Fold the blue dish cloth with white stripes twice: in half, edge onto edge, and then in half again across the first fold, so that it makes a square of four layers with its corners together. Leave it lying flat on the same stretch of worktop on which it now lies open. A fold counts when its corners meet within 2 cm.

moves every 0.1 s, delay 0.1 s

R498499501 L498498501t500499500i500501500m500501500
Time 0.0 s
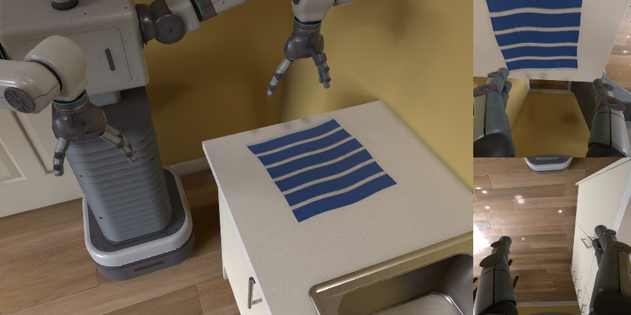C547 R425645383500600500595500532126t500425646i512574647m488574647e332593398 L538639442500600500405500468126t500575645i512426647m488426647e525604532

L500502501500499500500t500494500i500506500m500506500
L502508500500498500500t500488500i500512500m500512500
L505519499500495500500t500488500i500512500m500512500
L508530499500492500500t500490500i500511500m500511500
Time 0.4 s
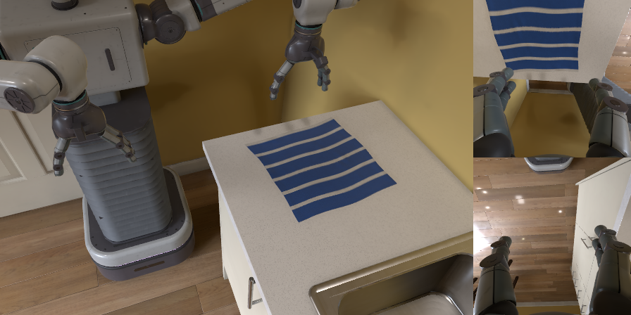C547 R425645383500600500595500532126t500425646i512574647m488574647e332593398 L538641442500600500406500466119t500569646i512433647m488433647e525605532

L511537498500491499500t500493500i500511500m500511500
R499498501 L512541498500490499500t500495500i500510500m500510500
L513541498500490499500t500495500i500504500m500504500
L513542498500489500500t500494500i500503500m500503500
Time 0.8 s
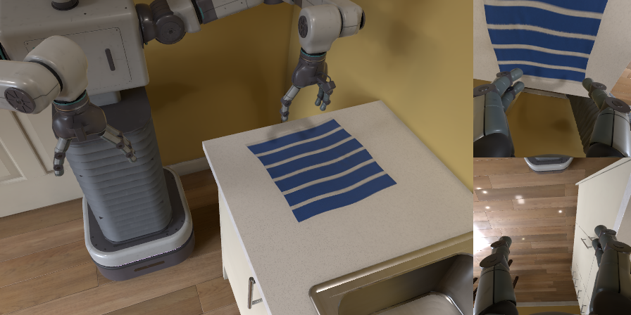C547 R425645383500600500595500532126t500425646i512574647m488574647e332593398 L543656440500600500411500455094t500558646i512447647m488447647e527611532

L512540498499490500500t500500501i500504500m500504500
L511540498499491499500t500488501i500514500m500514500
L509537499500492499500t500498499i500501500m500501500
L506531500500494499500t500493499i500504500m500504500
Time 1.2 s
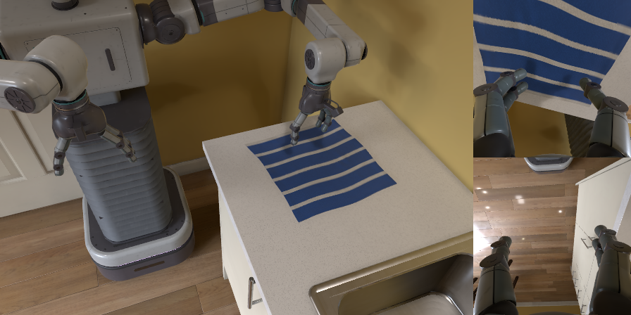C547 R425645383500600500595500532126t500425646i512574647m488574647e332593398 L549675439500600500419500442083t500553647i512453647m488453647e528615531

L502521500t500503499i500494500m500494500
L499513501
L498506502
L498501502
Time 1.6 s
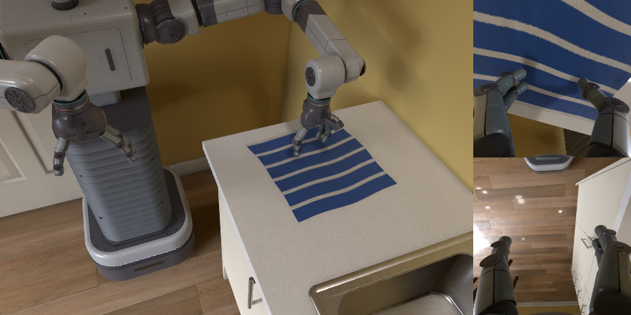C547 R425645383500600500595500532126t500425646i512574647m488574647e332593398 L551686438501600501422501437081t500550646i512452647m488452647e529616529

hold
hold
hold
hold
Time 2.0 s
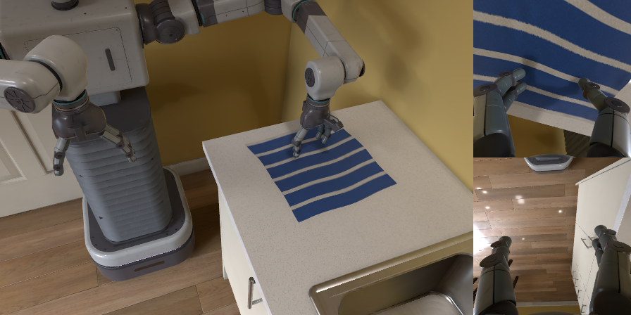C547 R425645383500600500595500532126t500425646i512574647m488574647e332593398 L551687438501600500422501438084t500551646i512450647m488450647e529616529

L498497502
L497496503
L497496503
hold
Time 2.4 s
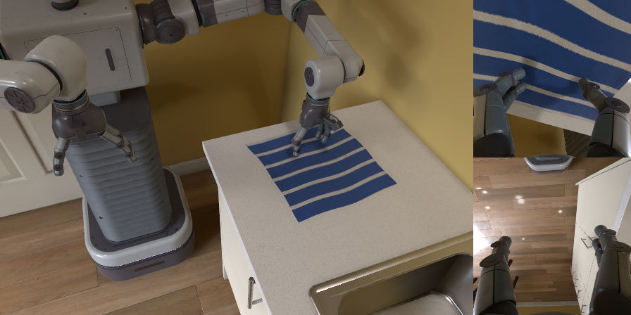C547 R425645383500600500595500532126t500425646i512574647m488574647e332593398 L551686438501600500422501438084t500551646i512450647m488450647e529617530

hold
hold
L499499502
L499501502
L499503502
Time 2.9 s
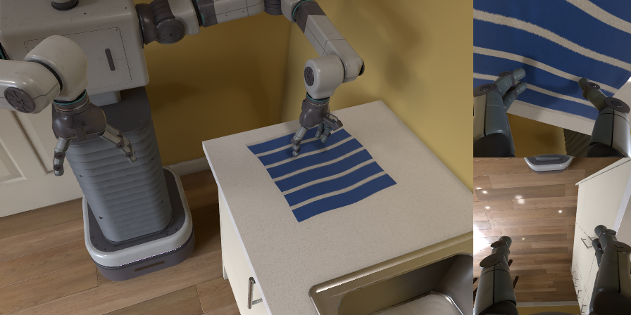C547 R425645383500600500595500532126t500425646i512574647m488574647e332593398 L551686439501600500422501438084t500551646i512450647m488450647e529617530

L498504501
L498504501
L499504502
L499504502
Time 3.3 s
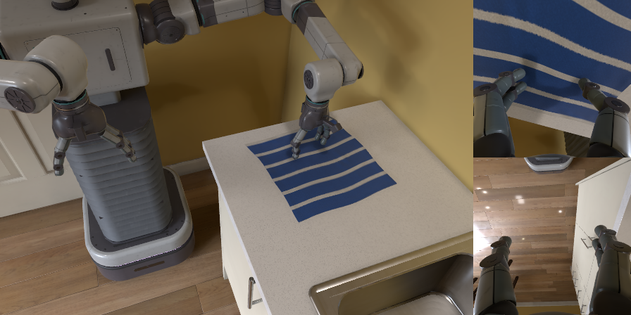C547 R425645383500600500595500532126t500425646i512574647m488574647e332593398 L551689439501600501422501438084t500551646i512450647m488450647e529617530

L498504502
L498503502
L499504502
L499498502
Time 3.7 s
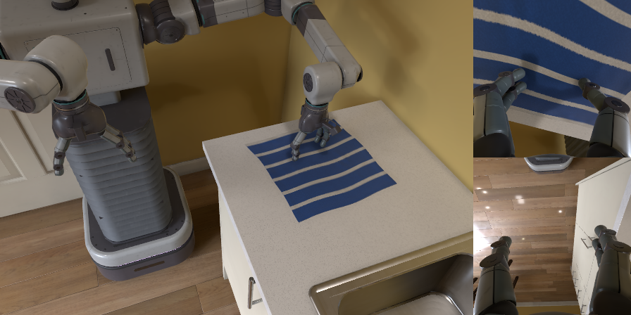C547 R425645383500600500595500532126t500425646i512574647m488574647e332593398 L551691439501600500422501438084t500551646i512450647m488450647e529617530

hold
hold
hold
hold
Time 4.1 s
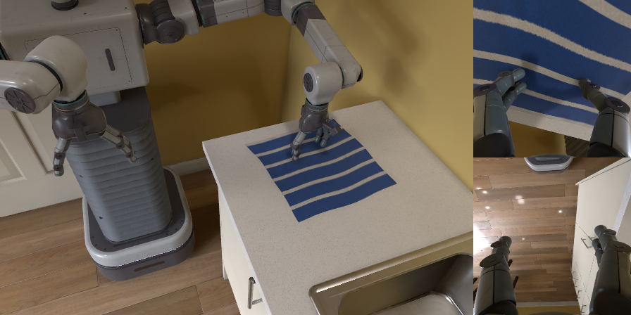C547 R425645383500600500595500532126t500425646i512574647m488574647e332593398 L551691439501600500422501438084t500551646i512450647m488450647e529617529

hold
L497498502
L493499503
L487499505500501500500
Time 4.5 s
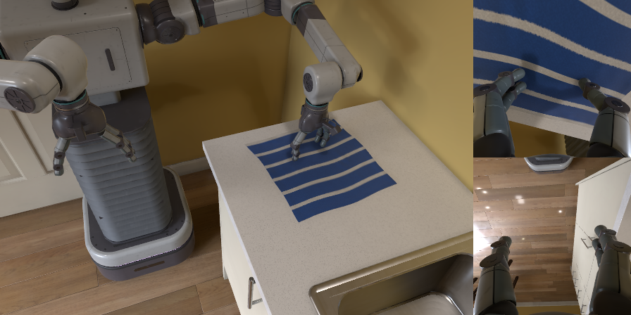C547 R425645383500600500595500532126t500425646i512574647m488574647e332593398 L551691439501600500422501438084t500551646i512450647m488450647e529617530

L478499507500502500500
L472499508500502500500
L468499509500502500500
L466499510500503500500t500500499
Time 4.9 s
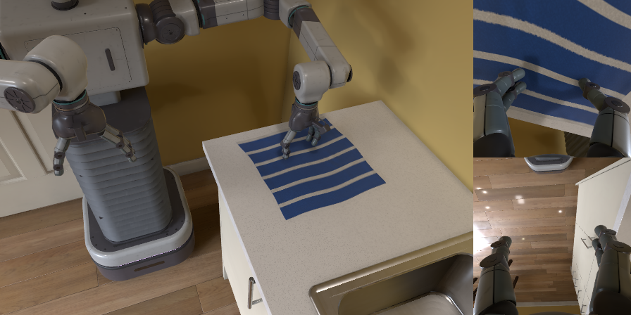C547 R425645383500600500595500532126t500425646i512574647m488574647e332593398 L544691440501600500421501439084t500551646i512450647m488450647e529623533

L466500511500503500500i500500499m500500499
L467500511501503501500
L468499509
L473499508500502501500
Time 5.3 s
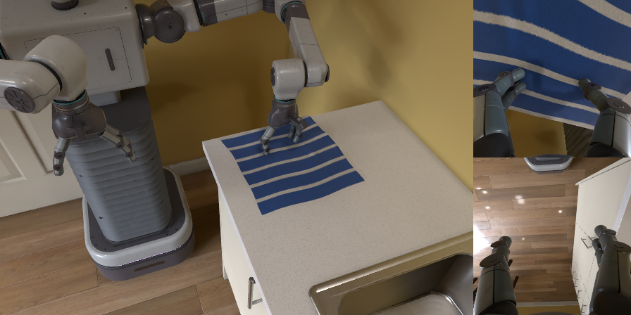C547 R425645383500600500595500532126t500425646i512574647m488574647e332593398 L529691444501600500418501443084t500551645i512450646m488450646e527618537

L481499506t500500501i500501501m500500501
L488499504500501500500
Lm500501501
hold
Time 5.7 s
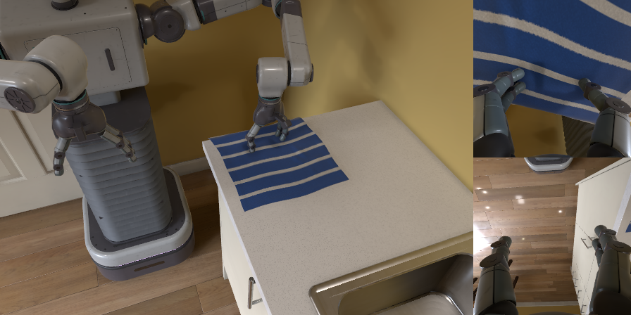C547 R425645383500600500595500532126t500425646i512574647m488574647e332593398 L521691446501600500417501444085t500551645i512449646m488449646e526614538

hold
R502501506500500498500t500501500i500499500m500499500 L499496501t500499500i500502500m500502500
R506504512501501495500t500507500i500493500m500493500 L499491502t500493500i500507500m500507500
R511508521502501491500t500512500i500488500m500488500 L501483504498499501500t500488500i500512500m500511500
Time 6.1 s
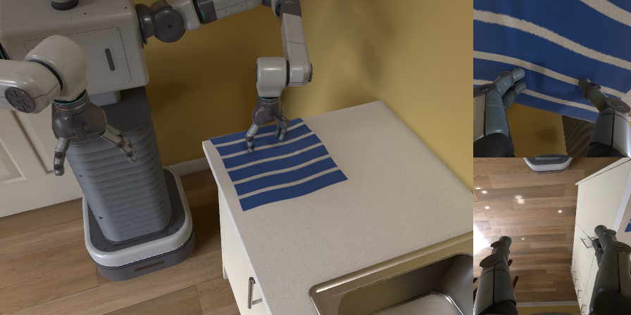C547 R426645384501600500595499532126t500425646i512573647m488573647e332593398 L520691446501600501417501444084t500551646i512450647m488450647e526614538

R516512529503502488500t500511500i500489500m500489500 L502479507497498502500i500512500m500512500
R518514534503502486500t500509499i500490499m500490499 L506482512495496504500t500493500i500510500m500510500
R521516537504502485500t500507500i500489500m500489500 L510488518492494506500i500505500m500505500
R522515536504502485500t500505500i500489500m500489500 L514493523490492508500t500496500i500503500m500503500
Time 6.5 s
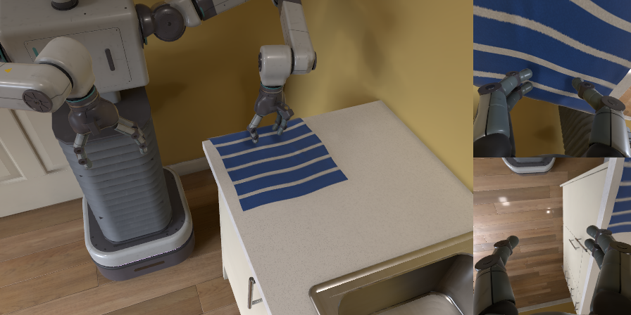C547 R433651395517599504594483530104t500438646i512560647m488560647e329597396 L522684448497600496419496442061t500540646i512462647m488462647e522606543

R522516537504502485500t500506500i500488500m500488500 L515496525489490509500t500487497i500510498m500510498
R521516536504502485500t500507500i500489500m500489500 L515497525489490509500t500498500i500501500m500502500
R521516536504503485500t500508500i500489500m500489500 L515497525489490509500t500501500
R521516535504502485500t500508500i500488500m500488500e504499500 L515497525489491509500
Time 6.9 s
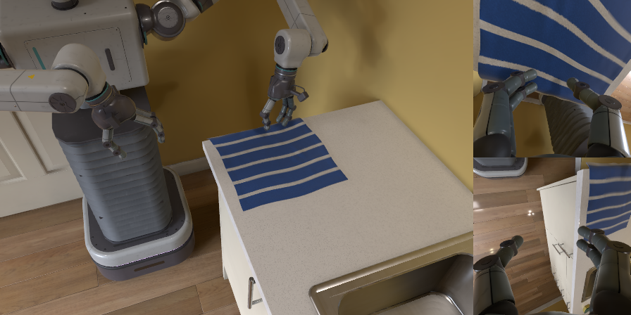C547 R444658411538592508589461525083t500446646i512546647m488546647e328602393 L528682458486597480429476434045t500531644i512469646m488469646e512598557

R522517538504502484500t500509500i500495500m500495500e511469514 L515497525488490509500m500498500
R522515537503502484500t500509500i500495500m500495500e517450525 L514497525488490509500
R521516536503502485500t500509500e525451530 L515497526489490509500
R521517535504502485500t500500499i500499500m500499500e533461531 L515497526489490509500
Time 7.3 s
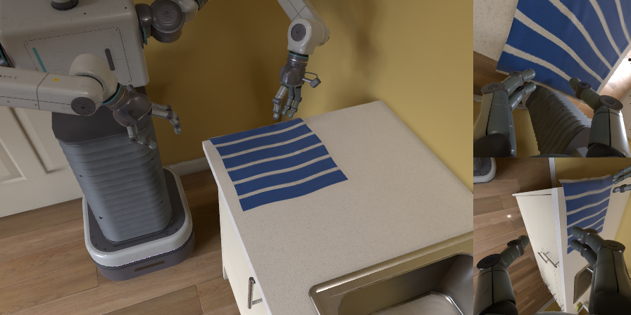C547 R454665427557581511579441519064t500456646i512537647m488537647e333592398 L535681468478589461444456430053t500536645i512466647m488466647e503600570

R521516533504503484500t500508499i500492499m500492499e538472530 L514497525489491509500
R521517533504503484500t500502500i500499500m500499500e542482528 L514497524489491509500
R521518535503502484500i500499500m500499500e546493525 L514498524489491509500
R520518531503502486500t500501500i500503500m500503500e543506516 L511502521490492508500
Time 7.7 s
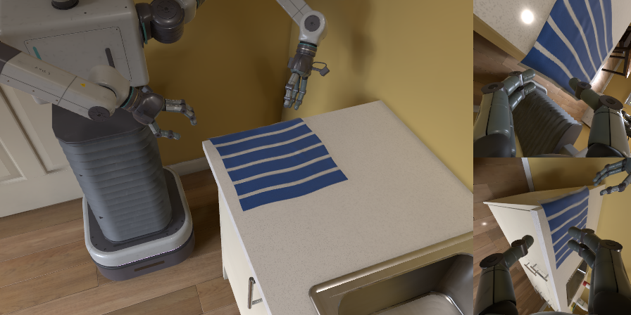C547 R463672440572568513566426514054t500462645i512533647m488533647e348578412 L541680477474579445459439432053t500536645i512466647m488466647e496606579

R518521527502503488500t500502500e539518506 L509507517492492506500
R513525518501502491500i500501500m500501500e530529494 L505515510495495504500
R508530511501501495500e523538486 L501523504497498502500
R506530504e515541482 L499527499
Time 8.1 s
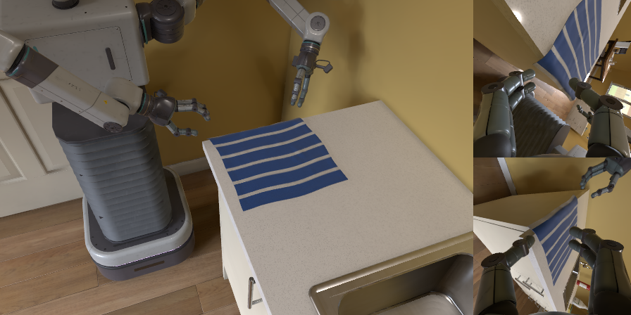C547 R473682454585552513551414508053t500464645i512535647m488535647e364584415 L546684485473568432475426437053t500536645i512466647m488466647e493612583

R503528502500500499500e509539482 L498526497
R501522502e505533485 L497520498
R500512501e503519492 L498511500
R499505501e502510496 L498505501
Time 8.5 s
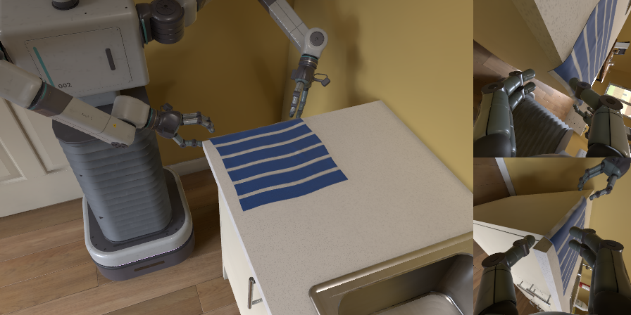C547 R475694455586550514549413507053t500464645i512535647m488535647e368600407 L546695484472567431475425438053t500536645i512466647m488466647e497617582

L499501501500499500500
R499499500
hold
hold
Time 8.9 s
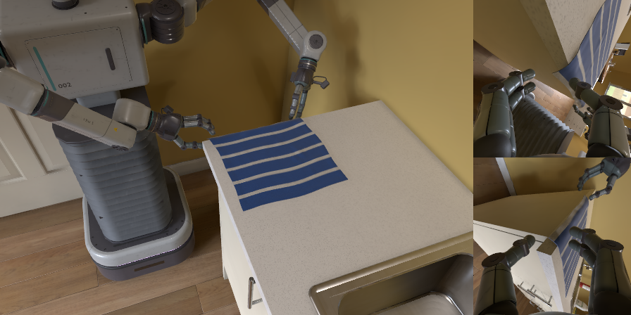C547 R475696455586550513549413508053t500464645i512535647m488535647e368602406 L546697484473567430476425438053t500536645i512466647m488466647e497617582

hold
R498498501
R498497501 L499498500
R498497500
hold
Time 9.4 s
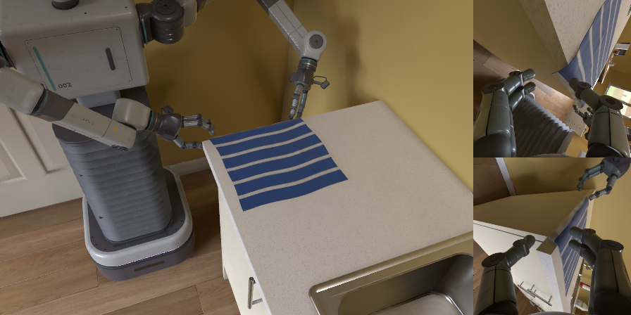C547 R475695455586550513549413507053t500464645i512535647m488535647e368602406 L546697484473567430476425438053t500536645i512466647m488466647e497617582

hold
hold
Re499507496
Re491518487
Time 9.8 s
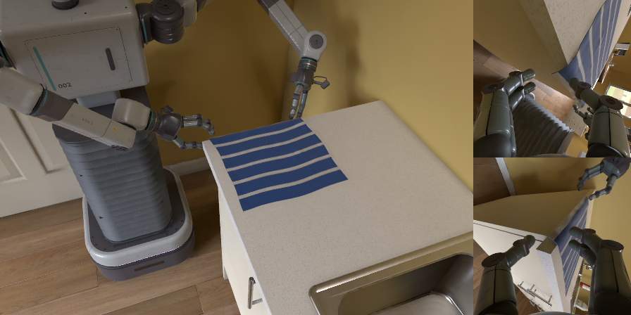C547 R475695455586550513549413508053t500464645i512535647m488535647e368602406 L546697484473567430476425438053t500536645i512466647m488466647e497617582

Re486530481
Re485534481 L498498500
Re484534483
Re486536486
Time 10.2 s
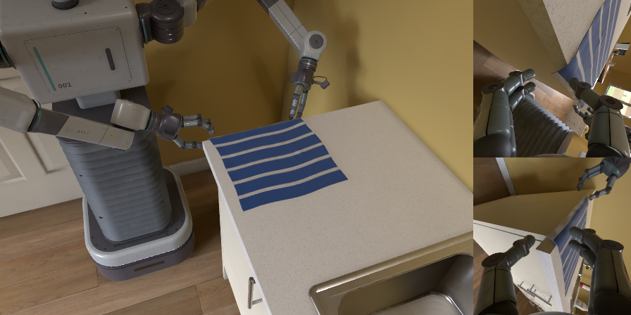C547 R475695455585550513550413508053t500464645i512535647m488535647e362612399 L546697484473567431476425438053t500536645i512466647m488466647e497617582

Re485536488
Re486538490
Re486539493
Re486540495
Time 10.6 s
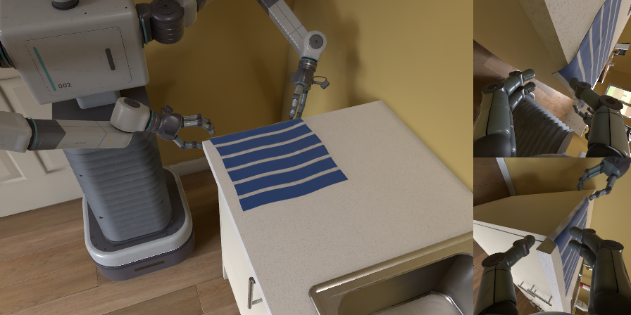C547 R475695455585550513550414507053t500464645i512535647m488535647e355628394 L546697484473567430476425438053t500536645i512466647m488466647e497617582

Re486541498
Re487543500
R499498501e488543503
Re488544507
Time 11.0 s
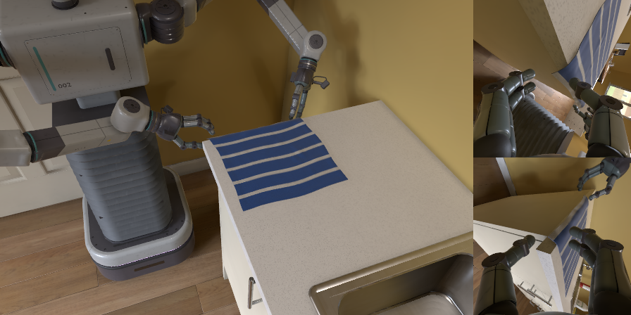C547 R475695455585550514550413507053t500464645i512535647m488535647e349645393 L546697484473567430476425438053t500536645i512466647m488466647e497617582

Re488545510
Re490541512
hold
L499498500
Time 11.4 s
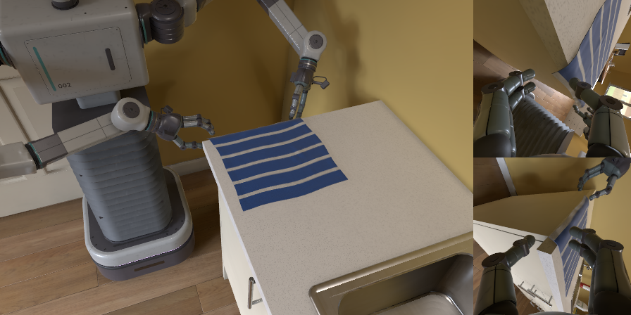C547 R475695455585550514550413507053t500464645i512535647m488535647e344663396 L546697484473567430476425438053t500536645i512466647m488466647e497617582

hold
hold
hold
R504499502 L496498496
R510499503 L494498491
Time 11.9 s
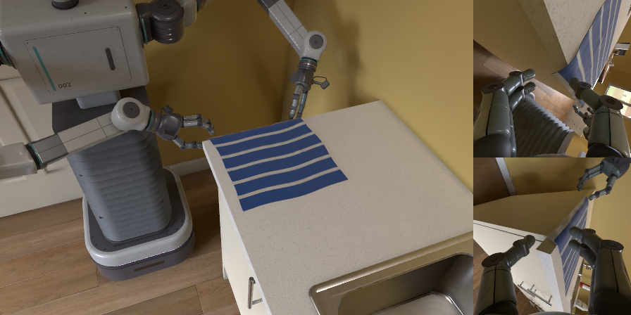C547 R475695455586550513549413508053t500464645i512535647m488535647e343664397 L546697484473567430476425438053t500536645i512466647m488466647e497617581

R516499503 L492497485
R519499503 L491497482
R517498504 L492497484
R512498503t500503500i500497500m500497500 L494496489t500498500i500503500m500503500
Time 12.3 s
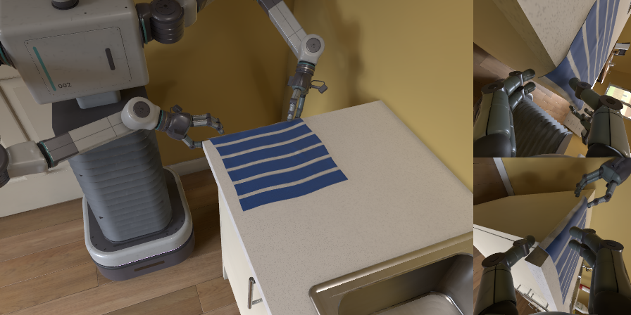C547 R483696456586550513549413507053t500464645i512535647m488535647e350665399 L543697477473567431476425438053t500536645i512466647m488466647e499617580

R505497502t500505500i500495500m500495500 L496495495t500495500i500505500m500505500
Rt500505500i500495500m500495500 L498496500i500505500
R497497500t500505500i500495500m500495500 L499496503t500495500i500505500m500505500
R497497500t500505500i500495500m500495500 L500496503t500496500i500505500m500505500
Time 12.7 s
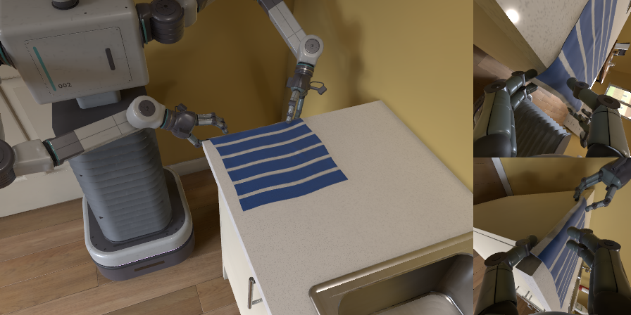C547 R485695457586550513549413508044t500469646i512530647m488530647e353665400 L542696475473567431476425438045t500531645i512470647m488470647e500617580

R497497500t500505500i500495500m500495500 L500496503t500496500i500506500m500505500
R497497500t500505500i500495500m500495500 L500496503t500496500i500506500m500505500
R497497500t500505500i500495500m500495500 L500496503t500496500i500506500m500505500
R497496501t500505500i500495500m500495500 L500496503t500496500i500506500m500505500
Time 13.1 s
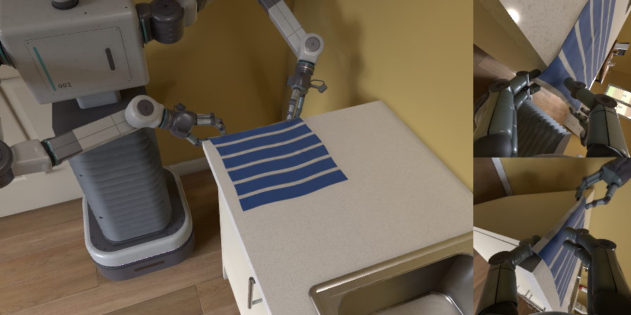C547 R484694456586550513549413508032t500475646i512525647m488525647e352664399 L543695476473567430476425438034t500527645i512476647m488475647e499616580

R497496501t500505500i500495500m500495500 L500496503t500496500i500506500m500505500
R497497500t500505500i500495500m500495500 L500496502t500496500i500506500m500505500
R497497500t500505500i500495500m500495500 L500496502t500496500i500506500m500505500
R497497501t500505500i500495500m500495500 L499496503t500496500i500506500m500505500
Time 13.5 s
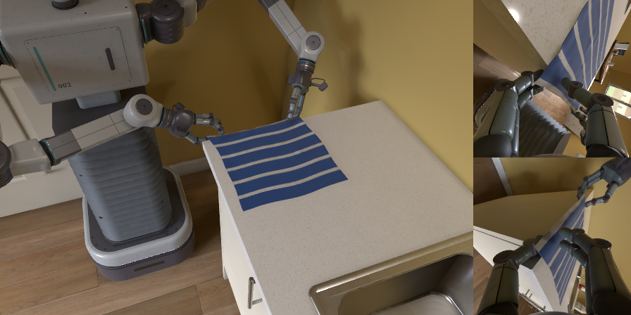C547 R483694456586550513549413508021t500481646i512519647m488519647e352664399 L543694477473567430476425438023t500522645i512483647m488481647e498616580

R497496501t500505500i500495500m500495500 L499495503t500496500i500506500m500505500
R497496500t500505500i500495500m500495500 L499496502t500496500i500506500m500505500
R497497500t500505500i500495500m500495500 L500496502t500496501i500506500m500505500
R497497500t500505500i500495500m500495500 L500496503t500496501i500506500m500505500
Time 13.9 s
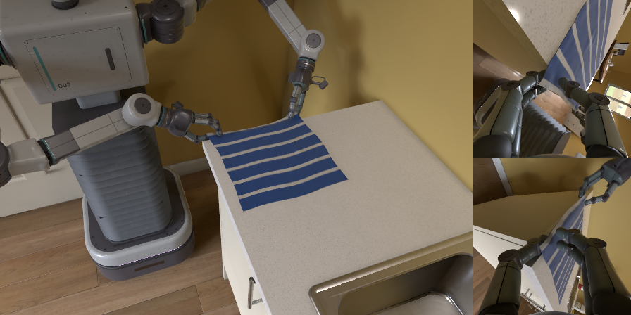C547 R483693456586550513549413508010t500486646i512514647m488514647e351663398 L543693478473567430476425438013t500518645i512489647m488486647e498616581

Rt500505500i500495500m500495500 Lt500495500i500506500m500505500
R498497500t500505500i500495500m500495500 L499497502t500494500i500506500m500505500
Rt500505500i500495500m500495500 Lt500494500i500506500m500505500
R499497499t500505500i500494500m500494500 L499497500501500500500t500494500i500501499m500505500
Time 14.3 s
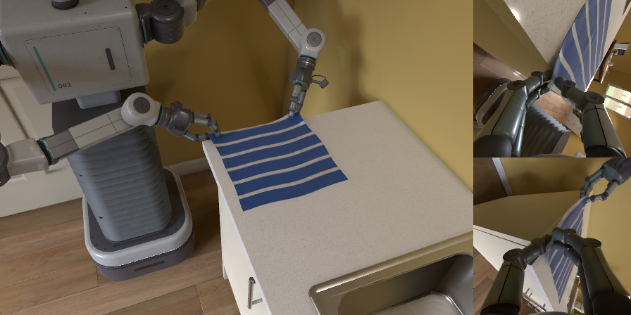C547 R482692456586550513549413507000t500493646i512508647m488508647e351663398 L544692479473567430476425438000t500511646i512496648m488492647e497615581

R500494497503502501500t500505500i500494500m500494500 L500494497502498501500t500494500m500506500
R502490493507505502500t500502499i500497499m500498499 L501489493503497501500t500493499m500506499
R503485490511508503500t500507497i500494497m500494497 L503484488505495502500t500493499m500505499
R504482487513509503500t500511495i500491496m500492496 L505481484506494502500t500495498i500509497m500504498
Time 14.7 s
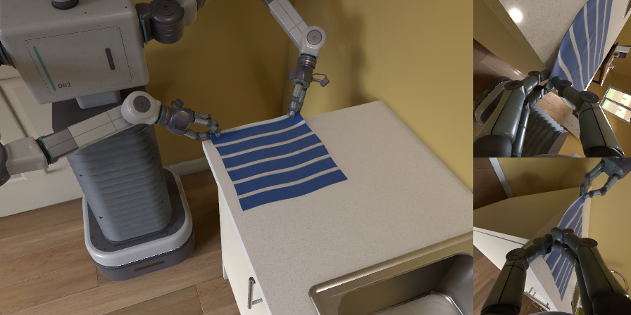C547 R483690454585551513551414499000t500493647i512506648m488505648e351662398 L544690477474569433479428434000t500507647i512489649m488495648e498613580

R505481486514510503500t500513494i500489495m500490496 L507479481506494502500t500493496i500517494m500507496
R505483485514510504500 L506481482506495503500t500493496m500508496
R504485489511508503500i500490496e504494499 L503485488505495502500t500492496
R502487493508506502500 L501488493504496501500t500494498i500508498m500506498
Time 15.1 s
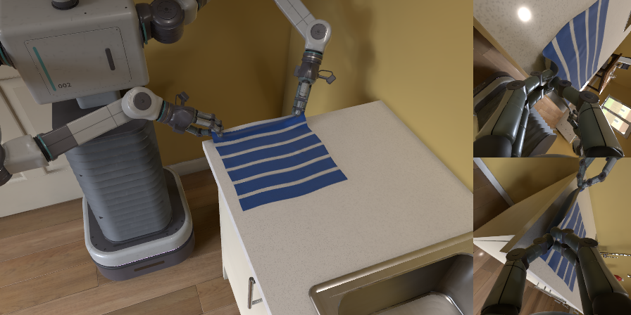C547 R486683448584553511554420474000t500494646i512506648m488504647e351662398 L547683470476574438488434426000t500506646i512494648m488496647e501607575

R500492498 L499492497
L499496500
Li500507497
Lt500493497
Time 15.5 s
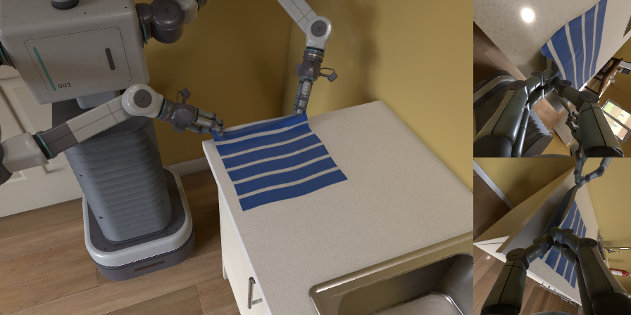C547 R486680446584553511554422468000t500494646i512505648m488504647e352660397 L547681469477576439491436424000t500507647i512495649m488496648e502605573

hold
hold
R499496498502502501500 L499496499501498501500
R500494496505504501500 L501493496503496502500
R502490492508506502500 L502489492505494503500
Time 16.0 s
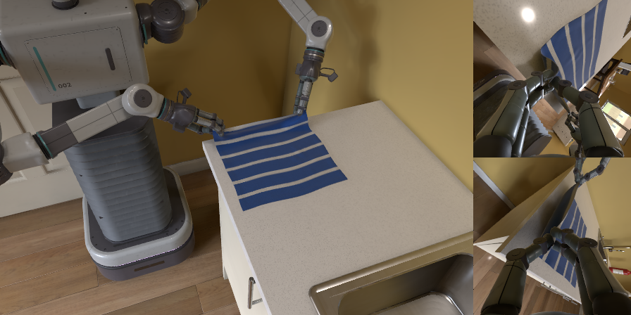C547 R486680446584554510554423467000t500494646i512505648m488504647e352660397 L547680468477576439492436423000t500507647i512495648m488496648e502605573

R504487489512508503500 L503487488506491504500
R504485487514509504500 L503486487507490504500
R504486487514509504500 L504485487507491504500
R505486486514510504500 L504485486507491504500
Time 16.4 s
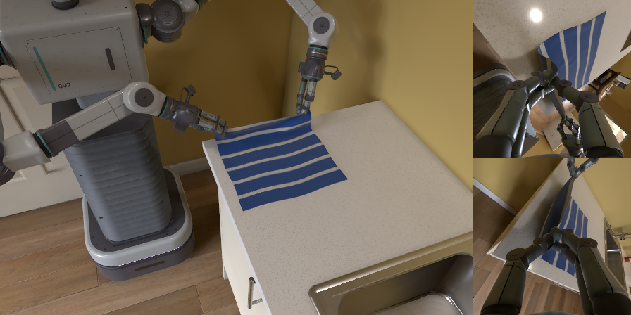C547 R488675441582556511552434446000t500495646i512505648m488504647e353660398 L549675463480581444506444417000t500507647i512495648m488496648e504600568

R505487486514510504500 L504487486507492504500
R504488486514510503500e506497501 L504488486507492504500
R504489486514510503500 L504489486507492504500
R504491486513510504500 L504491486507492504500
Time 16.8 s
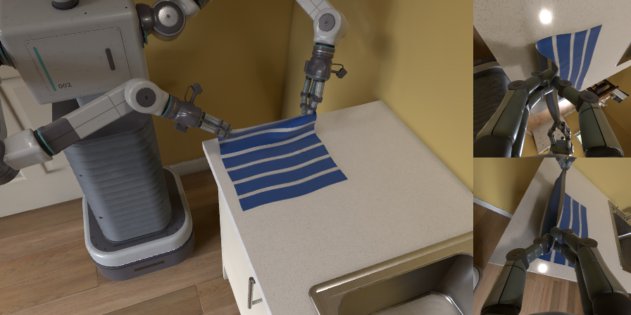C547 R491671435581558511547448429000t500495646i512505648m488504647e355659398 L551671458481585450519453414000t500507647i512495648m488496648e508596561

R505492487514510504500 L504492486507492503500
R505493487514510504500 L504493486507492503500
R504494486514510504500 L504494486507492504500
R505495485514510503500t500511495 L505496485507492504500
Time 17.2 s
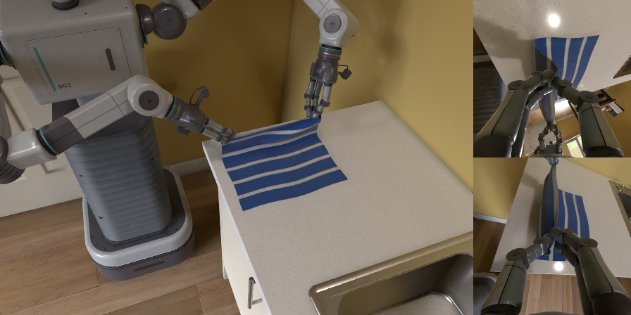C547 R494668428578561512537470412000t500495646i512506648m488503647e358659400 L554668451482589458533466412000t500507647i512495648m488496648e512593553

R505497483514510503500 L505497484507493504500
R505498483513510504500 L505498484507493503500
R506500483514510504500 L505499483507492503500
R506501483514510504500 L506501483507492504500
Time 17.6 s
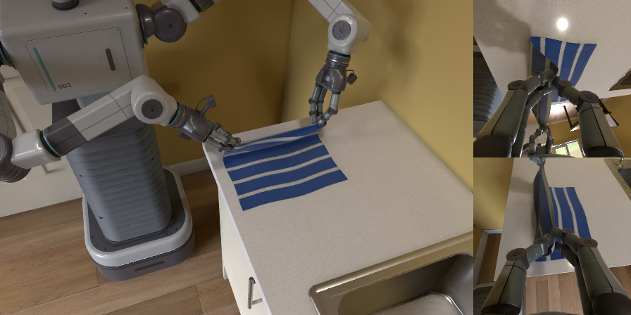C547 R497667421577563513524491403000t500495646i512506648m488503647e360660401 L557668444481592466544477413000t500507647i512495648m488496648e516592542

R505502483514510503500e507499504 L505502483507492504500
R506503484514511503500e508498504 L505504483507492503500
R505504484514511504500 L505504484507492503500
R504506484514510504500 L504506485507492504500
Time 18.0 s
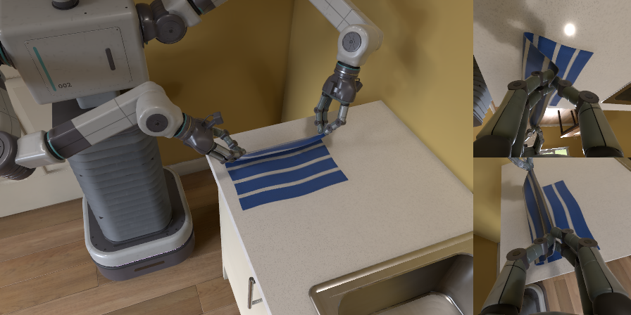C547 R500669413575564515508513401000t500495646i512505648m488503647e363660403 L560670436479594474555490417000t500507647i512495648m488496648e520592530

R505507485514510503500 L505507485507492504500
R505509486514510503500 L504508486507492503500
R504510486514510504500 L504509486506492503500
R503510487513510504500 L503510487506492503500
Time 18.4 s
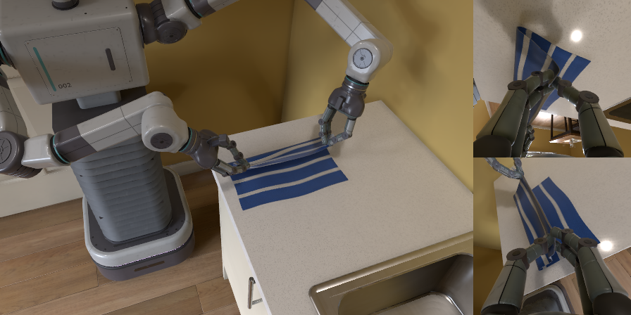C547 R503674406574565518493534406000t500495646i512505648m488503647e366662405 L562674429476595482565502424000t500507647i512495648m488496648e522592516

R503510488513510504500 L503511488507492504500
R503512488514510504500 L503512488507492504500
R503512488514510503500 L503513489507493503500
R503514489514510503500 L503513490507492503500
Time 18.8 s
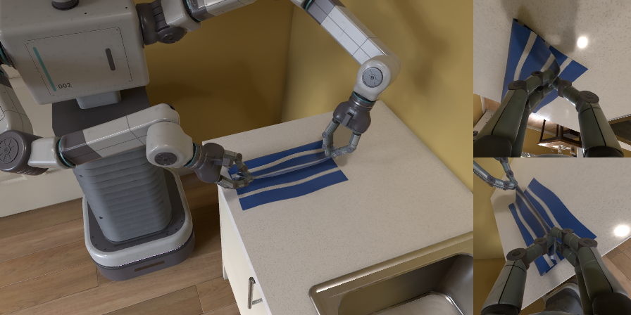C547 R505679401573565521477552417000t500495646i512505648m488503647e369663408 L564680424472595489573514433000t500507647i512495648m488496648e522595503

R503513490514510504500 L503513490507492504500
R502512491513510504500 L503513490506493504500
R502512492512509503500 L502513492506493503500
R501509494509507502500 L500509494505495502500
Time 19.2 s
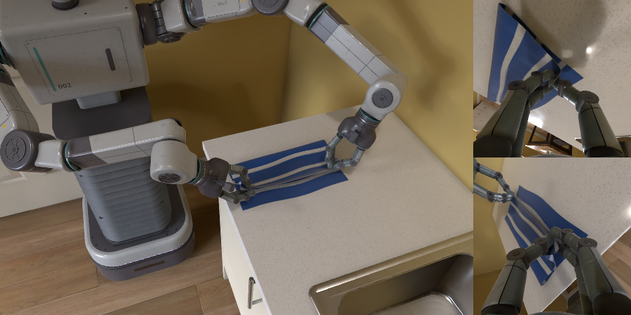C547 R506686396572565523463565434000t500496646i512505648m488503647e372664411 L566687419467594496579525444000t500507647i512495648m488496648e522602490

R500505496506504502500 L499504497503497501500
L499500499
hold
hold
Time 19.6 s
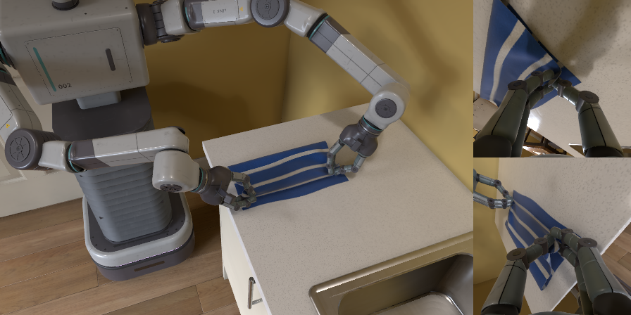C547 R507688395572565525458569441000t500496646i512505648m488503647e374664412 L566689417465594498580529448000t500507647i512495648m488496648e522606485

hold
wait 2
L498498502
L498498503
hold
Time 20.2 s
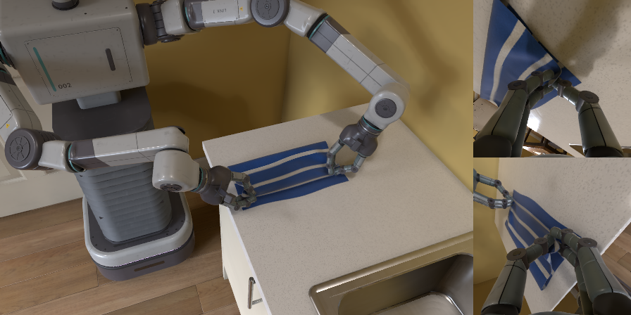C547 R507688395572565525458569441000t500496646i512505648m488503647e374664412 L566689418465594498580528448000t500507647i512495648m488496648e522606485

hold
R497498501
Re501497498
R498498501
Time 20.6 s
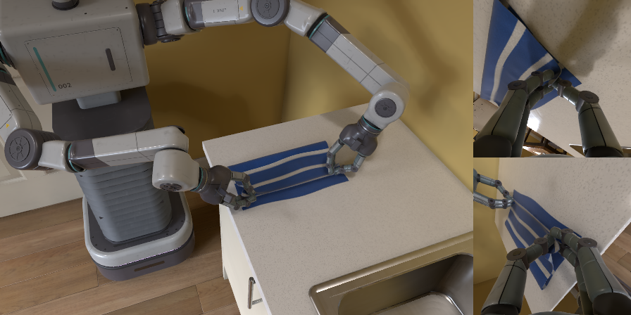C547 R507688395572565525458569441000t500496646i512505648m488504647e374664412 L566689418465594498580528448000t500507647i512495648m488496648e522606485

hold
hold
L499497501500499500500
hold
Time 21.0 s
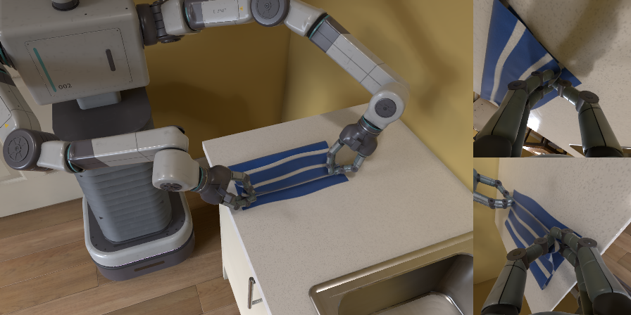C547 R507688395572565525458569441000t500496646i512505648m488504647e374664411 L566689418465594498580529448000t500507647i512495648m488496648e522606485

L498498501
hold
hold
hold
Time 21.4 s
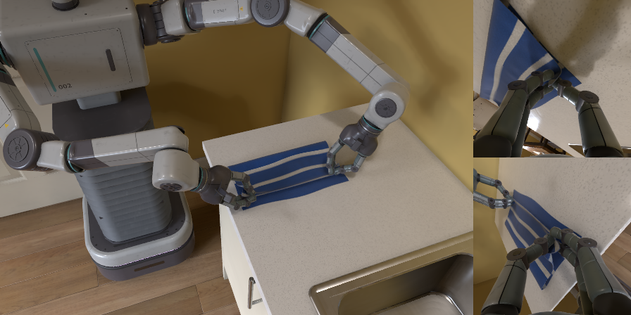C547 R507688395572565525458569441000t500496646i512505648m488504647e374664411 L566689418465594498581529448000t500507647i512495648m488496648e522607485

hold
hold
hold
hold
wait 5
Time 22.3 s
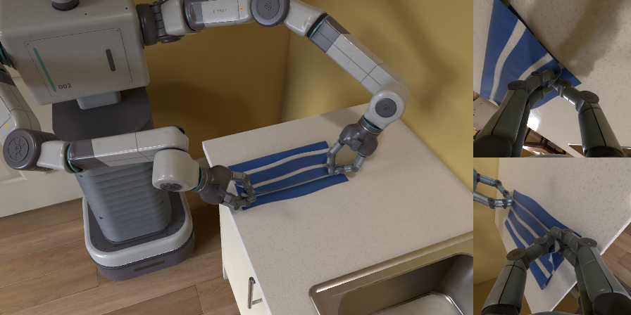C547 R507688395572565525458569441000t500496646i512505648m488504647e374664411 L566689418465594498581529448000t500507647i512495648m488496648e522607485

hold
hold
hold
hold
hold
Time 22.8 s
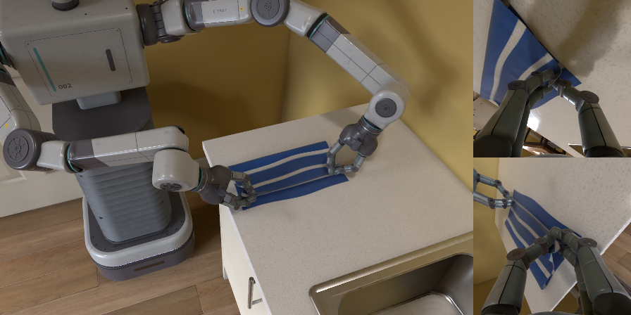C547 R507688395572565525458569441000t500496646i512505648m488504647e374664411 L566689418465594498581529448000t500507647i512495648m488496648e522607485

hold
hold
hold
hold
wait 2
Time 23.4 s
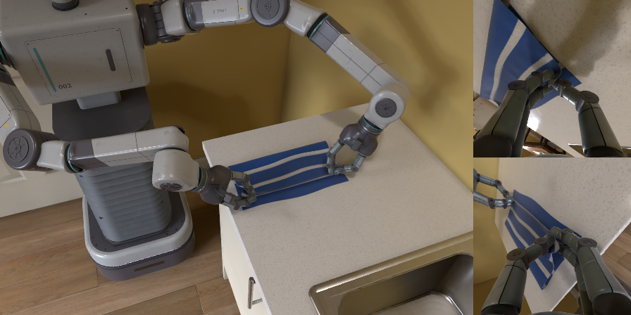C547 R507688395572565525458569441000t500496646i512505648m488504647e374664411 L566689418465594498581529448000t500507647i512495648m488496648e522607485

hold
hold
hold
hold
hold
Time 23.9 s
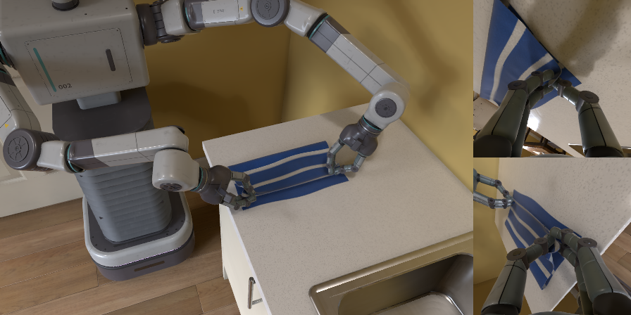C547 R507688395572565525458569441000t500496646i512505648m488504647e374664411 L566689418465594498581529448000t500507647i512495648m488496648e522607485

hold
hold
hold
hold
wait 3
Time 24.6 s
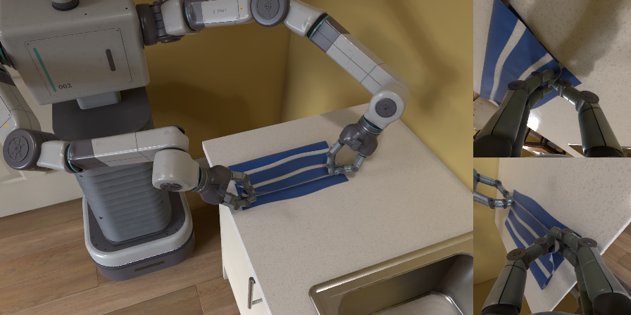C547 R507688395572565525458569441000t500496646i512505648m488504647e374664411 L566689418465594498581529448000t500507647i512495648m488496648e522607485

hold
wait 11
Rt500507496i500493496m500495497 Lt500496498i500505497m500503498
R498497500t500497498i500503498m500504498 Lt500504499i500496498m500495499
R498496500t500486500i500512499m500513499 L498497501t500512499i500488498m500487499
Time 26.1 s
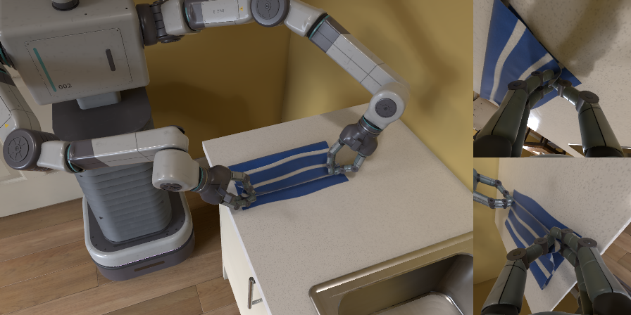C547 R507688395572565525458569441000t500496646i512505648m488504647e374664411 L566689418465594498581529448000t500507647i512495648m488496648e522607485

R498495500t500484500i500514499m500516500 L499496500t500514499i500486499m500485499
R499494500t500486501i500513501m500514501 L499496500i500488500
R499494499t500493500i500507500m500507500 L499496499
R497495496m500502500 L501496498t500502500
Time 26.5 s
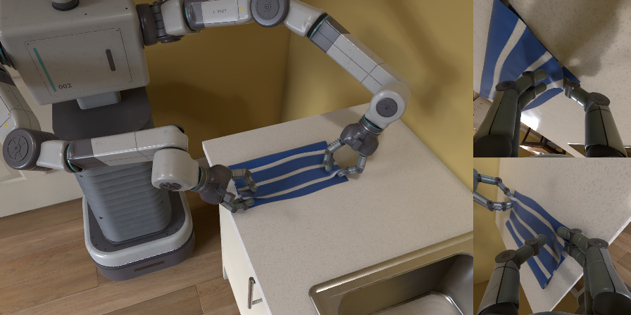C547 R507687394572565525458569441019t500481645i512517646m488518647e374663411 L567689417465594498581529448020t500519645i512483646m488482647e522607485

R496496493 L504496496
R495496489 L507497493
R494496487 L508497492
R492494485 L508494492
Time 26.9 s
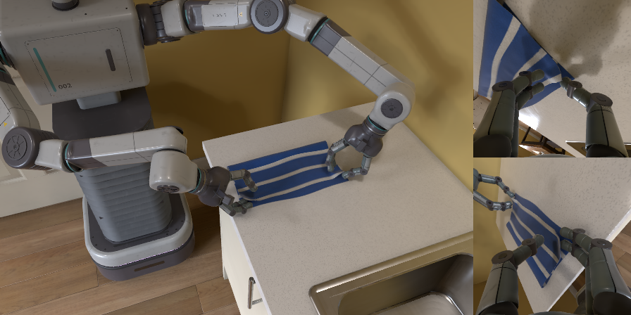C547 R507686392572565525458569441024t500478645i512520646m488520646e374662411 L569688416465594498581529448024t500521645i512480647m488480647e522611481

R491490485 L508489493
R490484487 L504482494
R488480489498499499500t500497500i500503500m500503500 L499477496t500503500i500497500m500497500
R486480495494496499500t500491500i500509500m500509500 L489475497500499499500t500509500i500491500m500491500
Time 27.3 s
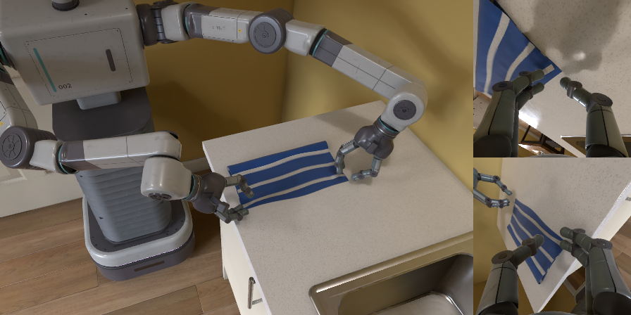C547 R504682384572565525458569441024t500478645i512520646m488520646e373660409 L573684411465594498581529448024t500521645i512480647m488480647e521619476

R483483500491493498500t500486500i500514500m500514500 L479478499500498497500t500514500i500486500m500486500e498467510
R483487505489492498500t500489500e487499492 L470485501501496495500t500517500i500483500m500483500e499457522
R483489509488492498500e486505490 L465492504501494493500t500518500i500482500m500482500
R483500514488491499500e486513490 L460505506503493492500t500518500i500481500m500481500
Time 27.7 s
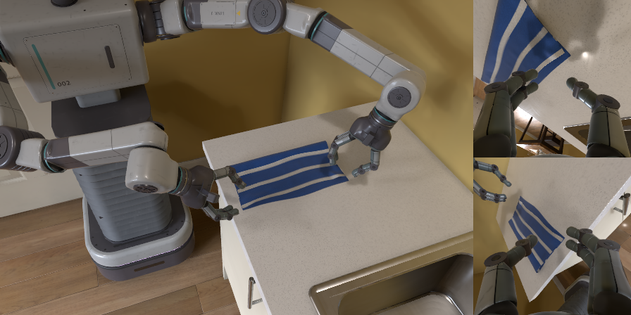C547 R498674383572565523466562430048t500467645i512532646m488532647e367657405 L567675409469595497583525451050t500534645i512467647m488467647e520605481

R485491517487490497500e485505494 L457499502502492491500t500514500i500485500m500485500
R484497524487490498500e484507495 L453504506503491490500t500509500e493472521
R484497527486490498500 L453504507502490490500e496482520
R485498529486490498500 L454505507502490490500e497489515
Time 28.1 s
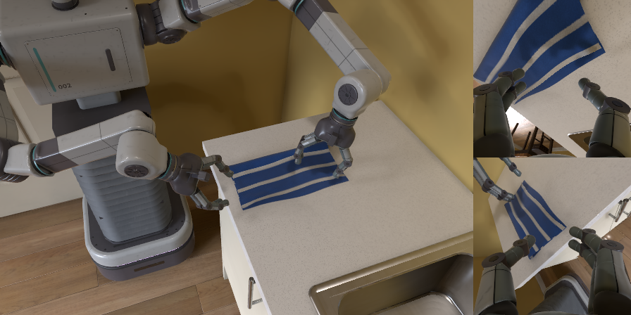C547 R492674389571567520476550417052t500465645i512534646m488534647e359662402 L552678411480598498590517460085t500551646i512450647m488450647e517589493

R485498529486489497500 L455506506503491490500e497492509
R485500527486489497500 L463509504503493492500e499498502
R485498526486490498500 L474512502501495495500e502503497
R485498528486490498500 L485514502501497497500e504508496
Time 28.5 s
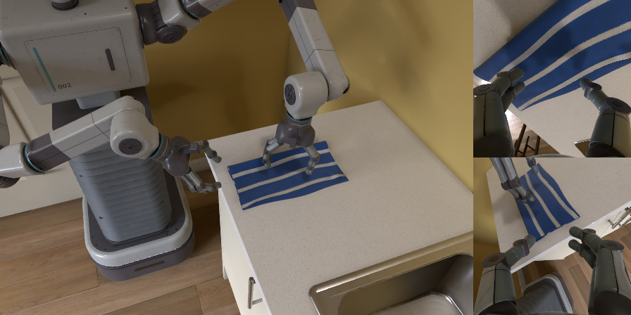C547 R485674402571569516493529405052t500465645i512534646m488534647e352665400 L532682413497600500597503475090t500554646i512447647m488447647e516585499

R485498529486489498500 L493511502e505510496
R485499528486490498500 L497507502e505509496
R486497527486490497500 L499501501
R485498527487490498500
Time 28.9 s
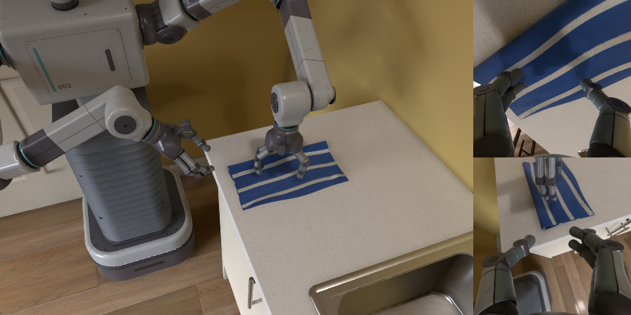C547 R480674412571570512507511401052t500465645i512534646m488534647e347666398 L528687414500600500597500477090t500554646i512447647m488447647e517588499

R485499525488491498500
R488498520489492498500
R492499514493494499500
R496498509496497500500
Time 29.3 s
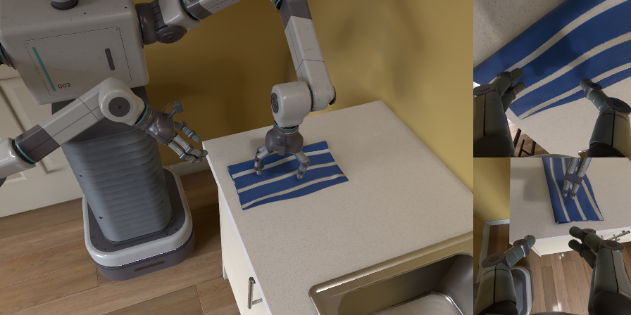C547 R474673423572569509520491402052t500465645i512534646m488534647e344666398 L528687414500600500597501477090t500554646i512447647m488447647e518588499

hold
hold
hold
hold
L499501501
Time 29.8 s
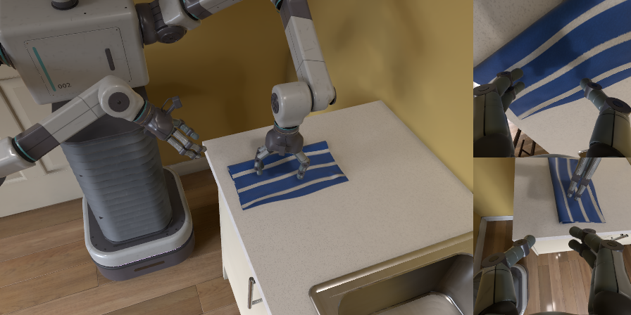C547 R473673426572569508524486404052t500465645i512534646m488534647e344666397 L528687414499600500597501477090t500554646i512447647m488447647e518588499

L499503501
L499504501
L499504500
L498504500
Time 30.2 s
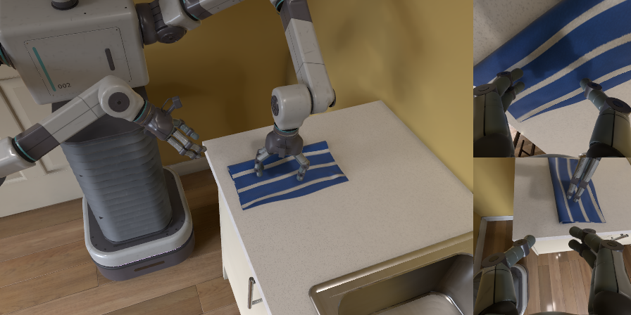C547 R473673426572569508524486404052t500465645i512534646m488534647e344666397 L528689414499600501597501477090t500554646i512447647m488447647e518588498

L498504501
L499504501
L499498501
hold
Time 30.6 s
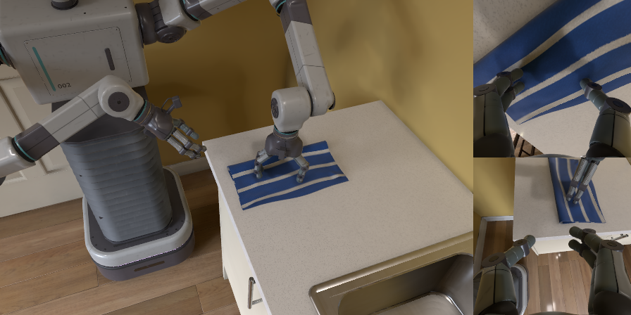C547 R473673426572569508524486404052t500465645i512534646m488534647e344666397 L528691414499600500597501477090t500554646i512447647m488447647e518589498

hold
hold
hold
hold
hold
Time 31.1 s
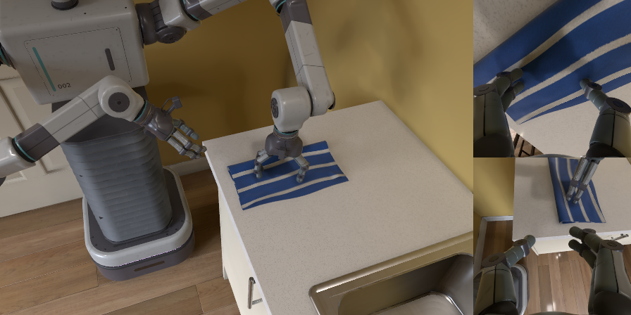C547 R473673426572569508524486404052t500465645i512534646m488534647e344666397 L528691414499600501597501477090t500554646i512447647m488447647e518589498

L497499502500502500500
L496499504500505500500
L494500506500510500500
L492500508500514500500
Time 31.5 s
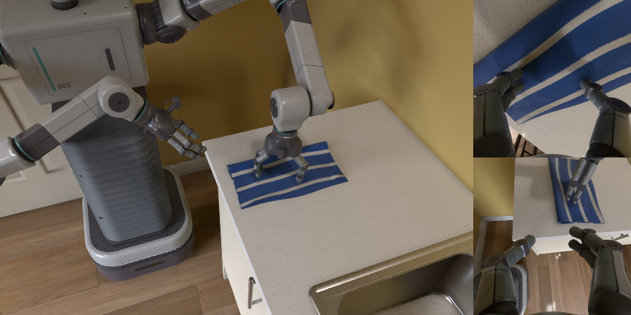C547 R473673426572569508524486404052t500465645i512534646m488534647e344666397 L528691414499600500597501475090t500554646i512447647m488447647e518589498

L491500510500517499500
L490500510500518499500
L491500510500518500500
L491500510500518500500
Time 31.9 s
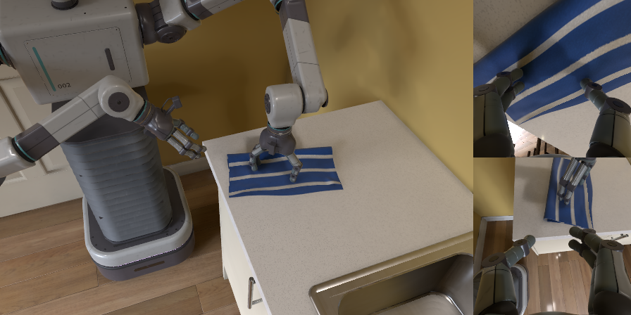C547 R473673426572569508524486404052t500465645i512534646m488534647e344666397 L524691417500600500588500452090t500554645i512447647m488447647e519589502

L490500511500519500500
L490499511500518499500
L490499511500518499500
L490500510500519499500
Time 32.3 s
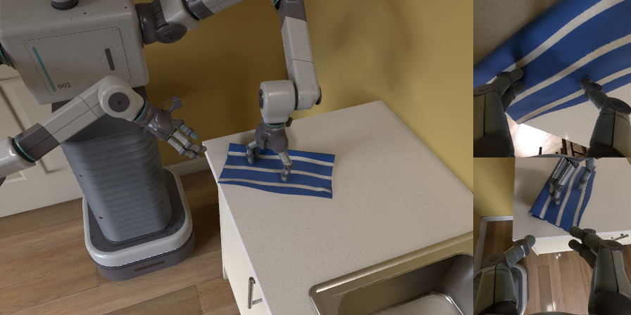C547 R473673426572569508524486404052t500465645i512534646m488534647e344666397 L521691421499600500572501431090t500554645i512447647m488447647e520590506

L490500510500519500500
L491499510500518500500
L490500510500518500500
L490500510500518499500
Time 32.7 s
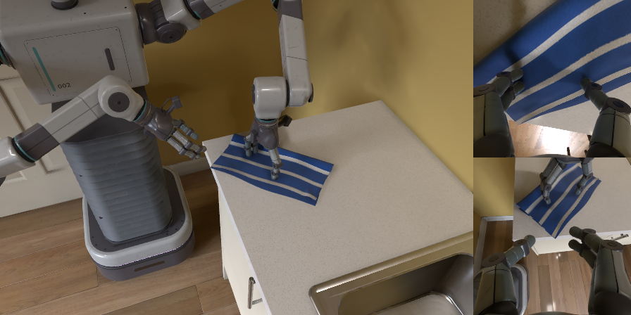C547 R473673426572569508524486404052t500465645i512534646m488534647e344666397 L517691425500600501551501414090t500554645i512447647m488447647e521592510

L490499511500519499500
L490499511500519500500
L491499510500518500500
L491500510500518500500
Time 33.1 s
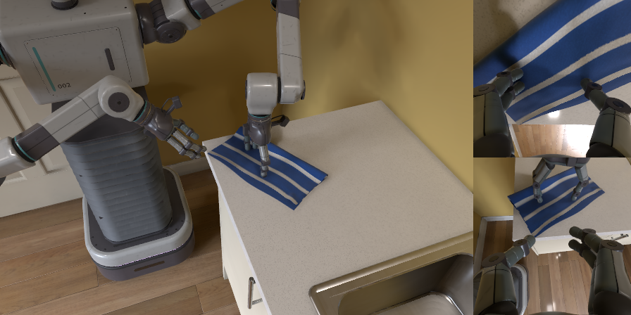C547 R473673426572569508524486404052t500465645i512534646m488534647e344666397 L513691429500600501526501403090t500554645i512447647m488447647e522593515

L490500510500518500500
L490499510500518500500m500499500
L491499509500517500500i500499500
L491500509500516500500
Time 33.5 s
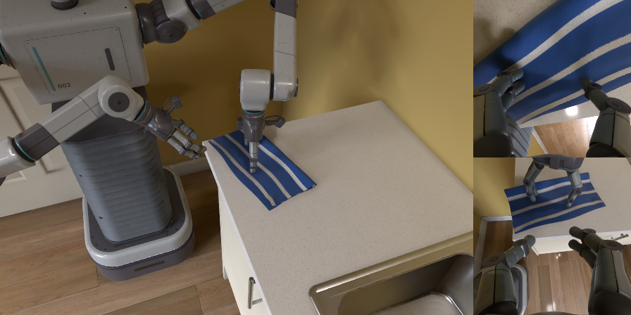C547 R473673426572569508524486404052t500465645i512534646m488534647e344666397 L510691433500600501499501400090t500554645i512447647m488447647e523595518

L493500507500511500500
L495499505500507500500
L497500503500504500500
Lt500499500i500499500
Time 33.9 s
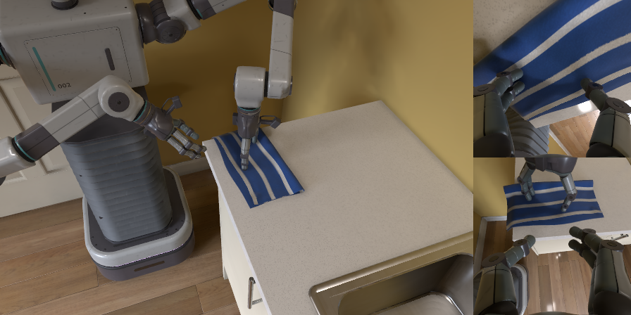C547 R473673426572569508524486404052t500465645i512534646m488534647e344666397 L507691435500600501482501402090t500554645i512447647m488447647e524597521

Li500499499
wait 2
Li500501500
Li500501501
L499499501t500497500i500505501m500503500
R499499503498498500500 L499496501t500492500i500510501m500508500
R500499506495496499500 L499492502t500488500i500512500m500512500
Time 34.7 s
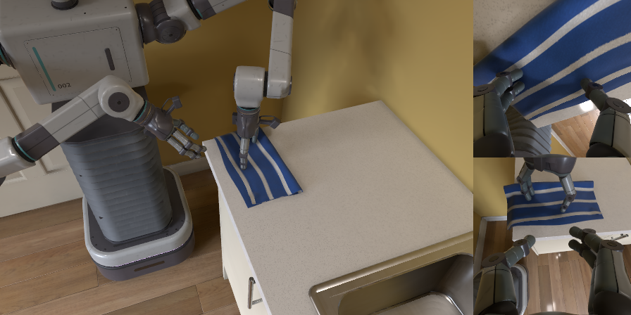C547 R473673426572569508524486404052t500465645i512534646m488534647e344666397 L507691436500600501480501402090t500554645i512447646m488447647e524597521

R501500510491494498500 L499486503498500500500i500512500m500512500
R501501514488492498500 L500481505497500500500t500494500i500511500m500512500
R501501516487491498500 L501482510495501501500t500496500i500505500m500505500
R501501516486490497500 L501486514493501502500t500495500i500504500m500505500e499512532
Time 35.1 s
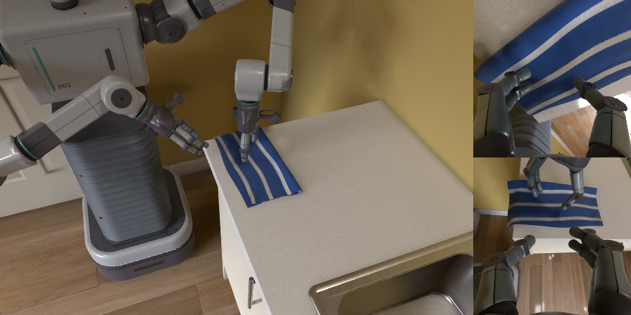C547 R473674430572569506532474409052t500465645i512534646m488534647e345665397 L507686436500600499480499402065t500543645i512461647m488460647e524598526

R501501514487490498500 L501491517491502503500e494506536
R501501512489492498500 L501495518490502503500t500495500i500502500e488496536
R501501512490492498500 L501497519490502503500i500503500m500503500e483490535
R501501514488491498500 L502497522489502503500t500499500i500501500m500501500
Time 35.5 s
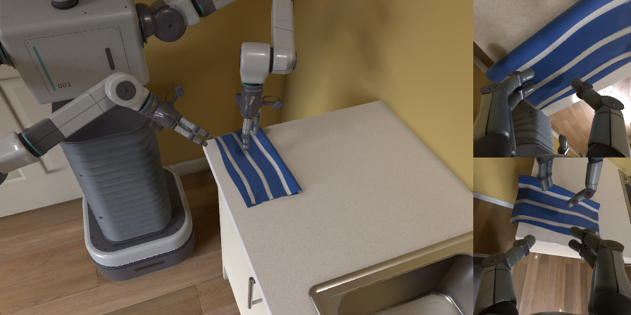C547 R475675435574567503542457420052t500465645i512534646m488534647e347663397 L508682442496599486478485404056t500538645i512465647m488465647e521600541

R501501515486490497500 L503497525487503504500t500499500
R501501516485490497500 L503497527486503504500
R501501517485489498500 L503497527485503504500
R502501517485489498500e508489499 L503497527485503505500
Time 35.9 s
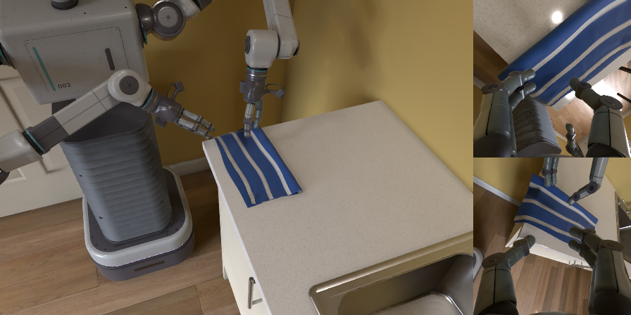C547 R476676441576565500551441437052t500465645i512534646m488534647e349661397 L509682452490594468475466409053t500536645i512466647m488466647e509595560

R502502517485489497500e508489499 L503498527485503505500
R502502516485489497500 L503498527486503504500
R502502516485489497500 L503498526486503504500
R502501516485489497500 L502499525486503504500
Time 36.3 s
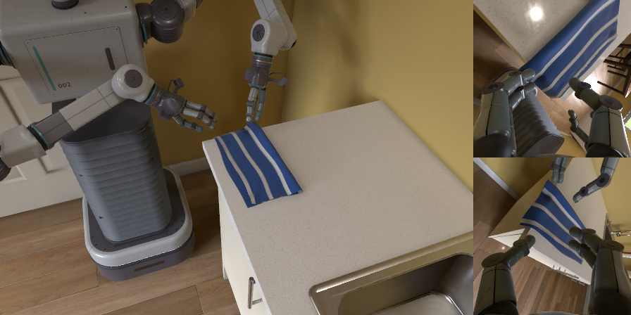C547 R477677449578562499557427462052t500465645i512534646m488534647e352656397 L511681463482584448475445420053t500536645i512466647m488466647e494602579

R501502516485489498500 L502500525486503504500
R501504515486490498500 L501504520488502504500e478525518
R502507514488491498500 L500510514491502503500e488519510
R503515510492494498500 L499519507495502501500
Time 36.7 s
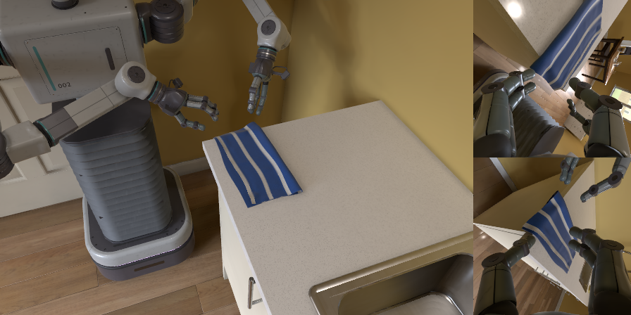C547 R478679455581559498558420488052t500465645i512535646m488534647e356653397 L512681472475570433476429434053t500536645i512466647m488466647e481614590

R503523505495496499500e504508504 L499524502
R502529503e502512505 L498526498500500500500
R502528501499499500500 L498523497
R501523501 L498517499
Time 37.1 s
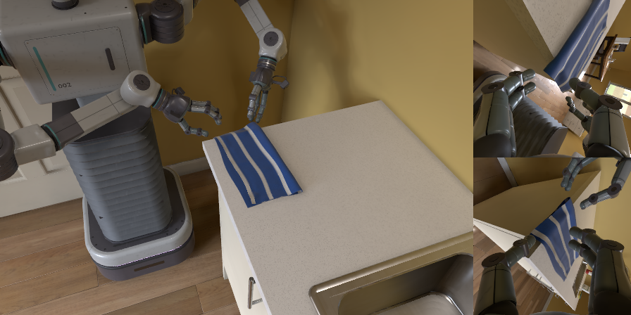C547 R480688458582558498558418499052t500465645i512535646m488534647e358656398 L512691473473567430476425438053t500536645i512466647m488466647e482620591

R500516501 L498510500
R500507501 L498504500
hold
hold
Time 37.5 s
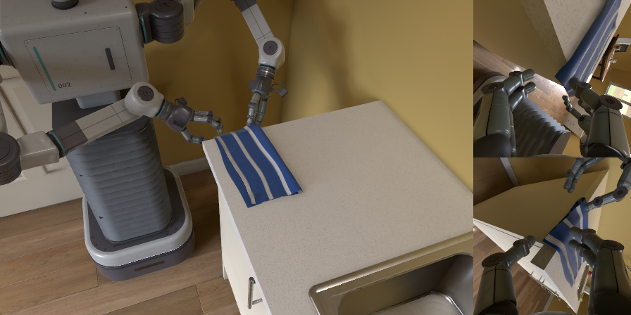C547 R481696458582558499558418499052t500465645i512535646m488534647e358661400 L512697473473567430476425438053t500536645i512466647m488466647e485621590

hold
hold
hold
L499499500
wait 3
R504499500 L497498496
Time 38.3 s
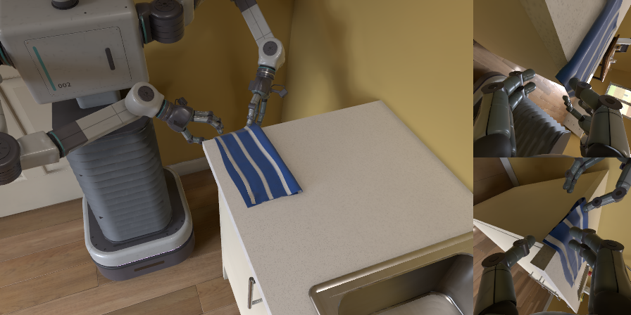C547 R481696458582558499558418499052t500465645i512535646m488534647e358661400 L512697473474567430476426438053t500536645i512466647m488466647e485621590

R509499500500501499500 L495497490
R515499500 L493497484
R519499500e516497507 L491498481
R518498500 L492497483
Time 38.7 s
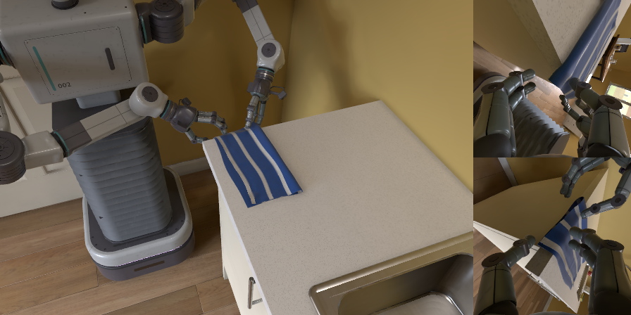C547 R485696458582557498557418499052t500465645i512535646m488534647e360661402 L510697469473567430476426438053t500536645i512466647m488466647e488621588

R512497500t500503500i500497500m500497500 L494496489t500497500i500503500m500503500
Rt500505500i500495500m500495500 L496496495t500495500i500505500m500505500
R498496501 L498496501t500495500i500505500m500505500
Rt500505500i500495500m500495500 L499496503t500495500i500505500m500505500
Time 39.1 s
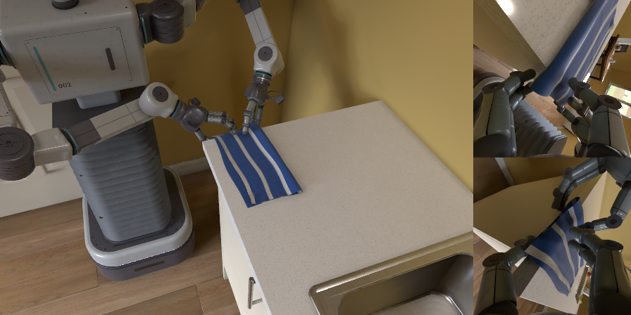C547 R491696458582557498557418499048t500467645i512533646m488532647e365660404 L508696463473567431476426438048t500533646i512468647m488468647e492621586

R497496500t500505500i500495500m500495500 L500496503t500495500i500506500m500505500
R497496500t500505500i500495500m500495500 L500496502t500495500i500506500m500505500
R497496501t500505500i500495500m500495500 L500496502t500495500i500506500m500505500
R497497501t500505500i500495500m500495500 L499496503t500495500i500506500m500505500
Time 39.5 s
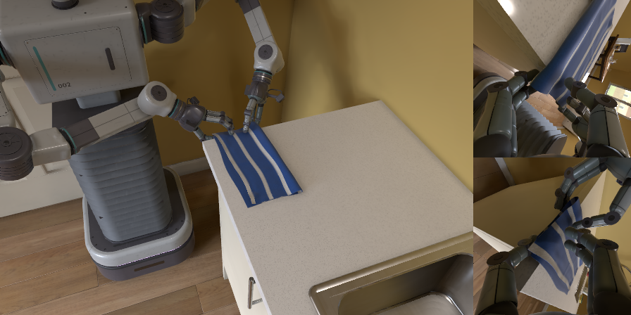C547 R490695458582557498557418499038t500472645i512528646m488527647e364660403 L508695464474567430476426438038t500528646i512473647m488473647e491620586

R497497501t500505500i500495500m500495500 L499496503t500495500i500506500m500505500
R497496500t500505500i500495500m500495500 L500496503t500495500i500506500m500505500
R496496500t500505500i500495500m500495500 L500496503t500495500i500506500m500505500
R496497501t500505500i500495500m500495500 L500496503t500495500i500506500m500505500
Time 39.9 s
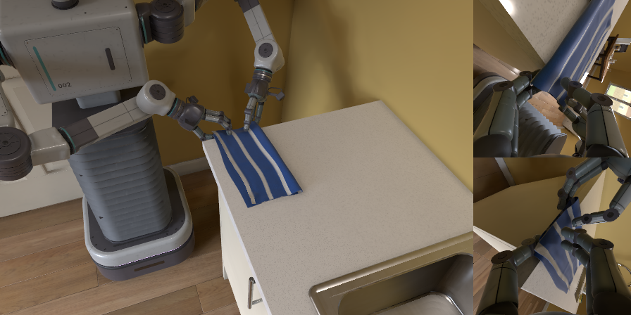C547 R489694458582557498557418499026t500478645i512522646m488522647e364659403 L509694465474567430476426438025t500522645i512480647m488479647e490620587

R497497501t500505500i500495500m500495500 L499496503t500495500i500506500m500505500
R497496500t500505500i500495500m500495500 L499496503t500495500i500506500m500505500
R497496500t500505500i500495500m500495500 L500496503t500495500i500506500m500505500
R497497501t500505500i500495500m500495500 L500496502t500495500i500506500m500505500
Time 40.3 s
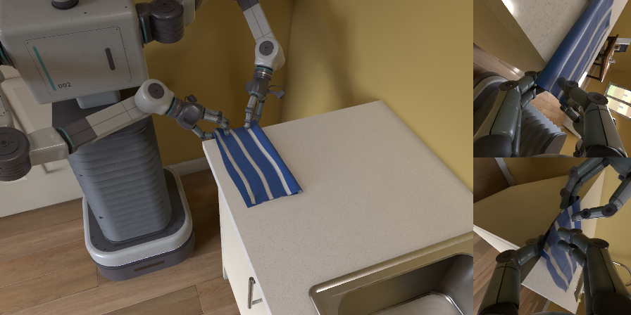C547 R488693458582557498557418499015t500484645i512516646m488516647e363659402 L509693466474567430476426438013t500516645i512487647m488484647e489620587

R497497501t500505500i500495500m500495500 L500496502t500495500i500506500m500505500
R497497500t500505500i500495500m500495500 Lt500495500i500506500m500505500
R497497500t500505500i500495500m500495500 L499497502t500495500i500506500m500506500
Rt500505500i500495500m500495500 Lt500495500i500502499m500506500
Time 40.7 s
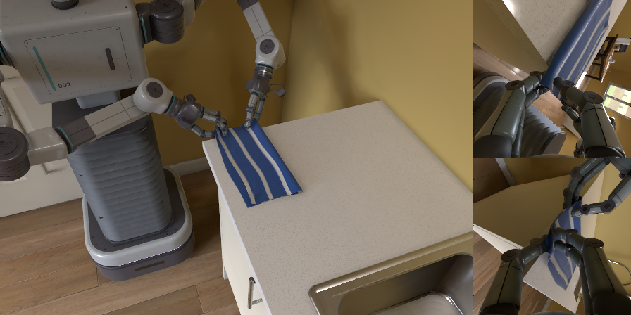C547 R488692458582557498557418499003t500490645i512510647m488510647e363659402 L509692467474567430476426438001t500510646i512494647m488490647e488619588

R499497501t500505500i500495500m500495500 L499497500500500501500t500494500m500506500
R500494498503502500500t500506500i500494500m500494500 L501494497502499502500t500498499m500507499
R502490494507505501500i500493499m500493499 L502490493505497503500t500495498i500507498m500505498
R503485490511508502500t500505498i500496498m500495498e501497500 L504484489507494504500t500492496i500511497m500507497
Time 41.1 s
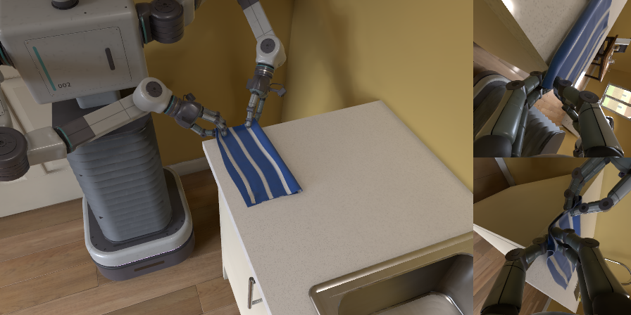C547 R488691457582557498557418497000t500493647i512507648m488507648e362659402 L510691466473567431477426437000t500508647i512493648m488494648e489619587

R504482487513509502500t500510495i500492496m500491496e502496500 L506481484508493504500
R505481487513510502500t500512495i500491496m500490496e502498500 L508480481508492504500m500506497
R505482487513510502500t500509496i500493497m500492497e502500501 L505482484508493505500t500492497i500510496m500507497
R503484491511508501500e502499501 L504483489506494504500t500493497i500508496m500506497
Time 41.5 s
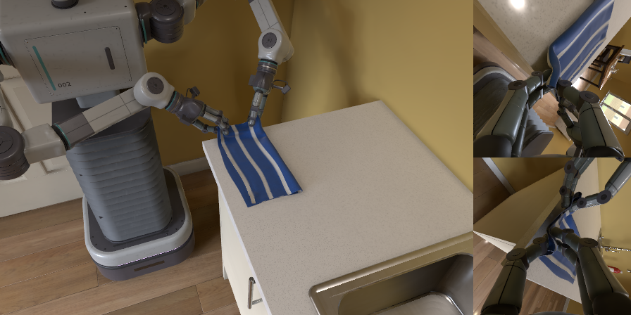C547 R489686453580560498558422478000t500493647i512506648m488506648e362658402 L511686462474573436487432428000t500507646i512495648m488495648e496610581

R501488495508505501500e502499500 L501487493504496503500t500494497m500505497
R499492498504503501500
R499496499 L499497499501499500500i500508497
hold
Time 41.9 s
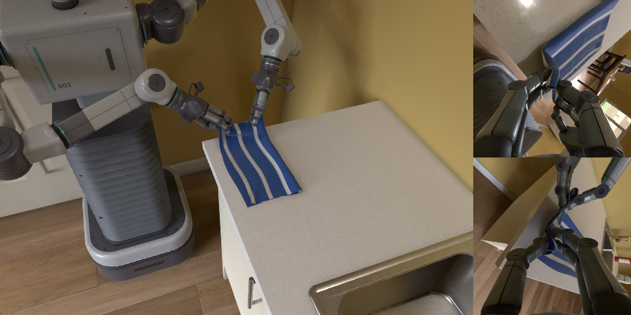C547 R491680449578562499557428460000t500493647i512506648m488506648e363657401 L513680457474577441497438421000t500507646i512495648m488494647e499606577

hold
hold
L499498501
R499497500501501500500 L500497500500499500500
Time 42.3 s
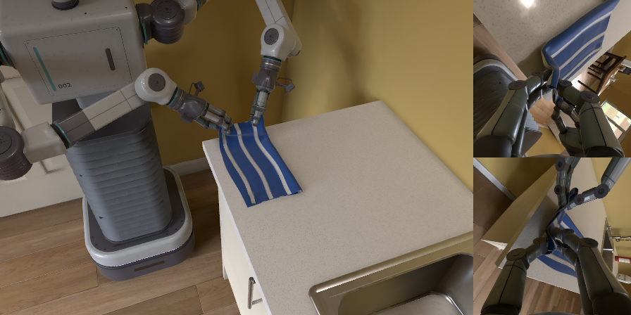C547 R491680449578562499557428460000t500493647i512506648m488506648e363657401 L513680457475577441497439421000t500507646i512495648m488494647e499606576

R500495498504502500500 L500495497502498501500
R501492495507504501500 L501491493504497503500
R503488491510507502500 L503488490507495504500
R504485489512509502500 L504486487508494505500
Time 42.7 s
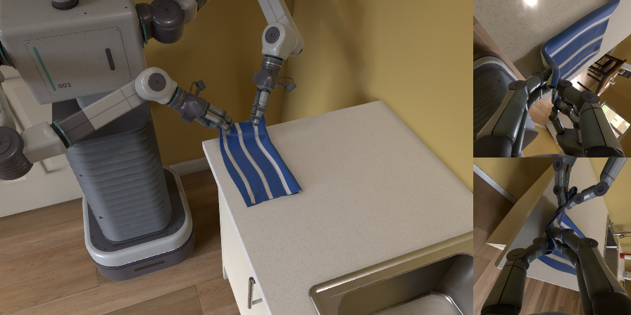C547 R492678447578563500555431453000t500493647i512506648m488506648e363658402 L514678455474579444502442419000t500507646i512495648m488494647e500604575

R505484487514510502500 L505485485509493506500
R504485487515510502500 L505485484509492506500
R504486487515510502500 L505485484509492506500
R504487487514511502500 L505486485510492506500
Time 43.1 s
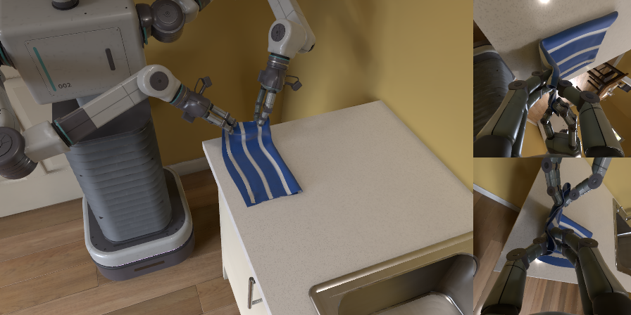C547 R494672441576565502549446432000t500493647i512506648m488506648e364658403 L517673448473583452516454412000t500507646i512495648m488494647e506600566

R505488487514511503500e506498504 L505489485510492506500
R505489487514510503500e506498503 L505490485509492505500e518505476
R504491486514510502500e505500504 L506491485509492505500
R504494487515511502500e505503504 L506493484509492506500
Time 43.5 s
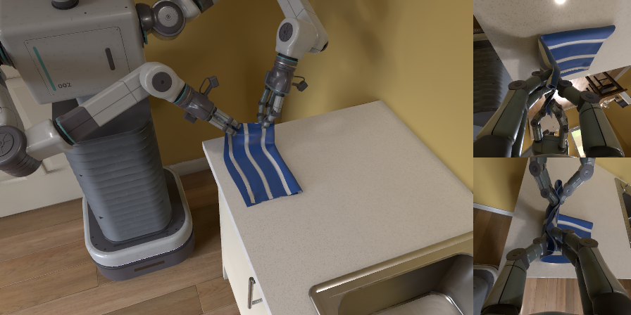C547 R497668435573568505539464415000t500493647i512506648m488506649e367658404 L520669442471587461529470409000t500507646i512495648m488494647e513599556

R505493487514511502500 L505494484509492506500
R505497486514510502500 L505497484509493506500
R505497484515510502500 L506497482509493505500
R505499484514510502500 L506499482509492505500
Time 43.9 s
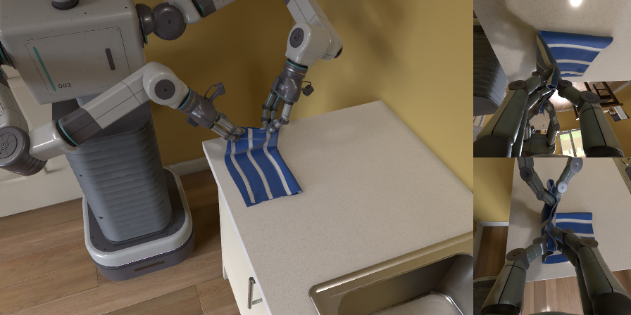C547 R499667429572569509525485404000t500493647i512506648m488506649e368660406 L523667434466589470542486410000t500507646i512495648m488494647e521603545

R505499485513510502500 L507500483509492505500
R505501485513510502500 L507501484509492505500
R505503484514510502500 L506502483509493506500
R504504484514510502500 L506504482509493506500
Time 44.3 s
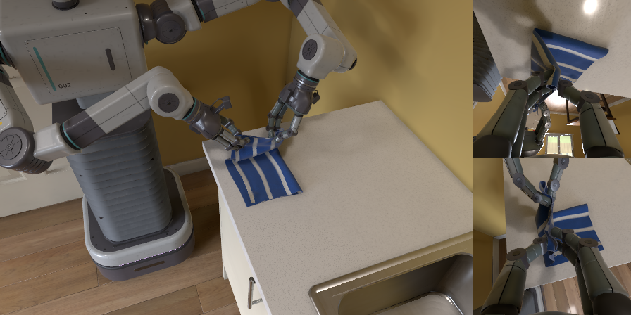C547 R503668422571569512511507401000t500493647i512506648m488506649e370662408 L526668427462590479553502415000t500507646i512495648m488494647e526608533

R504505485514510502500t500510496i500492497m500491496 L506507482509492505500t500493497m500506497
R504507485514511503500t500509496i500493497 L506508483509492505500t500492497i500509496m500507497
R504509486514511503500t500510496i500492497 L506508484508492506500t500491497m500508497
R504510487514510502500t500511495m500490496 L506510485508492506500t500490496i500510496m500509497
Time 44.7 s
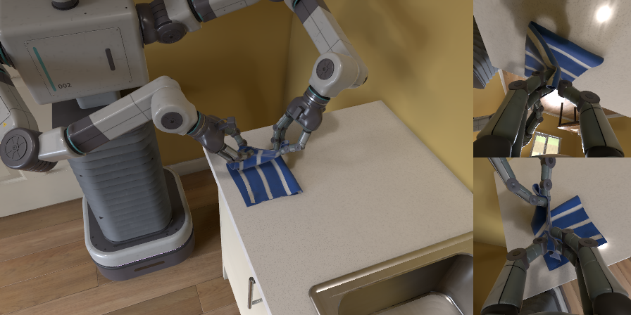C547 R505671415570569516495528404000t500493647i512506648m488506648e373663410 L529672419456589487560519423000t500507646i512495648m488494647e526601517

R504511487514510502500t500512495i500491497e505502505 L506511486509492505500t500490495i500511495m500510496
R503512487515511502500t500513494i500490496m500489495e505501505 L505512487510492505500t500489495
R503512488514511502500t500514494m500488495e505502506 L504512487509492505500
R502513490514510502500 L504513488509492506500
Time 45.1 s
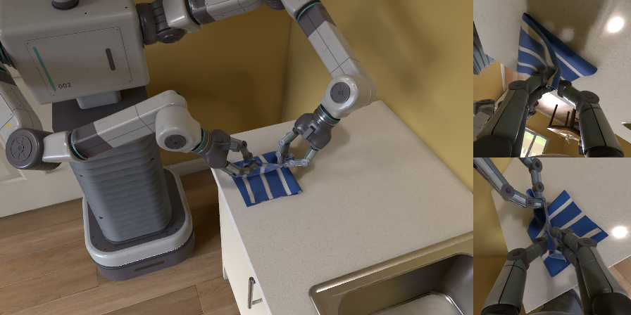C547 R508677409571567520479548415000t500493647i512505648m488506648e374665413 L531677413449586494566535434000t500506646i512495648m488493648e524600502

R502514490514511502500 L505515489509492506500
R502514490514511503500 L505515489509492505500t500491496m500509496
R502514491514510503500e504497501 L504514490509492505500t500490495m500510495
R501512493512508502500e502494497 L503512492507493504500
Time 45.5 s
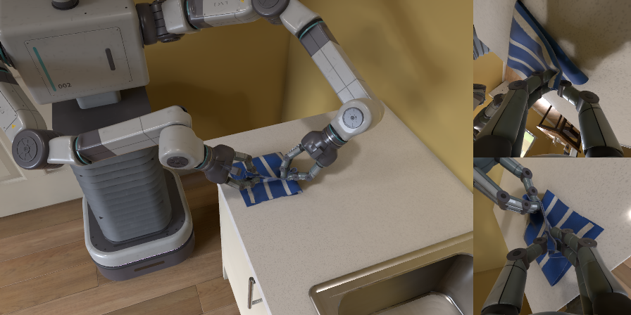C547 R510684405572566523465563431000t500494647i512505648m488506649e376667415 L534684407442581500569549448000t500506646i512495648m488493648e523605489

R500508494508506501500e502496499 L502509494505495503500
R499504497505504500500e503498502 L500504497503497502500
hold
hold
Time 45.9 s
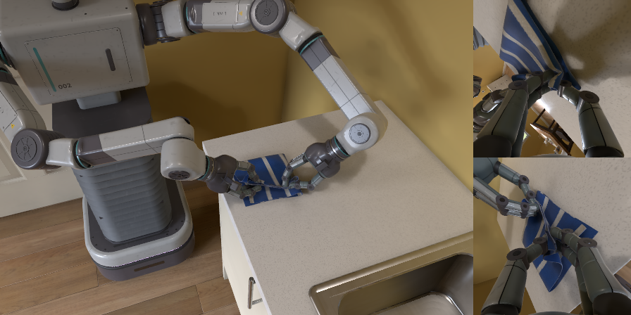C547 R511687403573564525459570442000t500494647i512505648m488506649e376666415 L534688405438578502570556456000t500506646i512495648m488493648e522611481

hold
hold
hold
hold
hold
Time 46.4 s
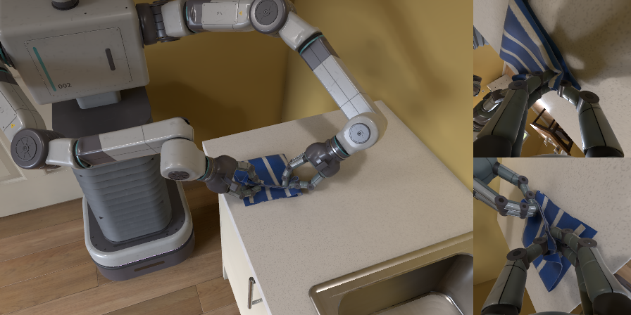C547 R511688403573564525459570442000t500494647i512505648m488506649e376666415 L534688405438579501570556456000t500506646i512495648m488493648e522611481

hold
hold
hold
hold
hold
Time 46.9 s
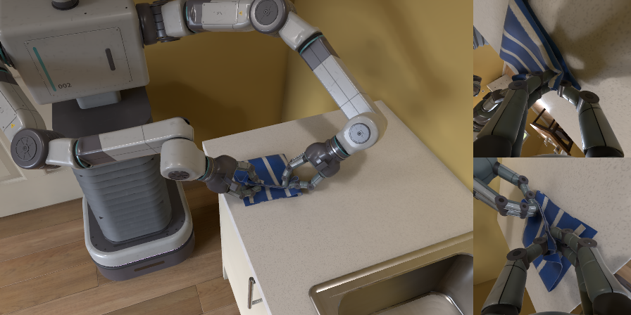C547 R511687403573564525459570442000t500494647i512505648m488506649e376666415 L534688405438579501570556456000t500506646i512495648m488493648e522611481

R497498498
R497498496 L498498501
R497497493
R497497492 L497497500
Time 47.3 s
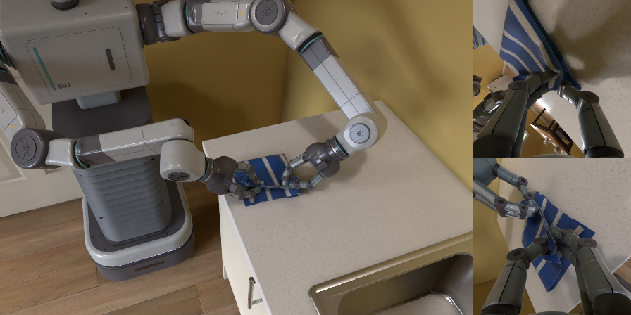C547 R510688402573564525459570442000t500494647i512505648m488506649e376666415 L534688405438579501570556456000t500506646i512495648m488493648e522611481

R497498493 L497497500
R497498494 L497498501
hold
hold
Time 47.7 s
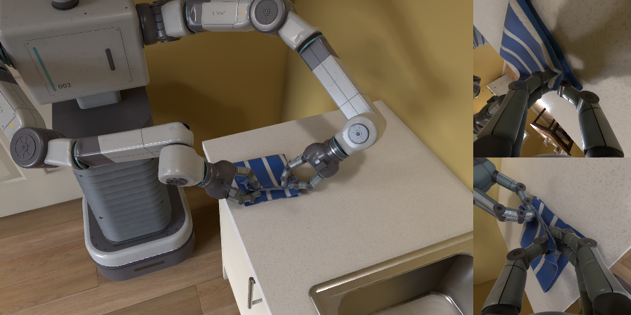C547 R510688399573564525459570442000t500494647i512505648m488506649e376665414 L534688404438579501570556456000t500506646i512495648m488493648e522611481

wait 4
R497497500t500512494i500491496m500490495 L499497501t500491496i500510495m500509496
Rt500503496i500499497m500498497 Lt500499498i500501497m500502498
R498495500t500491498i500510499m500508498 L499496500t500510499i500490498m500492499
R498494499t500486499i500514499m500513499 L499495500t500515500i500485499m500488499
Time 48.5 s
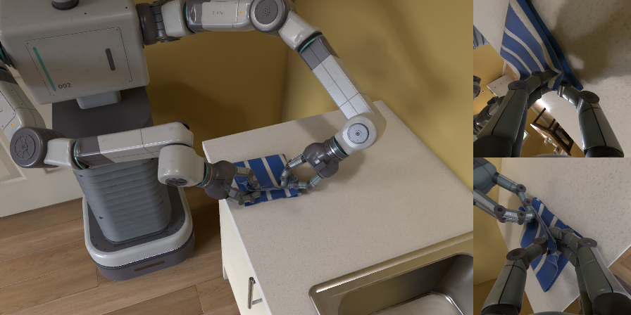C547 R510687398573564525459570441000t500493647i512505648m488506648e376665414 L533688404438579501570556456000t500506646i512495648m488493648e522611481

R498494499t500485500i500515500m500514500 L499495500t500515500i500485499m500487499
R498495498t500492500i500508500m500509500 L500495499t500508500i500491500m500492500
R497495495 L503495497t500502500
R496495491m500501500 L505495494
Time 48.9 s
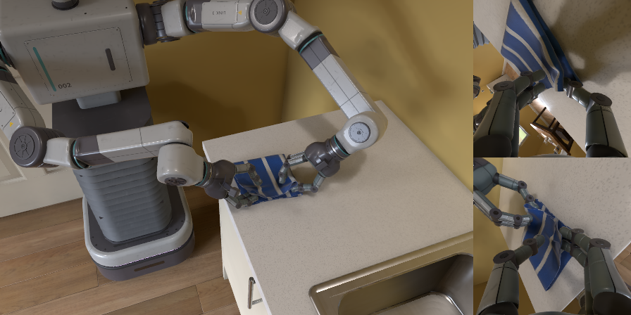C547 R510686397573564525459570441021t500480646i512518647m488518647e376664414 L534687404438579501570556456022t500520645i512482646m488482646e521611481

R494496487 L508496492
R493495485 L509495491
R491491484 L509491492
R490485486 L508485494
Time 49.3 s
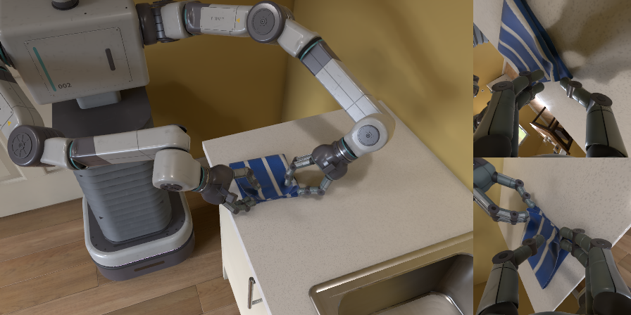C547 R509685393573564525459570441024t500479646i512520647m488520647e376662413 L538686401438579501570556456024t500521645i512480646m488480647e520615475

R486478490 L508478501
R482473496t500497500i500503500m500502500 L508473509t500503500i500497500m500497500
R475469505t500492500i500508500m500508500 L509468520t500509500i500491500m500491500
R470469512t500487500i500514500m500513500e477504486 L510468529t500514500i500486500m500486500
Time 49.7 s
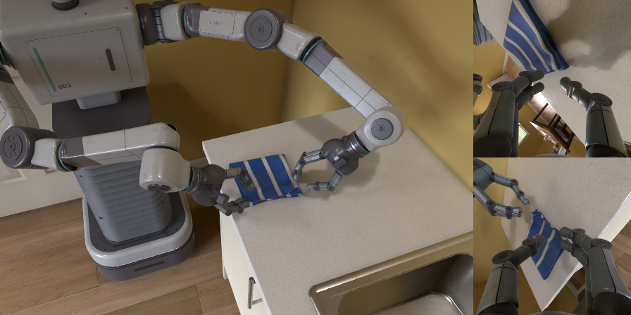C547 R503677387573564525459570441025t500478646i512520647m488520647e373660409 L543678400438579501570556456025t500521645i512479646m488479647e519616473

R468469516t500488500m500512500e475504486 L512468533
R470473517 L511472531
R477480513 L508479524
R485486508t500499500 L505486516
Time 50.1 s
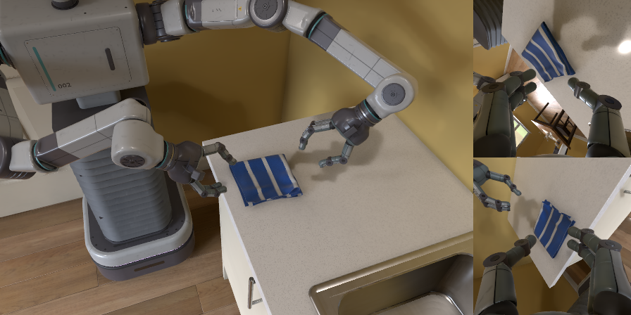C547 R491664393573564524459570441050t500465646i512533647m488533647e362663403 L548665412438579501570556456051t500535645i512467646m488467647e522607484

R493492505 L501492508
R497497502
hold
hold
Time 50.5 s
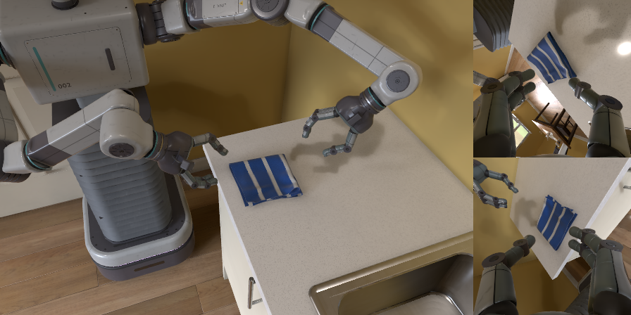C547 R487661395573564525459570441052t500464646i512534647m488534647e359664402 L550662416438579501570556456053t500535645i512466646m488466647e522606487

hold
hold
L497498502
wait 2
L498498502
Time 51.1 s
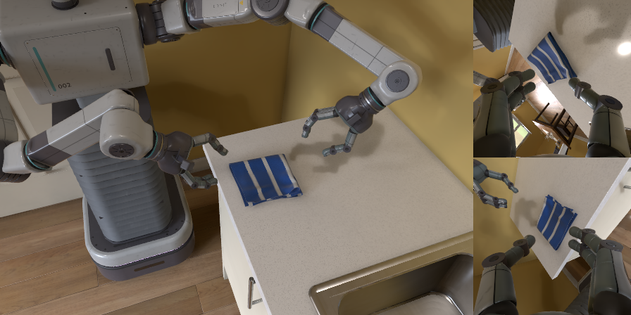C547 R487661395573564525459570441052t500464646i512534647m488534647e359664402 L550662416438579501570556456053t500535645i512466646m488466647e522605487

hold
L497499501
L492502498
L486506495
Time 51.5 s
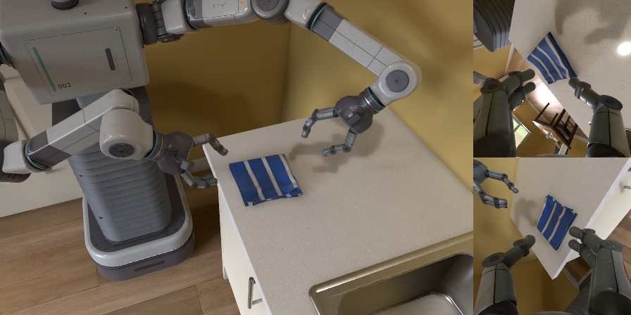C547 R487661395573564525459570441052t500464646i512534647m488534647e359664402 L550662416438579501570556456053t500535645i512466646m488466647e522605487

L479512490
L472518485
L470520484
L471520485
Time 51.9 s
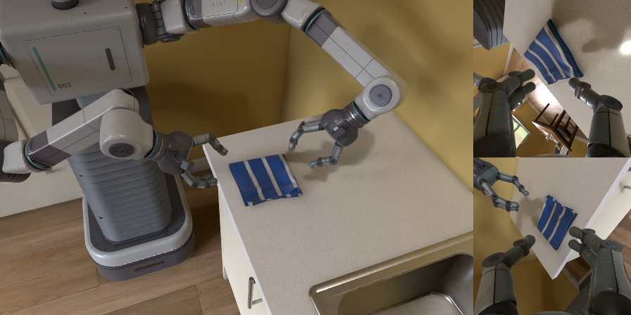C547 R487661395573564525459570441052t500464646i512534647m488534647e359664402 L540669410438579502570556456053t500535645i512466646m488466647e522604487

L478519489
L487517494
L494515498
L497515500
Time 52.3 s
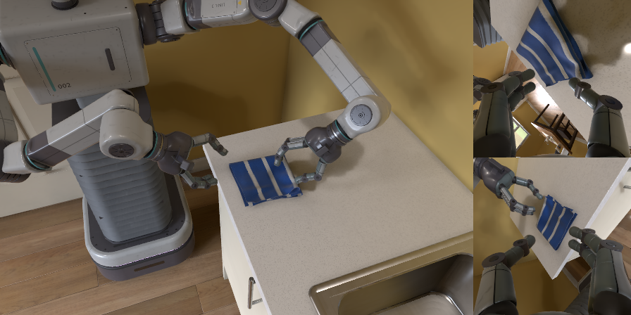C547 R487661395573564525459570441052t500464646i512534647m488534647e359664402 L533678406438579502570556456053t500535645i512466646m488466647e521605485

L498514501
L498513502
L498509501
L499506501
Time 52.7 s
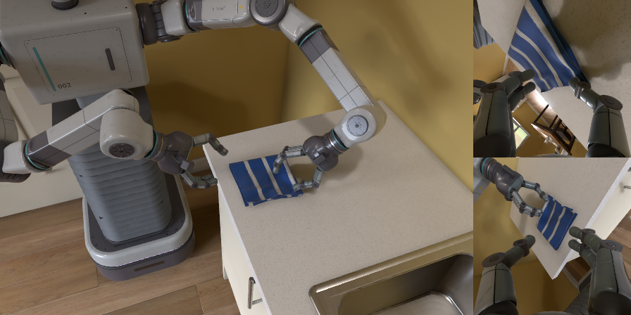C547 R487661395573564525459570441052t500464646i512534647m488534647e359664402 L533684406438579502570556456053t500535645i512466646m488466647e522608484

L499502501
hold
Lt500502501
hold
L498498502t500503501
L498493502
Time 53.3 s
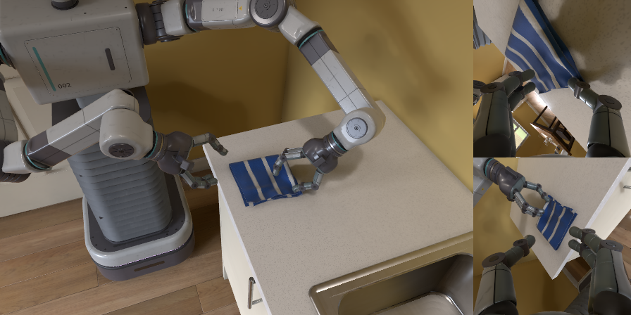C547 R487661395573564525459570441052t500464646i512534647m488534647e359664402 L533686406438579501570556456051t500534645i512466646m488466647e522608483

L498487502t500504500
L500477502t500502500
L503469504t500500499
L512466509t500499500
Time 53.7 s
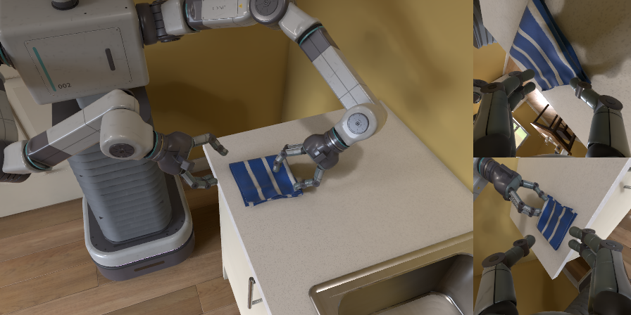C547 R487661395573564525459570441052t500464646i512534647m488534647e359664402 L533681406438579501570556456055t500537646i512466646m488466647e522606484

L521470515t500499500
L528472519
L529474520
L523479516
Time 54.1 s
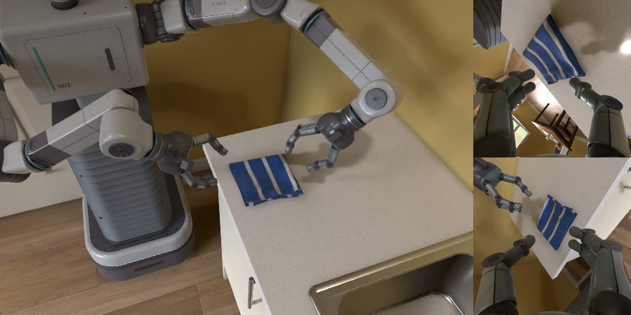C547 R487661395573564525459570441052t500464646i512534647m488534647e359664402 L542668411438579501570556456054t500536646i512466646m488466647e522604487

L515485511
L506491506501500500500
L500496503
hold
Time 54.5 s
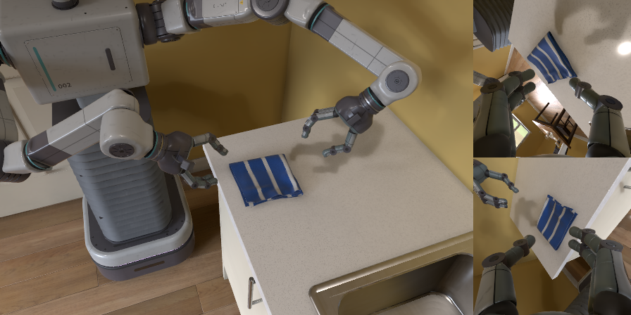C547 R487661395573564525459570441052t500464646i512534647m488534647e359664402 L550662416438579501570556456053t500536646i512466646m488466647e522605487

L498499502
hold
hold
L498499501
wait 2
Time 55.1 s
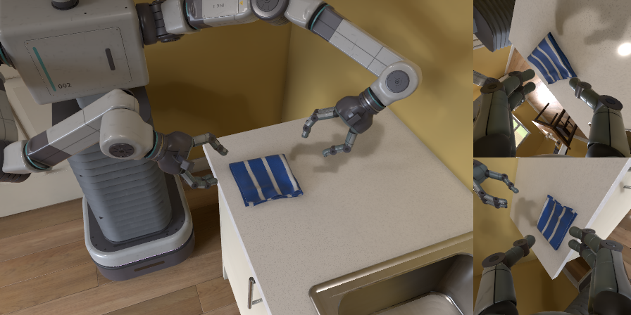C547 R487661395573564525459570441052t500464646i512534647m488534647e359664402 L550662416438579502570556456053t500536646i512466646m488466647e522605487

hold
hold
hold
hold
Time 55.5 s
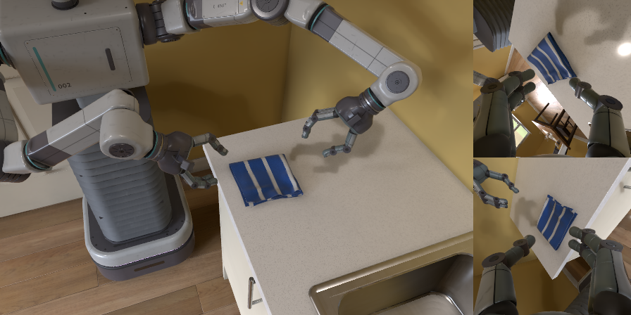C547 R487661395573564525459570441052t500464646i512534647m488534647e359664402 L550662416438579502570556456053t500536646i512466646m488466647e522606487

hold
hold
hold
hold
hold
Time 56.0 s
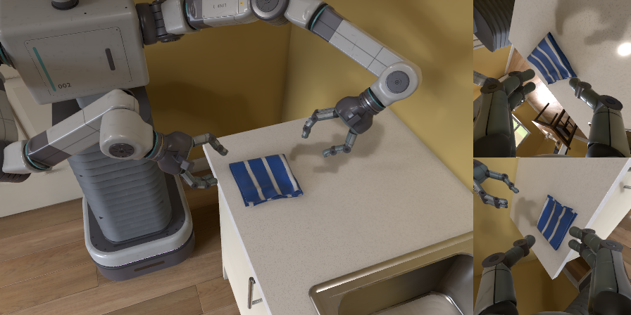C547 R487661395573564525459570441052t500464646i512534647m488534647e359664402 L550662416438579502570556456053t500536646i512466646m488466647e522606487

hold
hold
hold
hold
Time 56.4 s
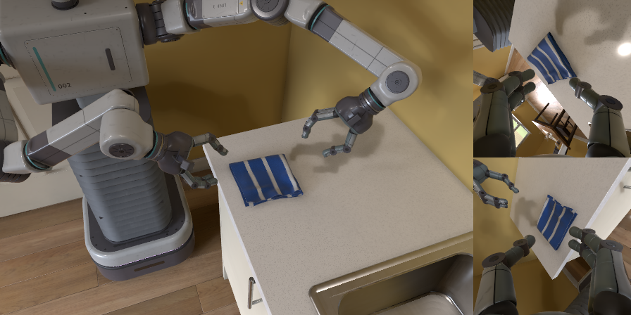C547 R487661395573564525459570441052t500464646i512534647m488534647e359664402 L550662416438579502570556456053t500536646i512466646m488466647e522606487

done
